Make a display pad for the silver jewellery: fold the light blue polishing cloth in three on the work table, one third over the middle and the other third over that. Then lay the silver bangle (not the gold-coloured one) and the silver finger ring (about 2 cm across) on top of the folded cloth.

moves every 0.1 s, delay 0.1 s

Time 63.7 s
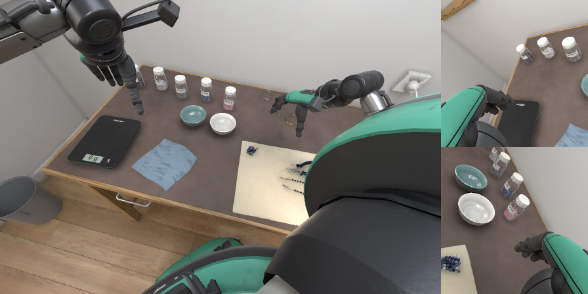C554 R561599349500600500447500585096t515488623i521606624m504606625r487607622l472604602e606578257 L454565333500600500554500416096t515512623i521394624m504394625r487393622l472396602e407536254

hold
R500499500 L500501500e501507501
R500498500 L500505500e503519503
Re500507503 L500510500e504530504
Re500511505 L500514501e505536505
Re501513506 L500516501e505538506
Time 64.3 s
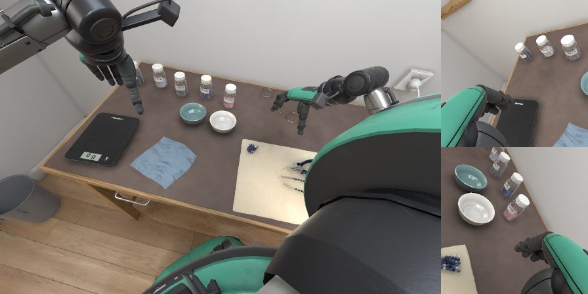C555 R561596348500600499447501585096t515488623i521606624m504606625r487607622l472604602e606578257 L455565332500600500554500416096t515512623i521394624m504394625r487393622l472396602e409541254

Re501515508 L499518500e505540507
Re500517509 L500518500e506540508
Re500517509 L500518500e506540508
R500499500e500516509 L500517500e507537508
Re500513508 L500514499e507534507
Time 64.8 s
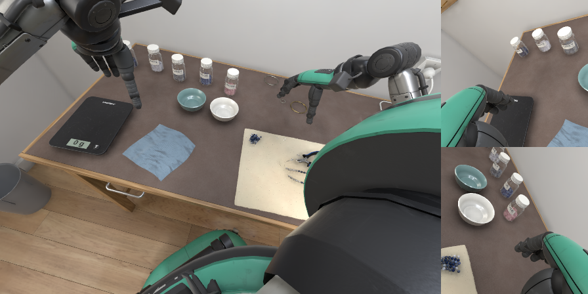C557 R564584343500600500447500585096t515488623i521606624m504606625r487607622l472604602e609573256 L458564328500600500554500416096t515512623i521394624m504394625r487393622l472396602e414550254

R500500499e500511507 L501511499e508529506
Re500508505 L501507499e509523505
Le510518503
R500500500
hold
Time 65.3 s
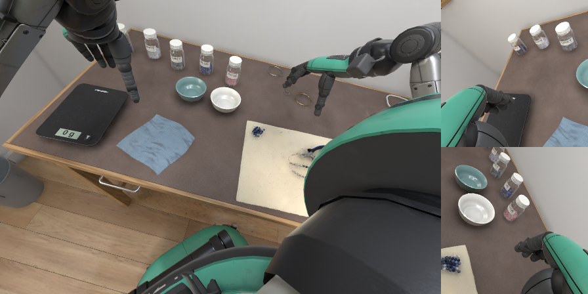C558 R566577341500600500448500585096t515488623i521606624m504606625r487607622l472604602e611572257 L460561325500600500553500416096t515512623i521394624m504394625r487393622l472396602e420558254

L500500500
hold
L500500500
Lm500502500
Li498500500m500519499r500511501l500502501
Li496500500m500544485r500542494l502524507
Li495500500m501556462r502564467l506554496
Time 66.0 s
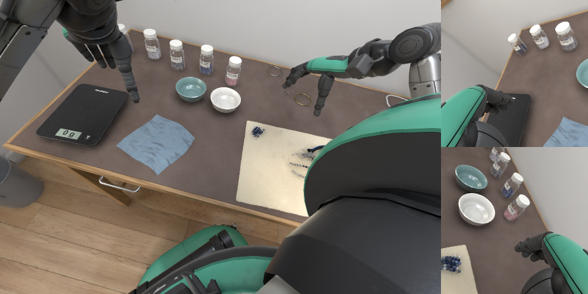C558 R566577341500600499448501585096t515488623i521606624m504606625r487607622l472604602e611572257 L460561325500600500554500416096t515512623i521394624m504395625r487393622l472396602e421558254

Lm502542456r503552448l507562468
Li498500500m502519468r502524453l504539454
Lm501504487l502512463
Lm501501494l500499483
Li500501500m500500495r500500497
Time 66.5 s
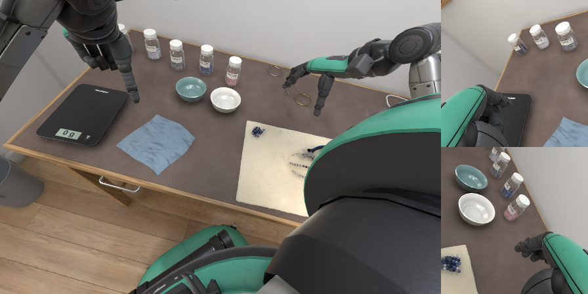C558 R566577341500600499448501585096t515488623i521606624m504606625r487607622l472604602e611572257 L460561325500600500554500416071t515512623i516395624m506457579r490460569l478462565e421558254

L503508502500507500500t500494501i500506501e495502495
L508519504500518500500t500489501i500511501l501500499e484500489
L511529506500526500500t500488501i500515498e477498485
L512533507500531499500t500489499i499514492e481503483
L513535508500533499500t500489494i500513485e490513483
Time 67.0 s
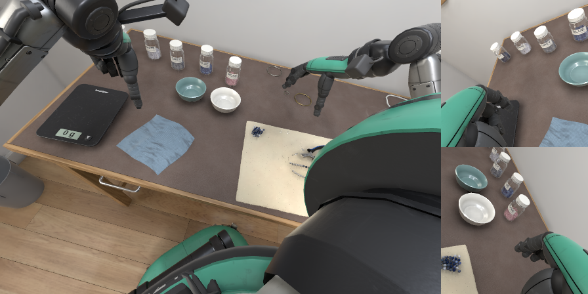C558 R566577341500600499448501585096t515488623i521606624m504606625r487607622l472604602e611572257 L463568327499600500533500406056t515502624i516407625m506456574r490460566l479461560e416558251

L514535508501533499500t500487485i501511485e497519485
L515536508501532499500t500489484i501510491
L514536508501532499500t500491488i501510497
L513534508501531499500t501490494i500504499
L512531508501529499500t501494499
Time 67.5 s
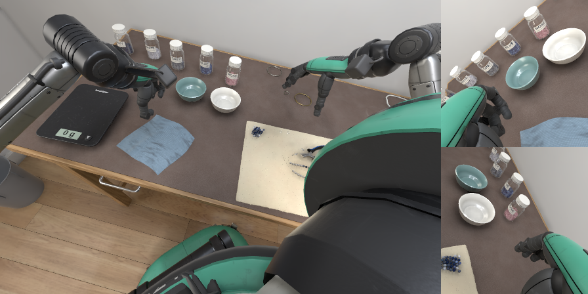C558 R566577341500600499448501585096t515488623i521606624m504606625r487607622l472604602e611572257 L470587332500600500474500403028t516484608i516426608m506456574r490460566l479461560e414565245

L509522505501521499500t500494498i501508497m500500499r500499499l500500499
L504510502501510500500t500501500i500502500m500500501r500499500l500500499
Lt500499500m500500501l501500500
L500500500i500499501m500500501r500500501l500500501
Lt501492498i501508497m500500498r500500498l500500499
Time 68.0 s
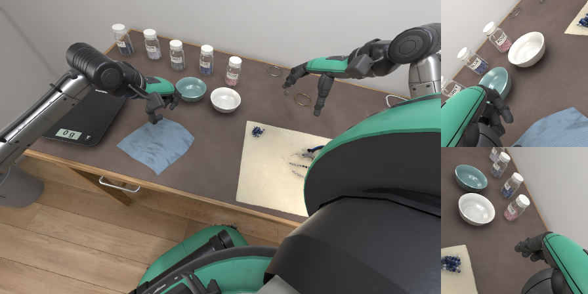C558 R566577341500600499448501585096t515488623i521606624m504606625r487607622l472604602e611572257 L474596334500600501446500416019t516478606i517431607m506457575r490459566l479461559e415566245

L501509503t500499500i500502500m500500499r500501500l499500500
L504521507i500498501l501500500
L506530510t500502501i499495502m500500501r500500501l501500501
L507533511
L505529508500500500500
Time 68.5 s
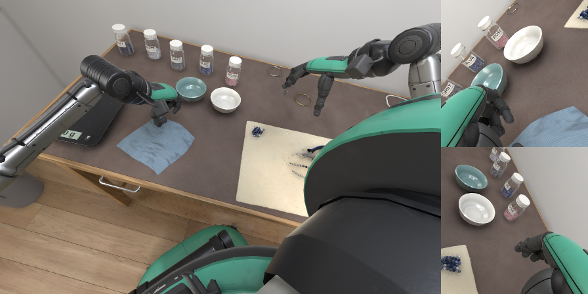C558 R566577341500600499448501585096t515488623i521606624m504606625r487607622l472604602e611572257 L475603336500600500446500416016t516475606i517432607m506457574r490460566l479461559e418569246

L503522503
L501515501
L501511500
L500509499
hold
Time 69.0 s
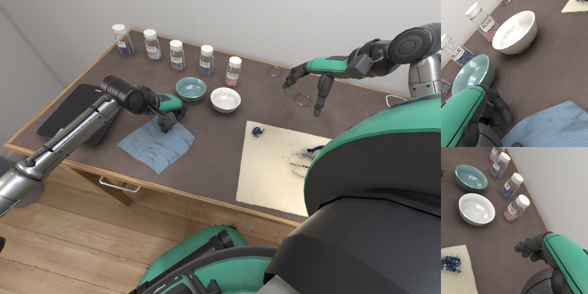C558 R566577341500600500448500585096t515488623i521606624m504606625r487607622l472604602e611572257 L476614340500600501446501416016t517475605i517431607m506457574r490460566l479461560e422572246

Lt501502502i500499501
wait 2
L499505499i499498502
L499499499t501503503
L500497499
L500498498t501502502
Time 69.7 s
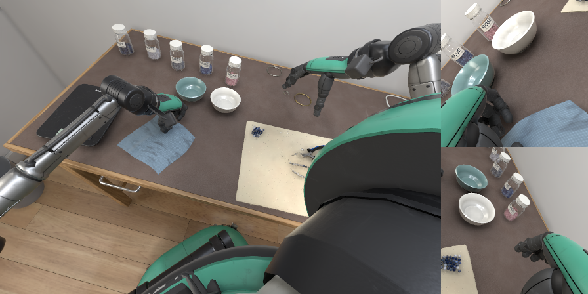C558 R566577341500600499448501585096t515488623i521606624m504606625r487607622l472604602e611572257 L476614339500600500446500416016t516475605i517431607m506457574r490460566l479461560e422572246

L500500497
L500503498
L500504499i500501499
hold
hold
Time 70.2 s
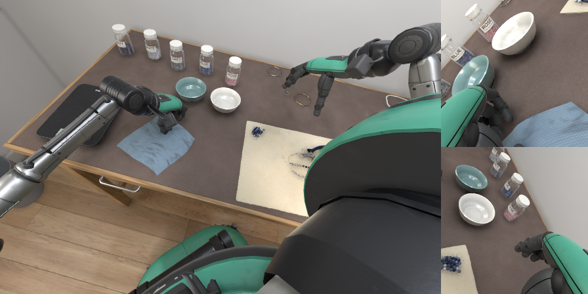C558 R566577341500600500448500585096t515488623i521606624m504606625r487607622l472604602e611572257 L477614338500600501446500416018t517477607i517430608m506457574r490460566l479461560e422572246

Lt500500501i500501500
L500502500t501495500i501505500
hold
L500501500t500496500i500505500
Lt500498500i500505500
Lt500498500i500505500
Lt500498500i501505500
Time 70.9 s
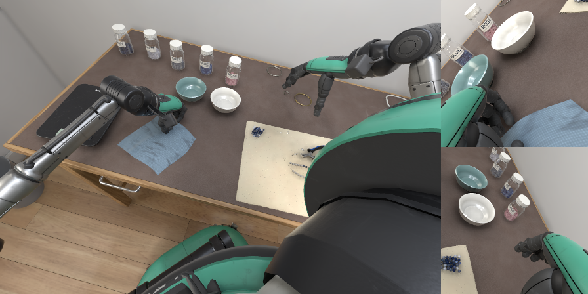C558 R566577341500600499448501585096t515488623i521606624m504606625r487607622l472604602e611572257 L477614338500600500446500416010t517472606i518436608m506457574r490460566l479461560e422572245

Lt500497500i501505500
Lt500497500i501505500
Lt500496500i500505500
Lt500496500i500505500
Lt500496500i500505500
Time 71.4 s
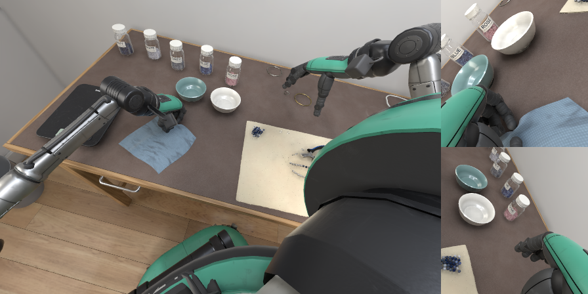C558 R566577341500600499448501585096t515488623i521606624m504606625r487607622l472604602e611572257 L477614338500600500446500416002t517467606i519444608m506457574r490460566l479461560e422572245

Lt500497500i500505500
L499497499t500497500i501504499
L498494497t500497500i501504499
L498491497t500496500i501504499
L497490497t500495500
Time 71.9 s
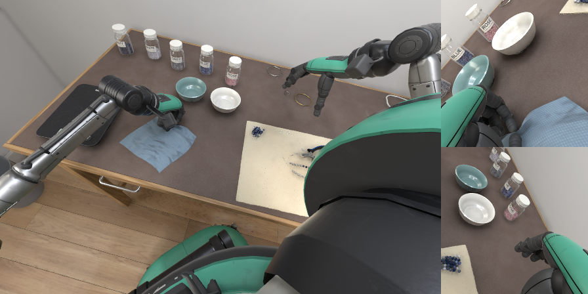C558 R566577341500600499448501585096t515488623i521606624m504606625r487607622l472604602e611572257 L476613338500600500446500416000t517464607i519448608m506457574r490460566l479461560e421572245

L496489495t500497498i500503498
L495489492t501492495i501508494m500500498r500500498l500500498
L495489490t502488493i502512492m500500497r500500497l500500497e489495495
L493489489t502487493i502512492m500500497
L493491488m500500497r500500497l501500497
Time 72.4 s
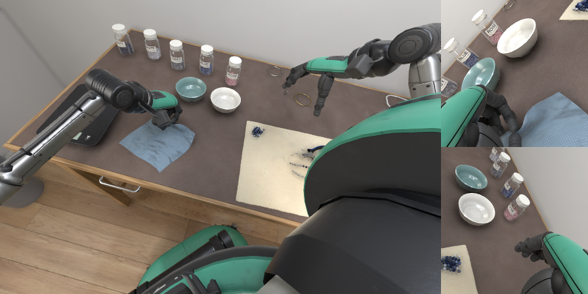C558 R566577341500600499448501585096t515488623i521606624m504606625r487607622l472604602e611572257 L474607334500600501446500416000t518463607i520449608m506457572r490460564l479461558e417570243

L493494489m500500497r500500497
L495496493m500500497l501499498
Lm500500497r500500497l500500498
Lm500500497l500500498
L500500500m500500497r500499497l500500498
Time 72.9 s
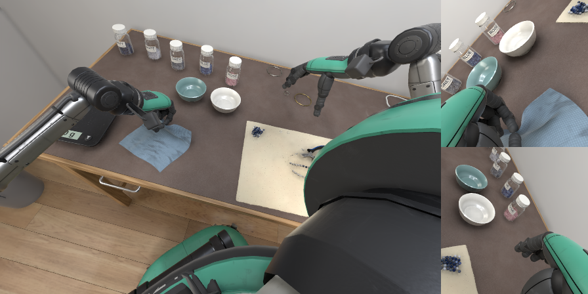C558 R566577341500600499448501585096t515488623i521606624m504606625r487607622l472604602e611572257 L471604330500600501446500416000t517463607i519449608m506456568r490460560l479460555e413570240

Lm500500497l500499498
Lr500499498
Lm500499498r500499498l500499499
Ll500499499
Lm500499499r499499499
L499500499501500499500r499498499l500499499
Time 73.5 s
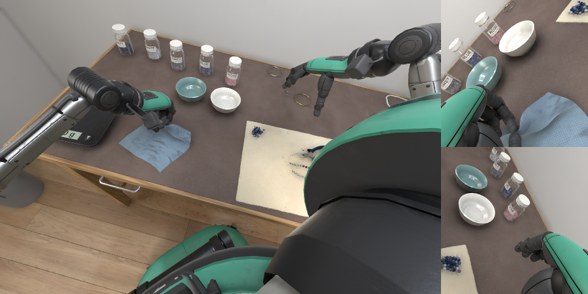C558 R566577341500600499448501585096t515488623i521606624m504606625r487607622l472604602e611572257 L471604330500600500446500416000t517463607i519449608m506456563r490459556l478459551e413570240

L496500494506500496500
L493501489511500493500
L491504486514500491500
L491507486514500490500
L493509488512500492500
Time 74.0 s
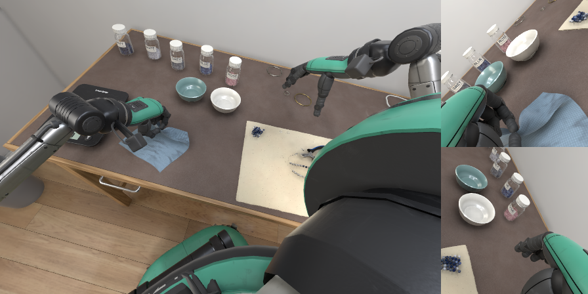C558 R566577341500600499448501585096t515488623i521606624m504606625r487607622l472604602e611572257 L469606326510598517447520417000t517463606i519449608m506455563r490457556l478458551e409574229

L494511490509500494500
L495512493506500496500
L496511495503500497500
L498507497
hold
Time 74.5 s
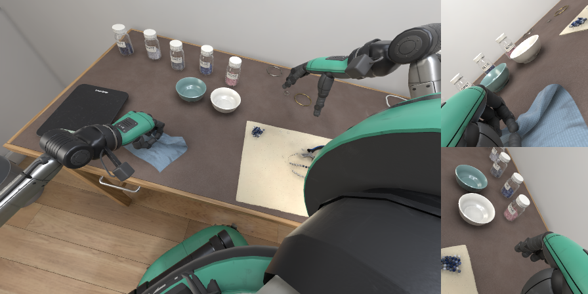C558 R566577341500600499448501585096t515488623i521606624m504606625r487607622l472604602e611572257 L466611323518594529450534421000t517463606i519449608m506455563r490457556l478458551e406578216

hold
hold
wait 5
L499500497497498502500t501489494i502511493
L498501495493495504500t501496497i501502496m500500502r500502502l500501501
L497501494491492505500t500506500i499489499m500500506r500502506l501502505
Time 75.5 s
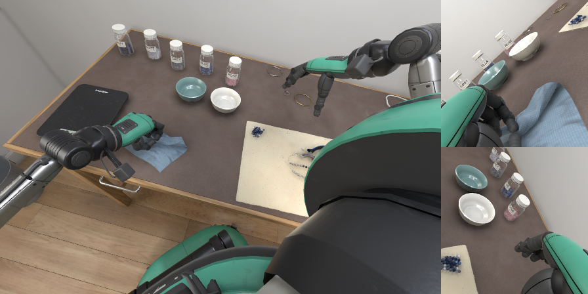C558 R566577341500600499448501585096t515488623i521606624m504606625r487607622l472604602e611572257 L466611322517595527450532419000t517463606i519449608m506455563r490457556l478458551e406578215

L496500493490490505500t499512500i497482500m500501510r501503508l501503507
L494500491489488505500t499514501i497482501m500501508r500501508l501502507
L493500490489486505500i498490501m500500505
L493499489488485505500t500503500i500497500m500500502r500500502
L493496489488484505500r500500501
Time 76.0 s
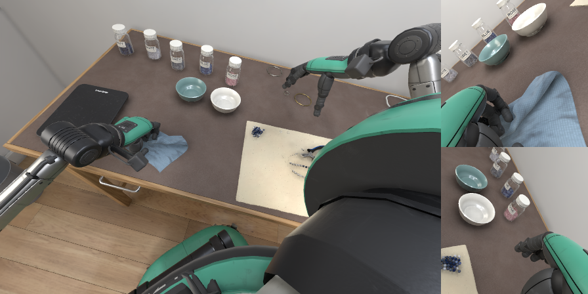C558 R566577341500600499448501585096t515488623i521606624m504606625r487607622l472604602e611572257 L463612317505599511466512407017t517475606i517430608m506456573r490460565l479461559e408579218

L493486490492482503500i500501500
L493475489497480501500
L491468488499477500500
L489466487500476501500
L483467485500478501500
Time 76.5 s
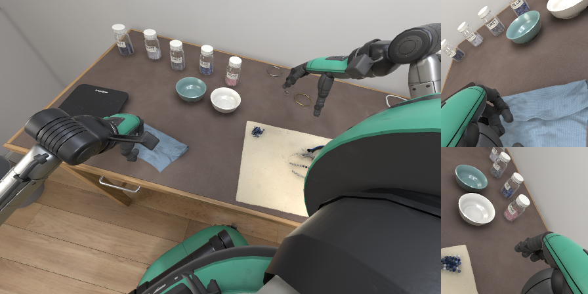C558 R566577341500600499448501585096t515488623i521606624m504606625r487607622l472604602e611572257 L458601310501600500505500400017t517475606i517431608m506456574r490460566l479461559e409580220

L475469483499482500500
L467474481499487500500e484489489
L462478479499490501500
L460480478499491501500
L459480478499491500500
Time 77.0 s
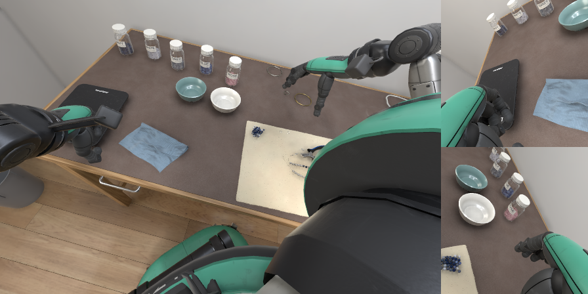C558 R566577341500600499448501585096t515488623i521606624m504606625r487607622l472604602e611572257 L442587300500600501533500406017t517475606i517431608m506456574r490460566l479461559e404576216

L459480479499491500500
L459481479500491500500
L459481478500491500500
L459481478499491501500
L460481479499491501500
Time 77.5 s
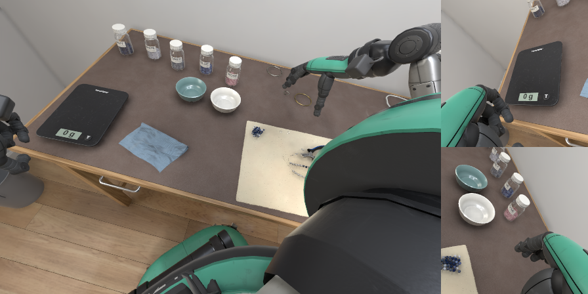C558 R566577341500600499448501585096t515488623i521606624m504606625r487607622l472604602e611572257 L420576288500600501549500413017t517475606i517431608m506456574r490460566l479461559e396569201

L461481480499491500500e490480473
L465483482500492500500e492481475
L471486485500494500500
L484492491
hold
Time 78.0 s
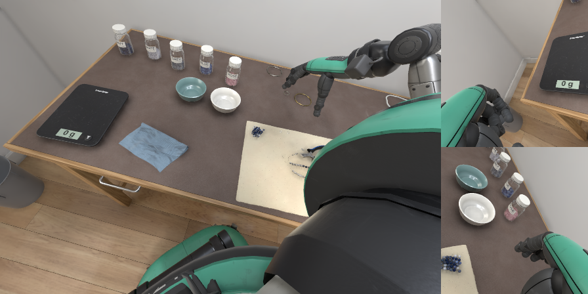C558 R566577341500600499448501585096t515488623i521606624m504606625r487607622l472604602e611572257 L402568278500600501560500420017t517475606i517431608m506456574r490460566l479461559e392560188

L499500500499499501500
hold
L500500500500500500500
hold
hold
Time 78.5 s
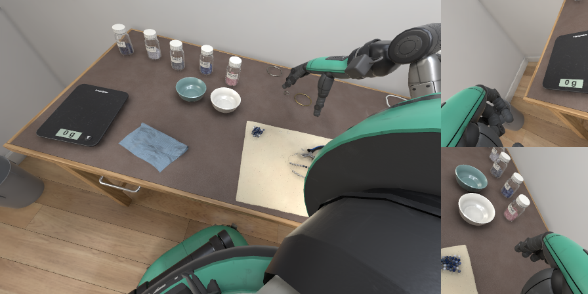C558 R566577341500600499448501585096t515488623i521606624m504606625r487607622l472604602e611572257 L402568278500600500561500420017t517475606i517431608m506456574r490460566l479461559e391560187

hold
Ri499500500m500493500r500499500
Ri497500500m500467494r500480501l501492504
Ri495500500m501444473r501448487l503463506
Ri495500500m502448457r502437457l507439486
Rm501471460r502457447l506446461
Rr502485460l505472455
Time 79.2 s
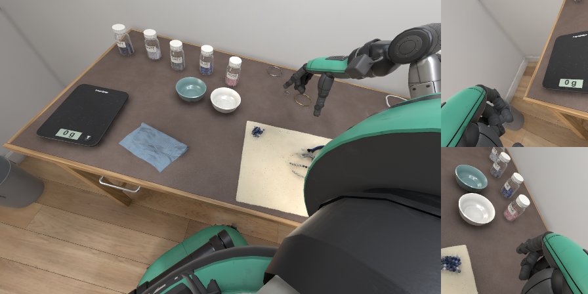C558 R566577341500600499448501585080t515488623i517605624m505560610r488569617l473581609e611572257 L402568278500600500561500420017t517475606i517431608m506456574r490460566l479461559e392560187

Rm501497492r501498486l501495473
Rm501500494r500500498
Rr500500498l501500498
R499500500t500504501i500491502m500501497r500501497l500500496
R496500499t500509502i500485502
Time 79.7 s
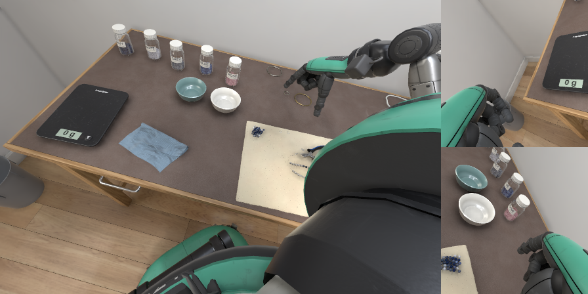C558 R566577341500600499448501585072t515488623i515605624m506544575r490540569l479539564e611572257 L402568278500600500561500420017t517475606i517431608m506456574r490460566l479461559e391560187

R494500498t500511501i500484497
R495500499t500512500i500488493r500500499
Rt500510496i500490485
Rt500510491i501489486
R500500499t500512483i501490490
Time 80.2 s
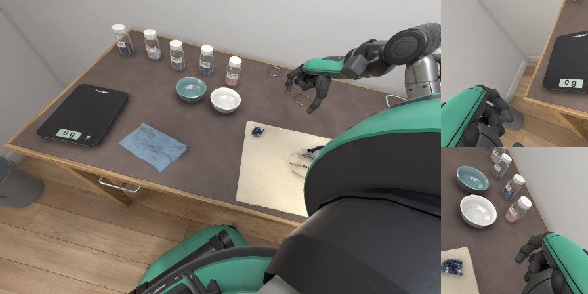C558 R564578340500600499448501585045t515503624i515583618m506544574r490540566l479539560e611572257 L402568278500600500561500420017t517475606i517431608m506456574r490460566l479461559e392560187

Rt500510486i501490496
Rt501511490i501498499
R499500500500499500500t501509497i500498499
R495502501500498501500t500506498i501492497m500500499r500500499l500501499
R490504502499496503500t500500499i500497500m500499500r499500500e496505505
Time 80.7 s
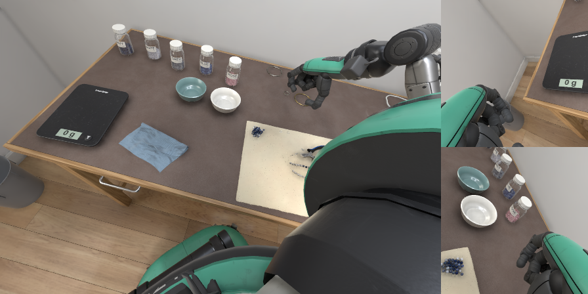C558 R564578340500600499447501585023t516520607i517573608m506544574r490540566l479539560e611572257 L402568278500600500561500420017t517475606i517431608m506456574r490460566l479461559e392560187

R485505502499494504500t500501500m500500501r500500501e494508508
R480506502499492505500m500500501r500500501l501500501e492509510
R474507502498490506500t501503500e491511512
R468507502498488507500t500506498i501493497m500500498r500500498l500500499e489512515
R463507502499486508500t500501500i500500501m500500499r500500499l500499500e486513517
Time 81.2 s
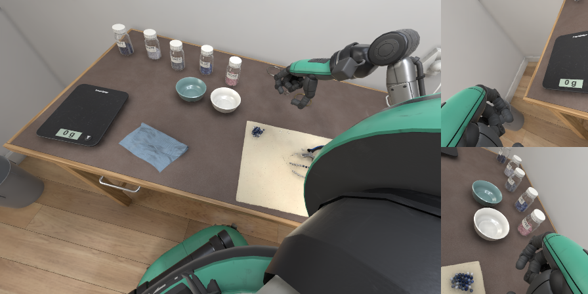C558 R554581341493600497437498578018t517523606i517569608m506543575r490540567l479539560e607576262 L402567278500600500561500420017t517475606i517431608m506456574r490460566l479461559e392560187

R458506501499484509500i500501501e484513519
R453505499499482510500m500500501r500500501l500500501e482513522
R449504497500480510500e480513525
R445501495501478510500e478511527
R443498492501477509500e476509529
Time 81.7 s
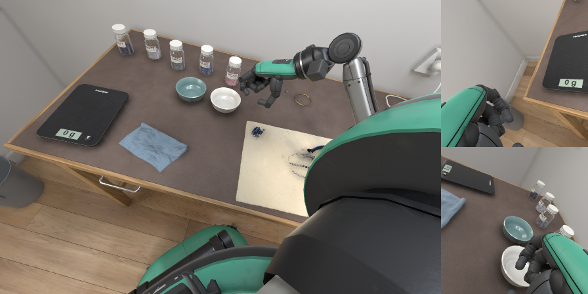C558 R530584341479597490417488554017t517524606i517569608m506543574r490540566l478539560e599582273 L402567278500600500561500420017t517475606i517431608m506456574r490460566l479461559e391560187

R441496489502476509500e475506530
R440495486503475509500e474504530
R441493482504475508500e473501531
R443493479504474507500e473498531
R447493477505474506500e473494531
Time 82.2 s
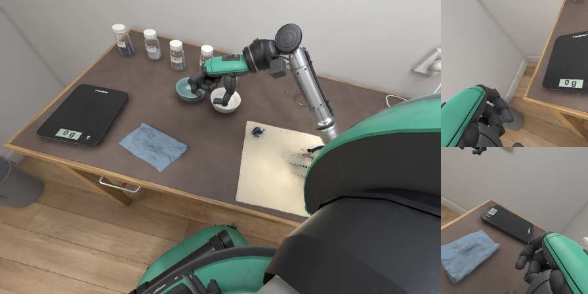C558 R498582334472594482404474512017t517524606i517569608m506543574r490540566l478539560e585584290 L402568278500600500561500420017t517475606i517431608m506456574r490460566l479461559e391560187

R451494476506475505500e474491530
R455496474506476504500e475488529
R460498474507476502500e476484528
R466500475507478501500e477481527
R471503478507479500500e479480525
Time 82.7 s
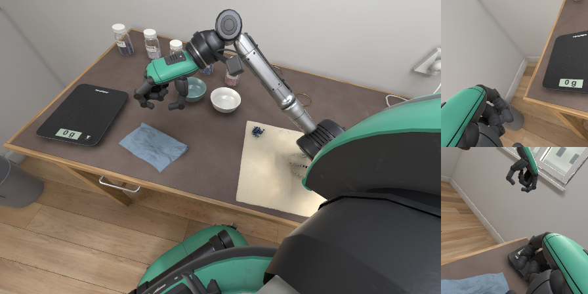C558 R473580320476595479412469464017t517524606i517569608m506543574r490540566l478539560e571578307 L402568278500600500561500420017t517475606i517431608m506456574r490460566l479461559e392560187

R476506481507481499500e481478523
R481507484507483498500e483476521
R486509488507484497500e485476518
R490510492507486496500e486477516
R494510496507488496500e489477514
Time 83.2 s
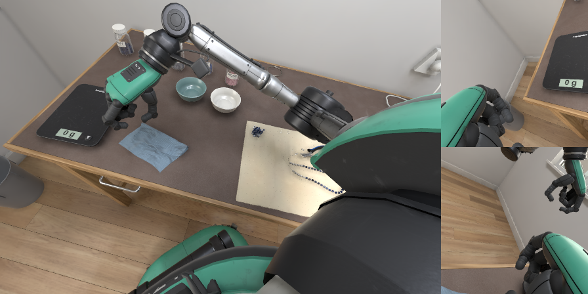C558 R462584311486598485429479433017t517524606i517569608m506543574r490540566l478539560e561566319 L402568278500600500561500420017t517475606i517431608m506456574r490460566l479461559e392560187

R497511499506490496500e491478512
R499510501506492496500e493479510
R500509503505493496500e494481508
R501507505505495497500e495484506
R501506505504496497500e496487505
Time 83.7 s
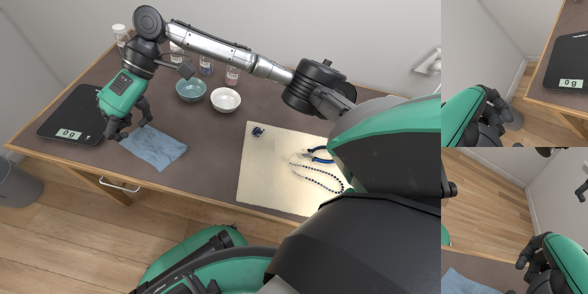C558 R460589311495600494441492420017t517524606i517569608m506543574r490540566l478539560e555555325 L402568278500600500561500420017t517475606i517431608m506456574r490460566l479461559e392560187

R502505504503497498500e497489504
R502503504502498498500e498492503
R501501503502498499500e499494502
hold
R500499500500500500500
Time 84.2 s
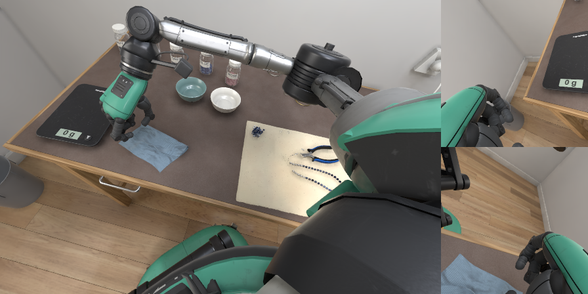C558 R461592313500600500446500416017t517524606i517569608m506543574r490540566l478539560e554549327 L402567278500600500561500420017t517475606i517431608m506456574r490460566l479461559e392560187

hold
hold
R498511497
R497523494
R496532492
R495534491
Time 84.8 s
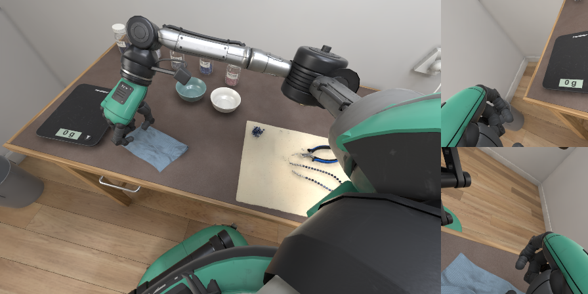C558 R461596312500600500446500416017t517524606i517569608m506543574r490540566l478539560e553551326 L402567278500600500561500420017t517475606i517431608m506456574r490460566l479461559e392560187

R495530492
R497523495500499500500
R499517497
R500513499e500502499
R500511500
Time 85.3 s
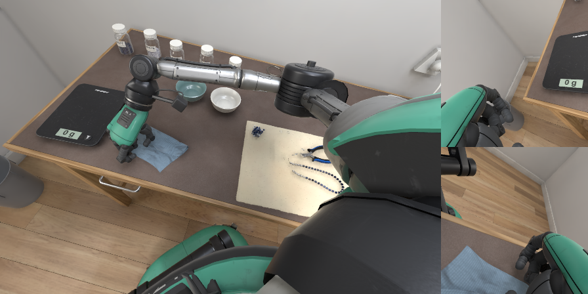C558 R459611309501600500447500415017t517524606i517569608m506543574r490540566l478539560e551558324 L402567278500600500561500420017t517475606i517431608m506456574r490460566l479461559e392560187

R500508500
R500504499
R500501500
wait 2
R500502500
R500503500t501500500
Ri500501500
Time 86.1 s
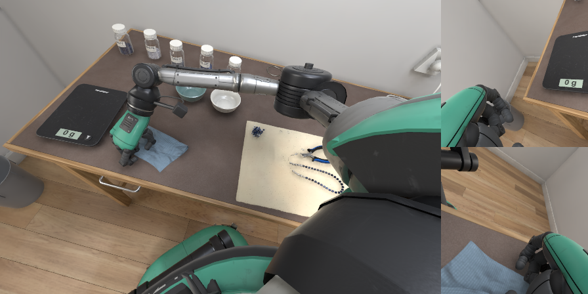C558 R459615309500600500447500415017t517525606i517569607m506543574r490540566l478539560e551558324 L402567278500600500561500420017t517475606i517431608m506456574r490460566l479461559e391560187

R500503500i499501500
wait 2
Rt500504501i500496501
R501502500
Ri500496501
R501502500t501503500i501495500
Ri501495500
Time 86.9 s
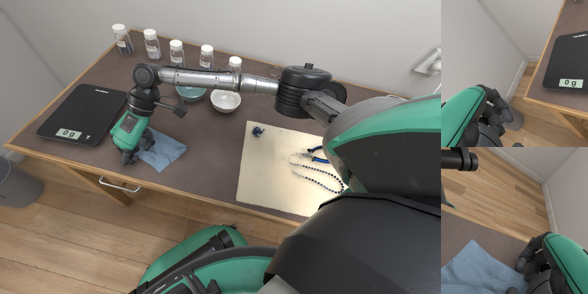C558 R459615309500600500447500415011t517528606i517565608m506543574r490540566l478539560e551558324 L402567278500600500561500420017t517475606i517431608m506456574r490460566l479461559e391560187

Ri501495500
Rt500502501i500496501
Rt500503501i500496501
Rt500503501i500496501
Rt500504500i500495500
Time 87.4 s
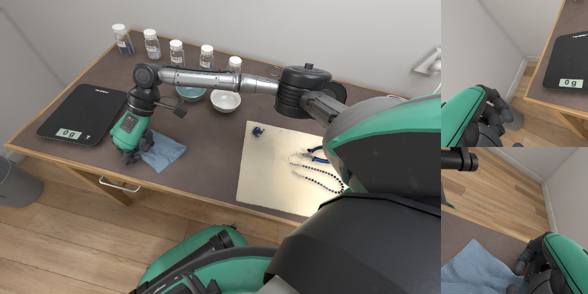C558 R459615309500600500447500415004t517532606i518559608m506543574r490540566l478539560e551558324 L402567278500600500561500420017t517475606i517431608m506456574r490460566l479461559e391560187

Ri500495500
Rt500503500i501495500
R501498501t500503500i501496500
R502495503i501496500
R502492504t500503500i500496499
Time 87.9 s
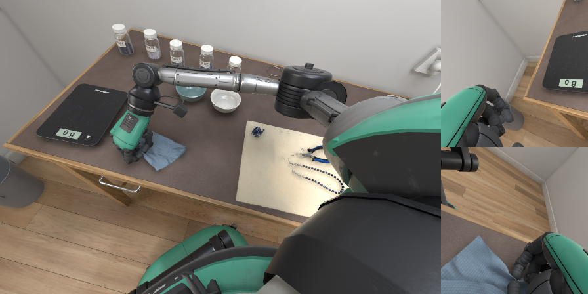C558 R459614309500600500447500415000t517536606i519553608m506543574r490540566l478539560e551558324 L402567278500600500561500420017t517475606i517431608m506456574r490460566l479461559e392560187

R502490504t500504500i500495499
R504489505t500505500
R505489507t501503498i501497498
R506489509t501508495i502492494m500500498r500500497l501500498
R507489510t502512492i503488491m500500497
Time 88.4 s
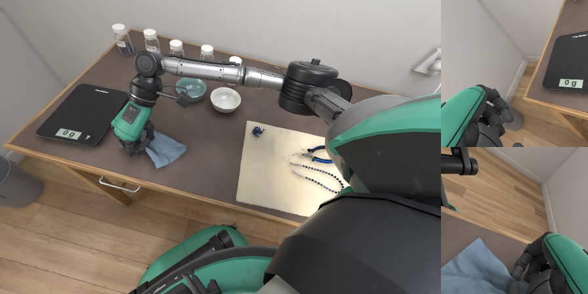C558 R461609312500600500447500415000t517537607i519552609m506543574r490540566l478539560e553556324 L402567278500600500561500420017t517475606i517431608m506456574r490460566l479461559e392560187

R508490512t502513493m500500497r500500497l501500497
R507493512m500500497r500500497l501500497
R504496507m500500497r500500497
R502499502m500500497r500500497l501500498
Rm500500497r500500497l500500498
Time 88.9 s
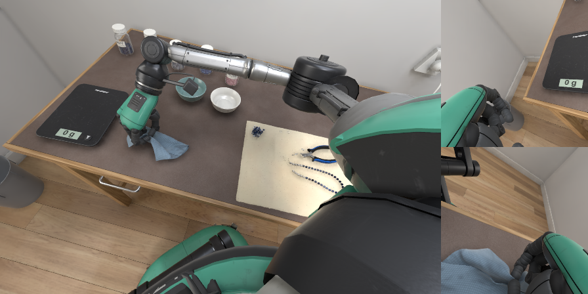C558 R464605317500600500447500415000t518538606i519551608m507544569r490540561l479539556e555554325 L402567278500600500561500420017t517475606i517431608m506456574r490460566l479461559e391560187

Rm500500497l500500498
Rm500500497r500501497l500500498
Rm500500497l500501498
R501500502498500502500m500500497
R505500508493500505500m500501498r499501499l500501499
R509501513488500508500l500501499
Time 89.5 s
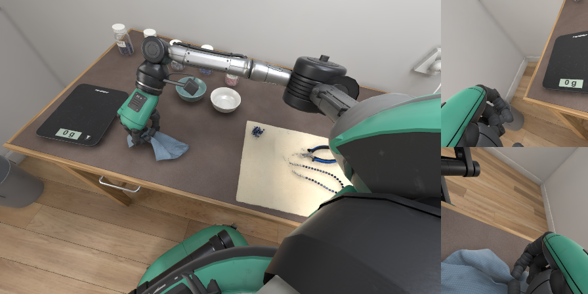C558 R464605317499600499447499415000t518538606i519551608m507544564r490541557l479540552e556555325 L402567278500600500561500420017t517475606i517431608m506456574r490460566l479461559e392560187

R510504515486500509500m500501499r500501499
R509507513487500509500r500501499l500501499e505508496
R507510511489500507500
R506511510492500505500r500502499
R505511507495500503500
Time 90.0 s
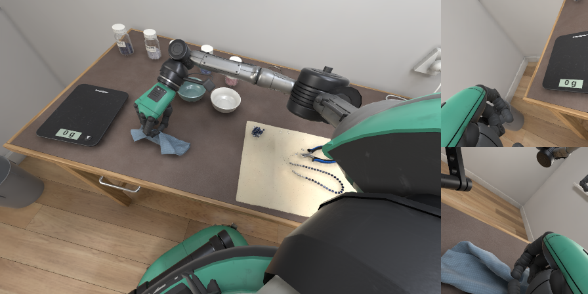C558 R468608323485596476449472419000t518538606i519551608m507545563r490542556l478542551e559559323 L402567278500600500561500420017t517475606i517431608m506456574r490460566l479461559e391560187

R503509504497500502500
R501505502
hold
hold
hold
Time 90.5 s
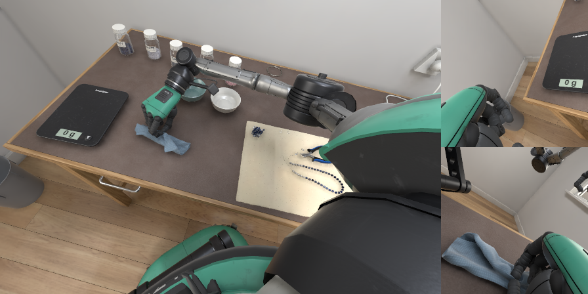C558 R469612325482594471450466420000t518538606i519551608m507545563r490543556l478542551e558562322 L402568278500600500561500420017t517475606i517431608m506456574r490460566l479461559e392560187

R502500502503503498500
R503501504507506495500t501508496i502493495m500500502r500499501l500500501
R504501506508509494500t500499499i500504499m500497504r499500504l500499503
R505500507508510493500t500490501i498514500m500499509r500496507l500499505
R506499509508511492500t500488500i498516500m500499509r500498508l501498507
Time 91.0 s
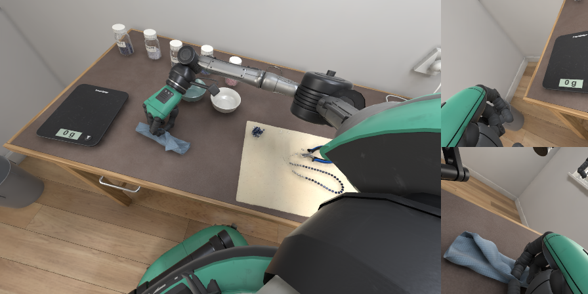C558 R470612328486597481440477423000t518537606i519553607m507543565r490543558l478541553e562560322 L402568278500600500561500420017t517475606i517431608m506456574r490460566l479461559e392560187

R506499510509513492500
R507500510509514492500i499505500m499500504l501499503
R506498509508514492500t500499500r500500502
R506491509505514495500l500500501
R507484510503514497500e515486501
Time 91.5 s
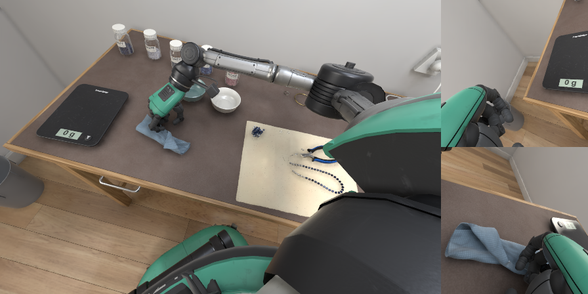C558 R474612334499600498421498438014t518526606i517568608m506543574r490540566l479539559e568555323 L402568278500600500561500420017t517475606i517431608m506456574r490460566l479461559e392560187

R507477511501516499500
R507473511500517500500
R507473510500517500500
R507476509500515500500
R504485505500509500500
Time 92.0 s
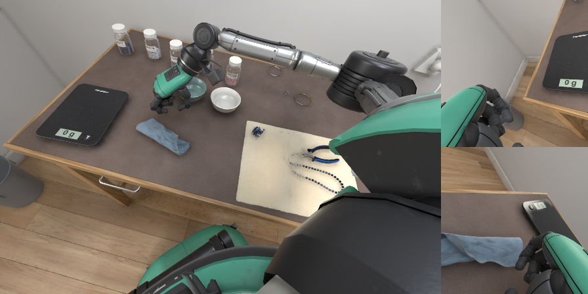C558 R478599339500600500407500464014t518526606i517568608m506543574r490540566l478539560e577548322 L402567278500600500561500420017t517475606i517431608m506456574r490460566l479461559e391560187

R501494502500503500500
hold
R500500500
R503499500500501500500t500503500i500497500
R514496504500508500500i501497499m500501500
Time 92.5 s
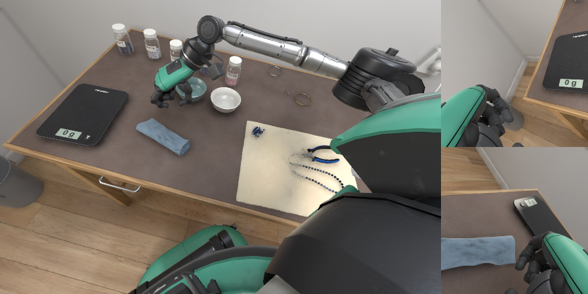C558 R479597340500600500405500469014t518526606i517568608m506543574r490540566l478539560e579546322 L402567278500600500561500420017t517475606i517431608m506456574r490460566l479461559e392560187

R527492509500515500500t501510497i502491496m500500498r500500498l501500498
R539488513500521500500t500502500i500499500m500501500r500499500l501500500
R546486515500525500500t500507497i501493497m500500499r500500499l500500499
R548485517500527500500t499496501i499502502m500500501r500500501l500500501
R547487518500527500500t500501499i500496499m501500500r500501500
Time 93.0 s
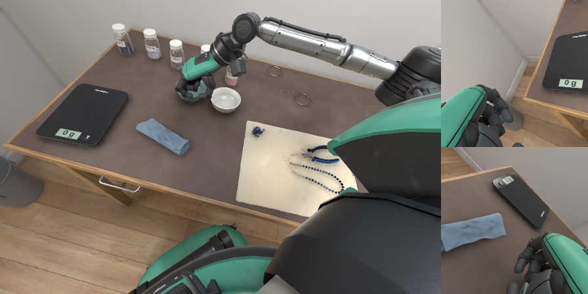C558 R496591347500600500400500504003t518534605i518561606m506543573r490540565l479539559e595540314 L402567278500600500561500420017t517475606i517431608m506456574r490460566l479461559e391560187

R547489519499527500500t500496502i499503502m500500501r500500501
R547491521499527500500
R546493524500525500500
R545495526500524499500
R544498528500522499500
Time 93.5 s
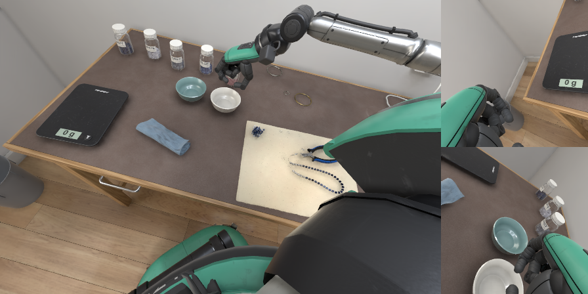C558 R521586359499600500414499551008t518530606i518563607m506543574r490540566l479539559e610529300 L402567278500600500561500420017t517475606i517431608m506456574r490460566l479461559e391560187

R543501530500521500500
R542503532500520500500
R541505532500520499500
R540506533500520499500
R539507534500520500500
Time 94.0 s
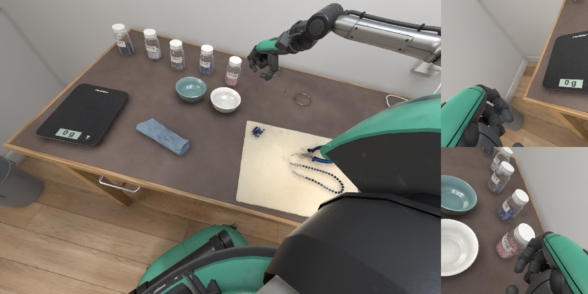C558 R544588375500600499440500580008t518530606i518563607m506543574r490540566l479539559e614524294 L402567278500600500561500420017t517475606i517431608m506456574r490460566l479461559e391560187

R539507535501520500500
R539507534501520499500
R538507534500519499500
R536508536500519500500
R531512539501518500500
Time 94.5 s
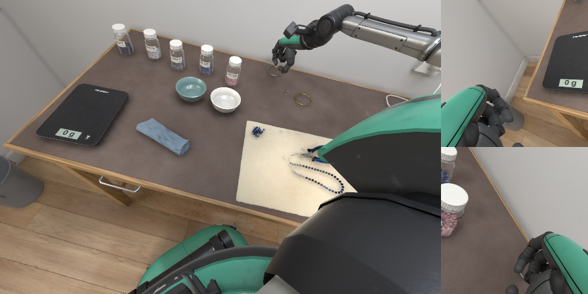C558 R565592394500600499472501596008t518530606i518563607m506543574r490540566l479539559e612527297 L402567278500600500561500420017t517475606i517431608m506456574r490460566l479461559e391560187

R526515540501516499500
R519516537501513499500e480517523
R512514531501509500500
R506507519501505499500
hold
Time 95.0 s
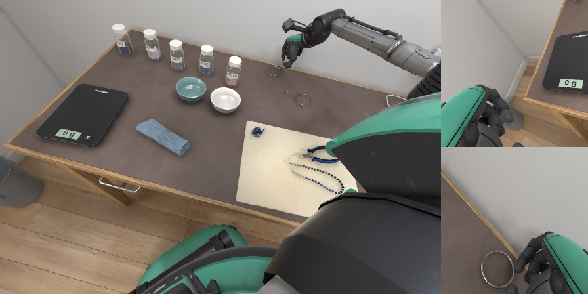C558 R576599413499600499496501600008t518530606i518563607m506543574r490540566l479539559e603535308 L402567278500600500561500420017t517475606i517431608m506456574r490460566l479461559e391560187

hold
hold
hold
hold
R497512499
R495523498
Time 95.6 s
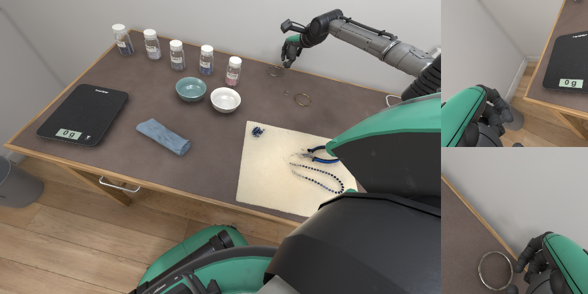C558 R576599413500600500497500600008t518530606i518563607m506543574r490540566l479539559e602536309 L402568278500600500561500420017t517475606i517431608m506456574r490460566l479461559e392560187

R495528498
R496524498
R497520498
R500515499
R500511500
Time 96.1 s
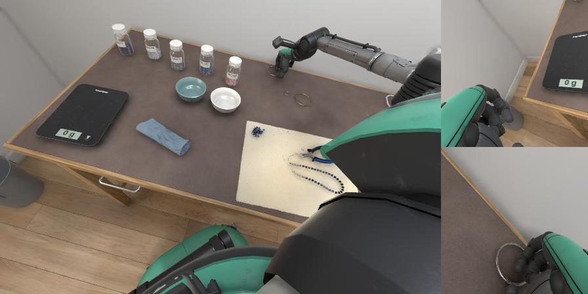C558 R574612412500600500497500600008t518530606i518563607m506543574r490540566l479539559e600540310 L402568278500600500561500420017t517475606i517431608m506456574r490460566l479461559e392560187

R500508500
R500505500
hold
hold
hold
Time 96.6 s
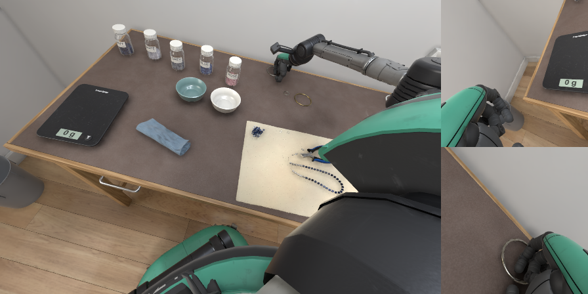C558 R574615413500600500497500600008t518530606i518563607m506543574r490540566l479539559e599541311 L402568278500600500561500420017t517475606i517431608m506456574r490460566l479461559e392560187

Rt500505501i501496501
hold
Ri500496501
Rt500502500i500495500
hold
R501502500t500501500i500495500
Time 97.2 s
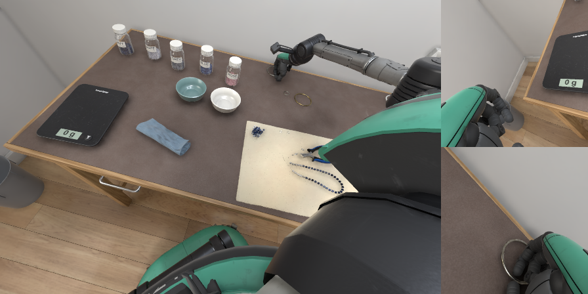C558 R574615413500600500497500600000t518536606i518558607m506543574r490540566l479539559e599541311 L402568278500600500561500420017t517475606i517431608m506456574r490460566l479461559e392560187

Rt500502500i500496501
Ri501496501
R500502499t500503500i501496500
Rt500503500
Rt500499500i499500500
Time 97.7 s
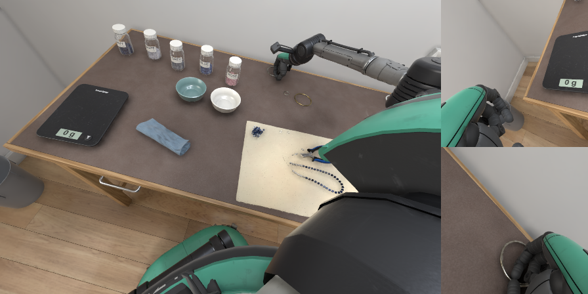C558 R574615413500600500497500600000t518538607i520553608m506543574r490540566l479539559e599541311 L402568278500600500561500420017t517475606i517431608m506456574r490460566l479461559e392560187

Rt501505497i501495497m500500499r500500498l500500499
Rt501511493i502490493m500500497r500500497l500500497
Rt502515491i503486491
Rm500500497r500500497
Rm500500497r500500497l501501498
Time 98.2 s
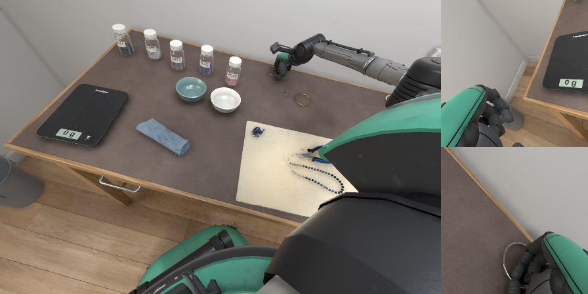C558 R574615413500600500497500600000t518538606i519553607m506543571r490540563l479539557e599541311 L402568278500600500561500420017t517475606i517431608m506456574r490460566l479461559e392560187

Rm500500497l501501498
Rm500500497r500500497l501501498
Rm500500497l500500498
Rm500500497r500500497l500500498
hold
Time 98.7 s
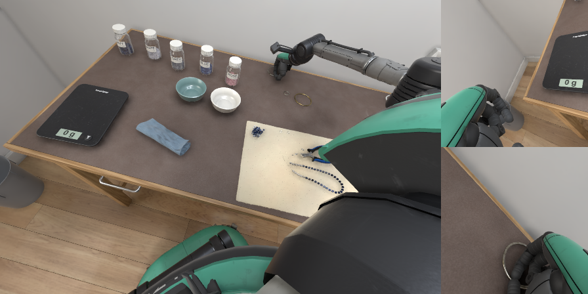C558 R574615413500600500497500600000t518538606i519552607m506543567r490540559l479540554e599541311 L402568278500600500561500420017t517475606i517431608m506456574r490460566l479461559e392560187

Rm500500497r500501498l500501498
hold
R501500499
R501497499m500501499r499501499l500501499
R501493500
R501490500
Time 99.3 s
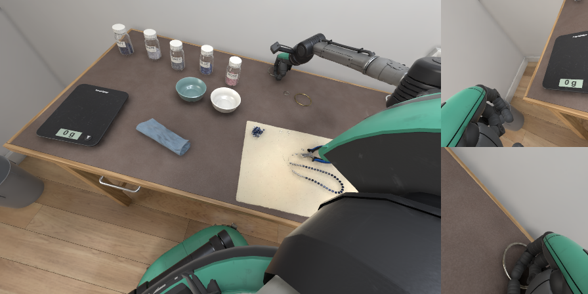C558 R574615412500600500497500600000t518538606i519552608m506544563r490541557l478541552e599541311 L402568278500600500561500420017t517475606i517431608m506456574r490460566l479461559e392560187

R500488499i503486490r500502499
R499484498
R500480497
R501477495
R500475494
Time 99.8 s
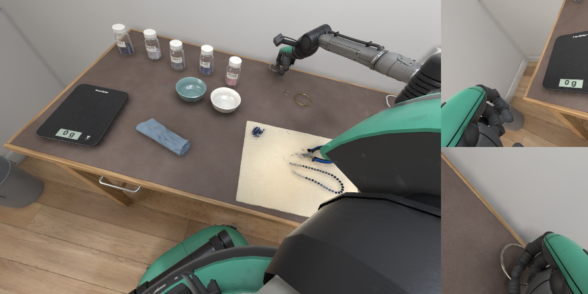C558 R574607412500600500497500600000t518539606i519552608m506544563r490543556l478542551e601538309 L402567278500600500561500420017t517475606i517431608m506456574r490460566l479461559e392560187

R500473492
R500477494
R500488497
hold
hold
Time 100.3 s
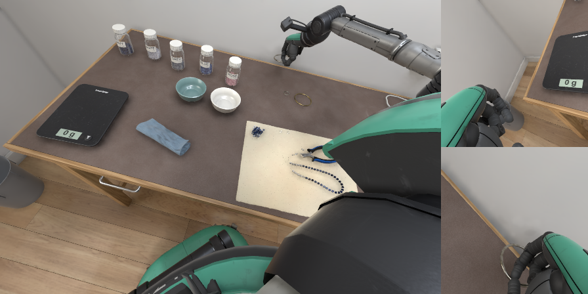C558 R574596409500600500497500600000t518539606i519553608m506544563r490543556l478542551e605534306 L402567278500600500561500420017t517475606i517431608m506456574r490460566l479461559e391560187

hold
R492496487500497500500
R484492474500493500500
R478488464500491500500
R475487459500490501500
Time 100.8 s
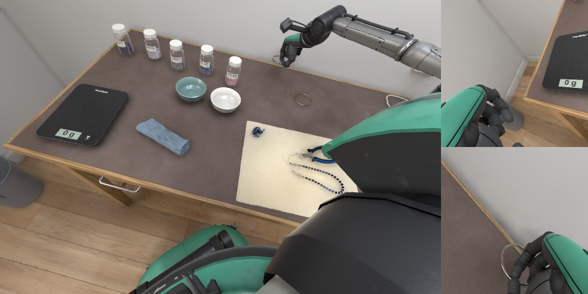C558 R571595404500600500492500600000t518539606i519553608m506544563r490543556l478542551e608532303 L402568278500600500561500420017t517475606i517431608m506456574r490460566l479461559e391560187

R473488457499489500500
R471489457499488500500
R469489459499488501500e509491484
R467491459499488501500e508495485
R465493460499488500500
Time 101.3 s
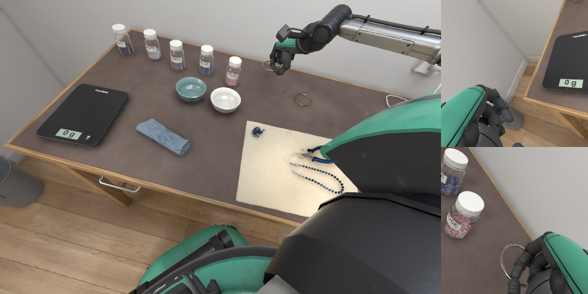C558 R556589382500600501472500596000t518539606i519552608m506544563r490543556l478542551e615524292 L402568278500600500561500420017t517475606i517431608m506456574r490460566l479461559e392560187

R464496462499489500500
R463496465499489500500t501513492i503485489m500501500
R462498466499489500500
R461500468500489500500
R460502470500489501500
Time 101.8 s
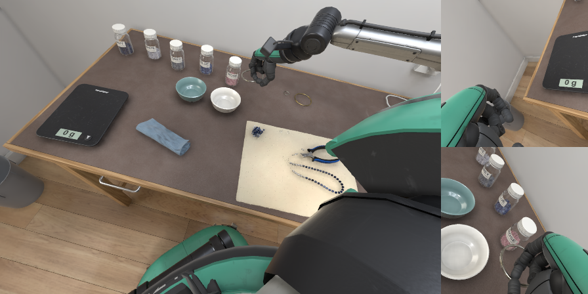C558 R537586362501600500453500588000t518539606i519552608m506545563r490543556l478542551e616523290 L402567278500600500561500420017t517475606i517431608m506456574r490460566l479461559e391560187

R459504472499489501500
R458505474499489500500
R457505475500489500500
R457506475500489500500
R458506475500490500500
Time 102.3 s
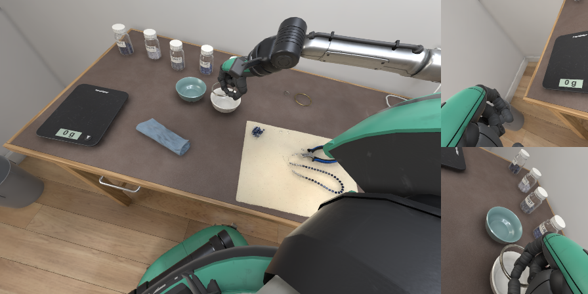C558 R517588348500600500438500578000t518539606i519552608m506545563r490543556l478542551e611529299 L402567278500600500561500420017t517475606i517431608m506456574r490460566l479461559e391560187

R457506475500490500500
R457506475500490501500e473519525
R458506476500490501500
R459508478500490500500
R462512480500490500500
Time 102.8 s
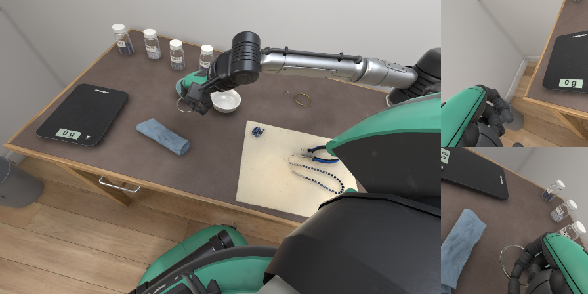C558 R492592334500600500423500564000t518539606i519552608m506545563r490543556l478542551e597539312 L402567278500600500561500420017t517475606i517431608m506456574r490460566l479461559e391560187

R467515483500493500500
R472517487500496501500
R476520490500497501500
R479521493500497500500
R486521495500498500500
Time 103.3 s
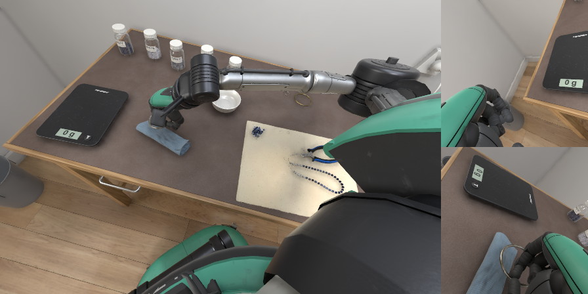C558 R475600325500600500416500554000t518539606i519552608m506545563r490543556l478542551e582550320 L402567278500600500561500420017t517475606i517431608m506456574r490460566l479461559e392560187

R494520497
R500518498
R502515498t500513493i503485488e501502499
R501512499
R501509500t502515491i503485490
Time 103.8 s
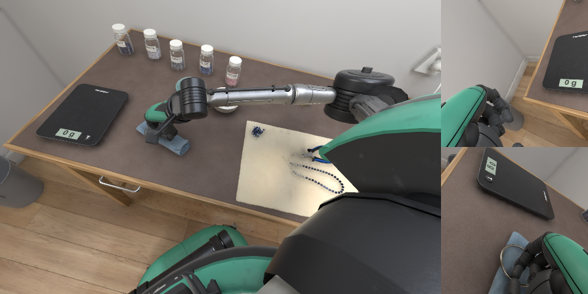C558 R472611323500600500415500553000t518539606i519552608m506545563r490543556l478542551e578555320 L402567278500600500561500420017t517475606i517431608m506456574r490460566l479461559e391560187

hold
hold
R500500500
hold
Ri503485489
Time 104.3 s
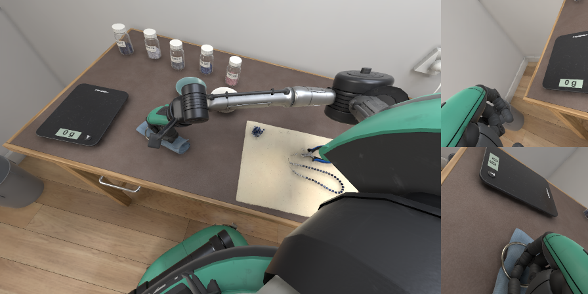C558 R472613323500600500415500553000t518539606i519552608m506545563r490543556l478542551e578555319 L402567278500600500561500420017t517475606i517431608m506456574r490460566l479461559e391560187

Rt501509496i502493493m500500502r500499502l500499501
Rt500495499i499508498m500497505r500499504l501499503
Rt499487500i497518499m500498511r500497507l501497506
Rt499483501i498519500m500498508r500498508l501498507
R500499500i498513501m500500503
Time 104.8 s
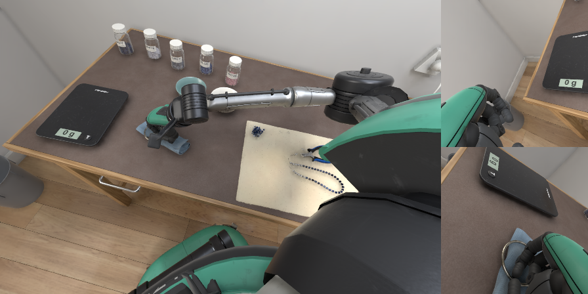C558 R472613323500600500415500553001t518535605i519559607m506543568r490541560l479540554e578555319 L402567278500600500561500420017t517475606i517431608m506456574r490460566l479461559e392560187

Ri499506500m500501502r500500502
Ri499502500r500500501l500500501
Ri500500501r500500501
Ri500499500
R500498500i500499500
R500494500
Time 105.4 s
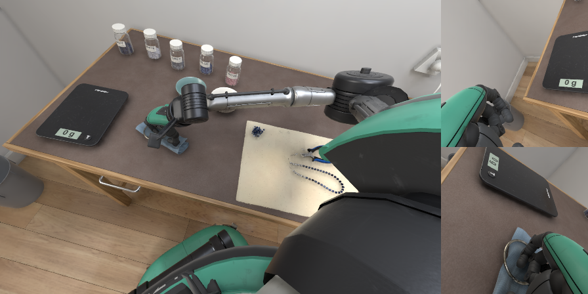C558 R472613323500600500415500553020t517523606i517572608m506544574r490540566l479539559e578555319 L402567278500600500561500420017t517475606i517431608m506456574r490460566l479461559e392560187

R500489500
R501485500
R501482500
R504474502
R508466504
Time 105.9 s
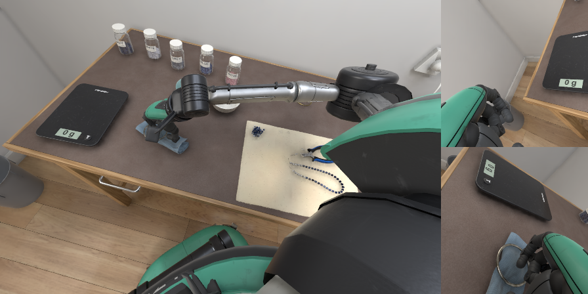C558 R472607323500600500415500553020t517522606i517572608m506544574r490540566l479539559e579553320 L402567278500600500561500420017t517475606i517431608m506456574r490460566l479461559e392560187

R516464509500502500500
R525469514500505500500
R535481520500508500500
R542492524500510500500
R546498525500512500500
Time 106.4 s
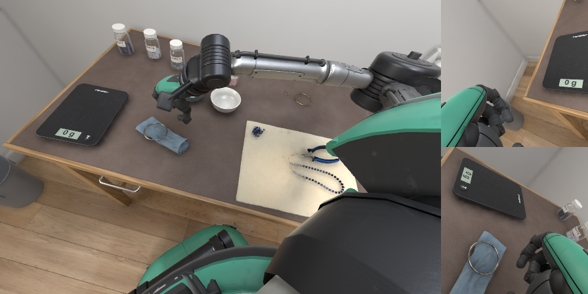C558 R483591330500600500419499558020t517522606i517571608m506544574r490540566l479539559e589544317 L402567278500600500561500420017t517475606i517431608m506456574r490460566l479461559e392560187

R546499526499512499500
R546499526499512499500
R546500526500512500500
R546500526501512500500
R546500526500512500500
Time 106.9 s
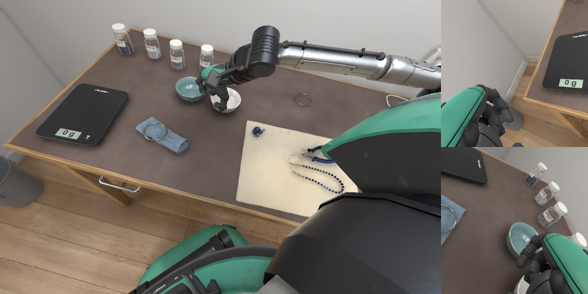C558 R507591344500600500434500575020t517522606i517571608m506544574r490540566l479539559e607533304 L402567278500600500561500420017t517475606i517431608m506456574r490460566l479461559e392560187

R546500526500512500500
R545499526500511500500
R545499525500511499500e511489481
R546499525500512499500
R546499526500512500500
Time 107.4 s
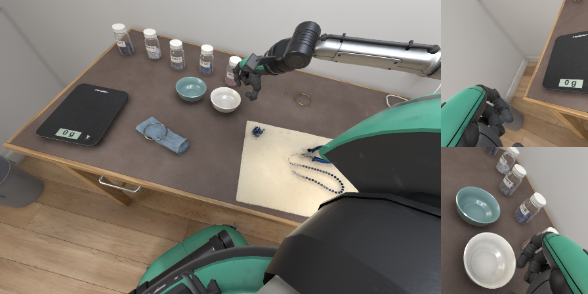C558 R529591357499600500449500586020t517522606i517571608m506544574r490540566l479539559e615524292 L402567278500600500561500420017t517475606i517431608m506456574r490460566l479461559e392560187

R546501526500512500500
R545500526500512500500
R546499525500512500500
R546499525501512500500
R546501525501512499500
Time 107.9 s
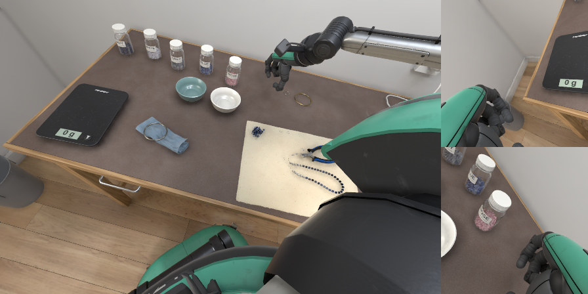C558 R556591372499600499472500596020t517522606i517571608m506544574r490540566l479539559e617520286 L402567278500600500561500420017t517475606i517431608m506456574r490460566l479461559e392560187

R544508525500510499500
R540516524500508500500
R532522519500505500500
R524523513
R512515506
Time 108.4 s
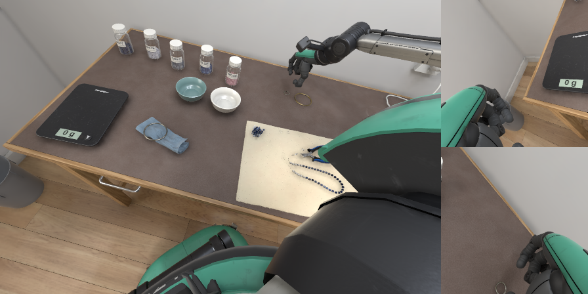C558 R578597385500600499488501599020t517522606i517571608m506544574r490540566l479539559e617521288 L402567278500600500561500420017t517475606i517431608m506456574r490460566l479461559e391560187

hold
R500500500
R500499500
R500501500
R499511501
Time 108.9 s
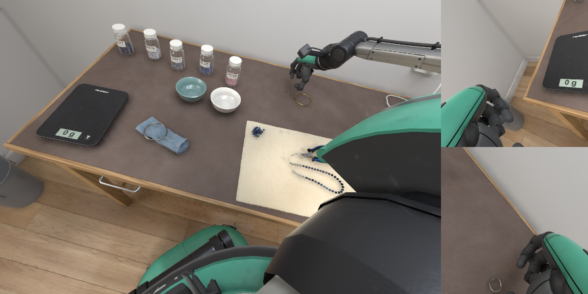C558 R581601386500600500488500599020t517522606i517571608m506544574r490540566l479539559e616522290 L402567278500600500561500420017t517475606i517431608m506456574r490460566l479461559e392560187

R499521502
R500524502
R500521501
R500517500
R500513500
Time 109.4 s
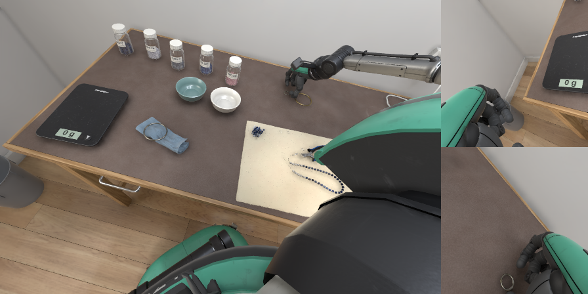C558 R581611387500600499488501599020t517522606i517571608m506544574r490540566l479539559e615525293 L402567278500600500561500420017t517475606i517431608m506456574r490460566l479461559e391560187

R500511500
R501508500
R501504500
hold
hold
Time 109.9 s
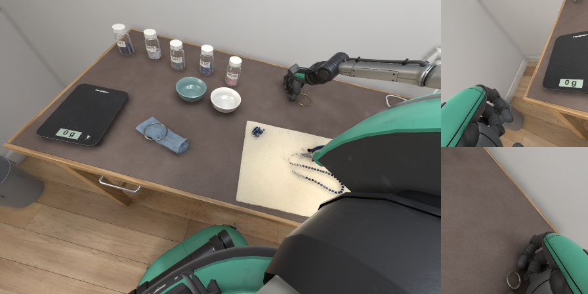C558 R581615387500600500488500599020t517522606i517571607m506544574r490540566l479539559e614526295 L402567278500600500561500420017t517475606i517431608m506456574r490460566l479461559e392560187

hold
R500502500t500505500i500496501
R500501500
Ri500496501
R500501499500500500500i500496500
Rt500501500i500496500
Rt500502500i500496500
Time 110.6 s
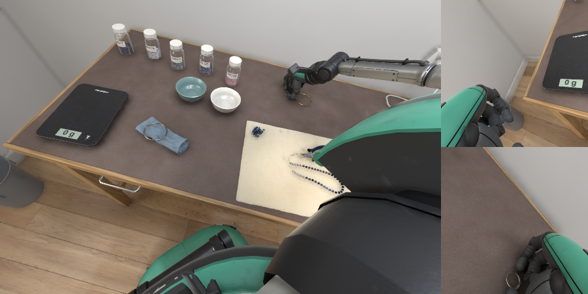C558 R581615387500600500488500599013t517527606i517567607m506544574r490540566l479539559e614526294 L402567278500600500561500420017t517475606i517431608m506456574r490460566l479461559e392560187

Rt501502501i501496501
Rt501503501i501496501
Rt500503500i500496500
Rt500500499i499500500
Rt500502498i500497498m500500499r500500499l500500499
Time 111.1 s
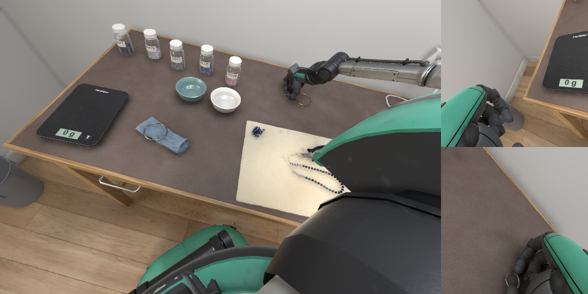C558 R581615387500600500488500599008t517529607i518562608m506544574r490540566l479539559e614526294 L402567278500600500561500420017t517475606i517431608m506456574r490460566l479461559e392560187

Rt501503498m500500497r500500497l501500497
Ri501496499
Rt500503499m500500497r500500497
Rm500500497r500500497l500500498
R500497500
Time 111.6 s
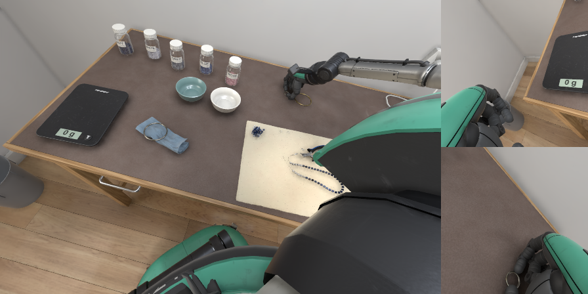C558 R581615387500600500488500599008t518530606i518562608m506544571r490540563l479539557e614526294 L402567278500600500561500420017t517475606i517431608m506456574r490460566l479461559e392560187

R500494500m500500497r500500497l500500498
R500491500
R500489500m500500497r500501498l500501498
R500485500
R500481500
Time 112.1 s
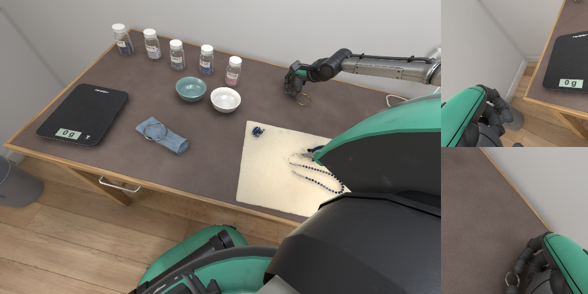C558 R581612387500600500488500599008t518530607i518562608m506544567r490540559l479539554e614525293 L402567278500600500561500420017t517475606i517431608m506456574r490460566l479461559e391560187

R500477499m500501498r500501499l500501499e504498493
R500476499
R499484500
Rr499501499
hold
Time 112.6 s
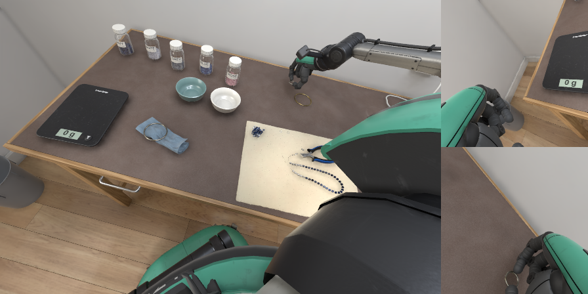C558 R581601387500600500488500599008t518530607i518562608m506545564r490542558l478541552e616523290 L402568278500600500561500420017t517475606i517431608m506456574r490460566l479461559e391560187

hold
R494488495
R487477491500499500500
R479475487500496500500
R474480484500492500500
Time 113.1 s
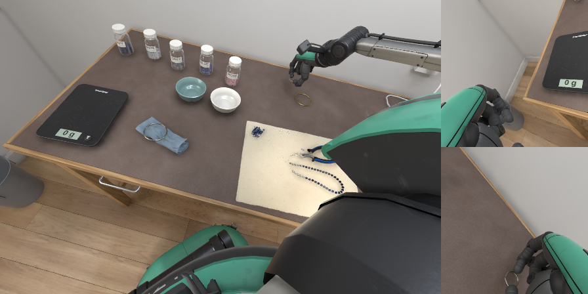C558 R578597385500600500488500599008t518530607i518562608m506545564r490542558l478541552e617522288 L402567278500600500561500420017t517475606i517431608m506456574r490460566l479461559e391560187

R471488482500488500500
R469495481500484500500
R467499480499482500500
R467499479499482500500
R467500479500482500500
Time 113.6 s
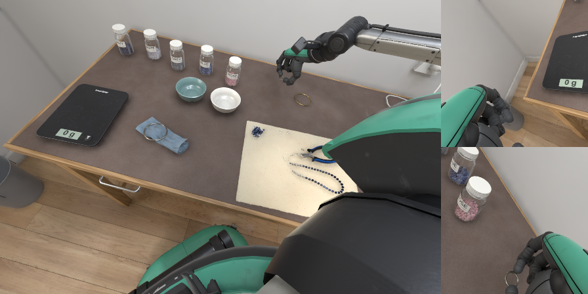C558 R563591376500600500465500594008t518530607i518562608m506545564r490542558l478541552e618520285 L402568278500600500561500420017t517475606i517431608m506456574r490460566l479461559e391560187

R467500479500482500500
R466500479500482501500
R467500479500482501500
R467500480499482500500
R467500480499483500500
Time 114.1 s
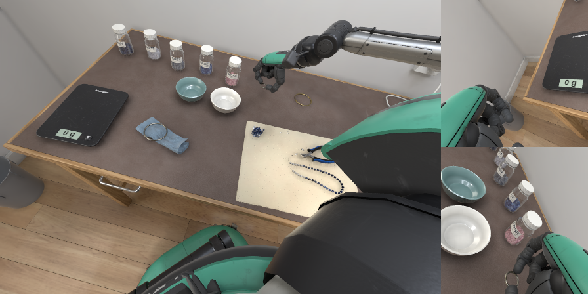C558 R545591364500600501436500577008t518530607i518562608m506545564r490542558l478541552e617520287 L402568278500600500561500420017t517475606i517431608m506456574r490460566l479461559e392560187

R467500479500483501500
R467500479500482500500t499502499i501495497
R467500479500482500500
R467500479500482500500
R467500479500482500500
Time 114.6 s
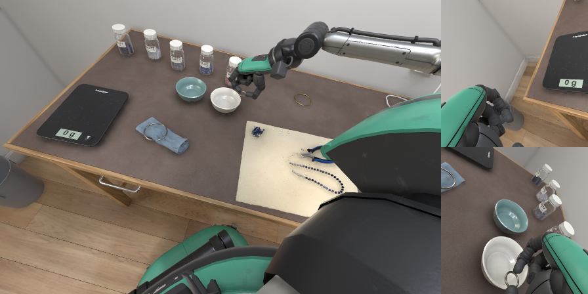C558 R527591353500600500414500552008t518530607i518562608m506545564r490542558l478541552e615524293 L402568278500600500561500420017t517475606i517431608m506456574r490460566l479461559e391560187

R467499479499483500500
R467499480499483501500
R467500480500482501500
R467500479500482500500
R467500479500482500500
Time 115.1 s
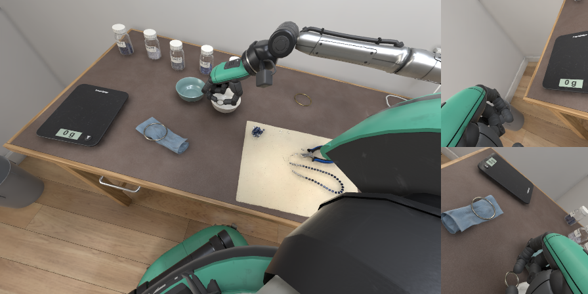C558 R510591342500600500402500521008t517530607i518562608m506545564r490542558l478541552e608531302 L402568278500600500561500420017t517475606i517431608m506456574r490460566l479461559e391560187

R467499480500483500500e479513521
R467500480500483500500
R467499479500482501500
R467500479499482501500
R470501481500483500500
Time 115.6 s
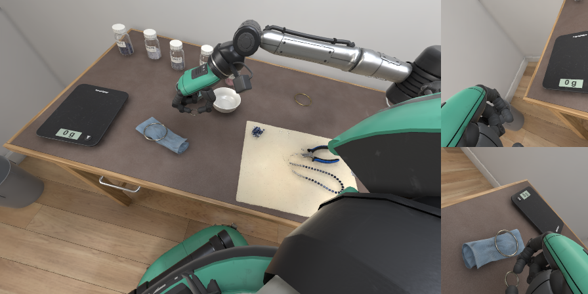C558 R492591331500600500401500488008t517530607i518562608m506545564r490542558l478541552e596539313 L402567278500600500561500420017t517475606i517431608m506456574r490460566l479461559e392560187

R473504482500483500500
R477511485500487500500
R482518489500492500500
R490526494
R497531498e496508500
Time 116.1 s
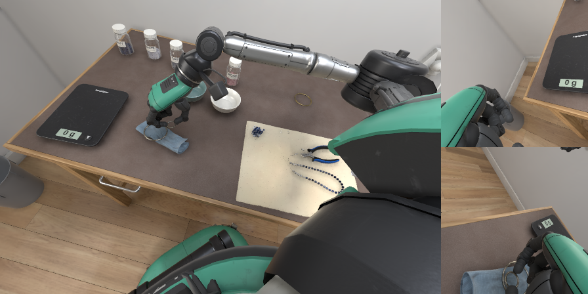C558 R479594322500600500407500464008t517530607i518562608m506545564r490542558l478541552e582546320 L402567278500600500561500420017t517475606i517431608m506456574r490460566l479461559e392560187

R500530500e500507498
R500525500e499507498
R500518500
R501513500
R501509500
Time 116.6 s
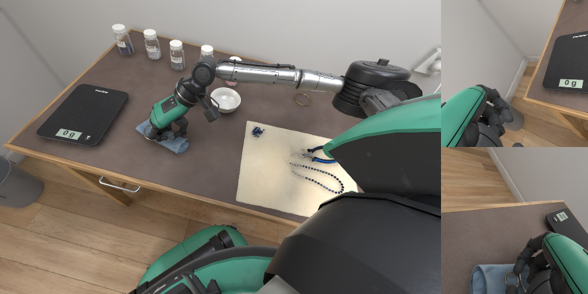C558 R477610322500600500407500462008t517530607i518562608m506545564r490542558l478541552e581551320 L402567278500600500561500420017t517475606i517431608m506456574r490460566l479461559e392560187

R500507500
R500504500t500504498i500495498
hold
hold
R500500500
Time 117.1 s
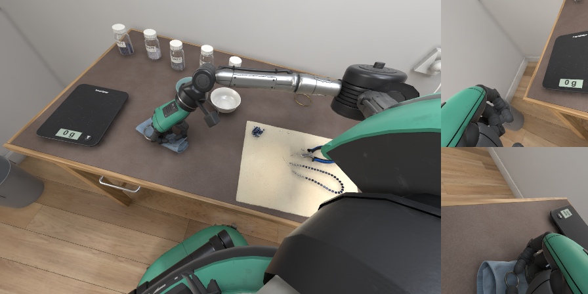C558 R477613322500600500407500462008t517530607i518562608m506545564r490542558l478541552e580552320 L402568278500600500561500420017t517475606i517431608m506456574r490460566l479461559e392560187

hold
Rt500502499i500498499m500499503r500500502l500500501
Rt500498499i500503499m500499507r500500504l500500503
Rt499495500i499506500m500499509r500499504l500499503
Rt499494500i499507500m500500507r500498506l501498506
Rt500496500r500498504
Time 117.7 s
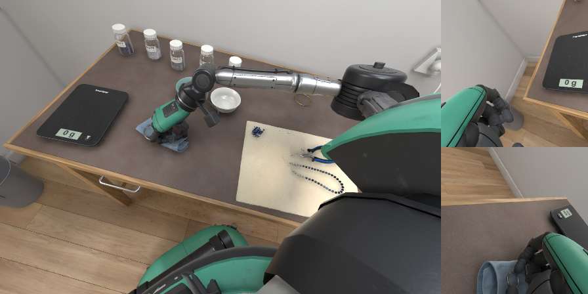C558 R477613322500600500407500462011t517528606i518564607m506543570r490542561l478541555e580552320 L402568278500600500561500420017t517475606i517431608m506456574r490460566l479461559e392560187

Ri499503500r500499503l501499503
Ri500502500r500500502l500500501
R500499500
R500495500
R500490500i500499500
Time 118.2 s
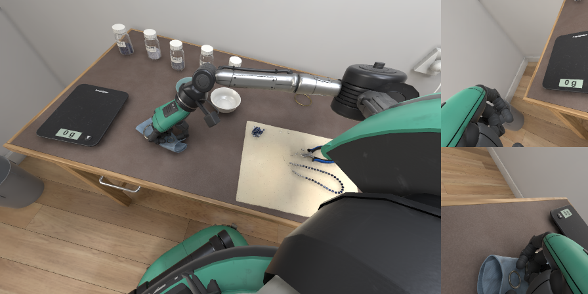C558 R477613322500600500407500462017t517524606i517570608m506544574r490540566l478539559e580552320 L402568278500600500561500420017t517475606i517431608m506456574r490460566l479461559e392560187

R500485500
R500481499
R501475498
R501469496
R503466488
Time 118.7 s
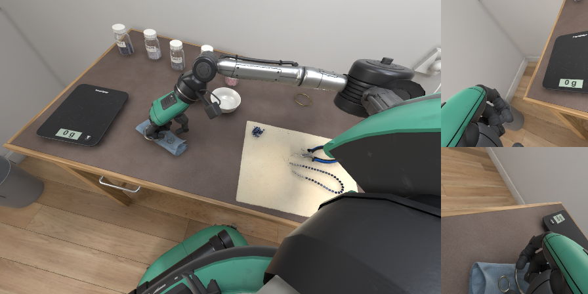C558 R478605321500600500407500462017t517524606i517569608m506544574r490540566l478539559e582549320 L402568278500600500561500420017t517475606i517431608m506456574r490460566l479461559e392560187

R505466479
R507466473
R507468470e509486499
R507473473
R505479479
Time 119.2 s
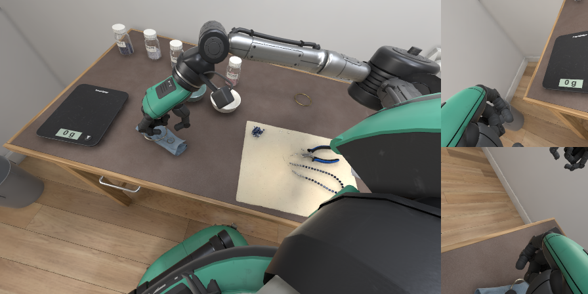C558 R480588312500600500407500463017t517524606i517569608m506544574r490540566l478539559e586543320 L402568278500600500561500420017t517475606i517431608m506456574r490460566l479461559e392560187

R503487488
hold
hold
hold
hold
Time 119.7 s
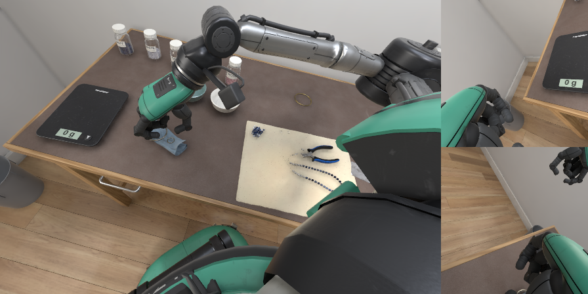C558 R482581305500600500407500462017t517524606i517569608m506544574r490540566l478539559e587540319 L402567278500600500561500420017t517475606i517431608m506456574r490460566l479461559e392560187

hold
hold
hold
hold
hold
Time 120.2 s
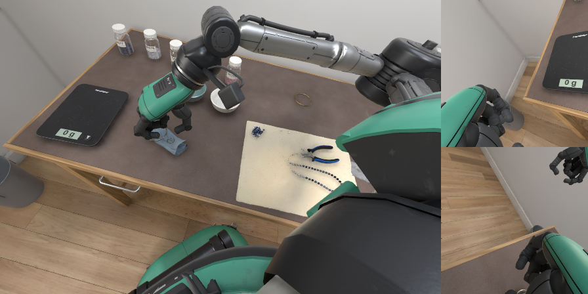C558 R482581305500600500407500462017t517524606i517569608m506544574r490540566l478539559e587541319 L402567278500600500561500420017t517475606i517431608m506456574r490460566l479461559e392560187

hold
hold
hold
hold
hold
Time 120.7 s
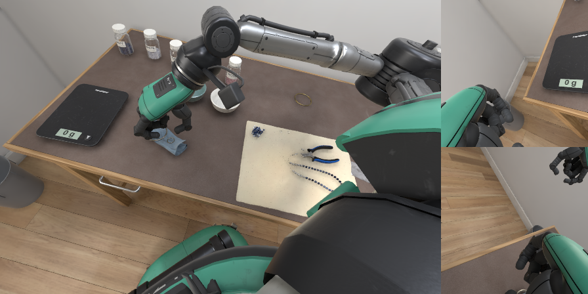C558 R482581305500600500407500462017t517524606i517569608m506544574r490540566l478539559e587541319 L402567278500600500561500420017t517475606i517431608m506456574r490460566l479461559e392560187

done
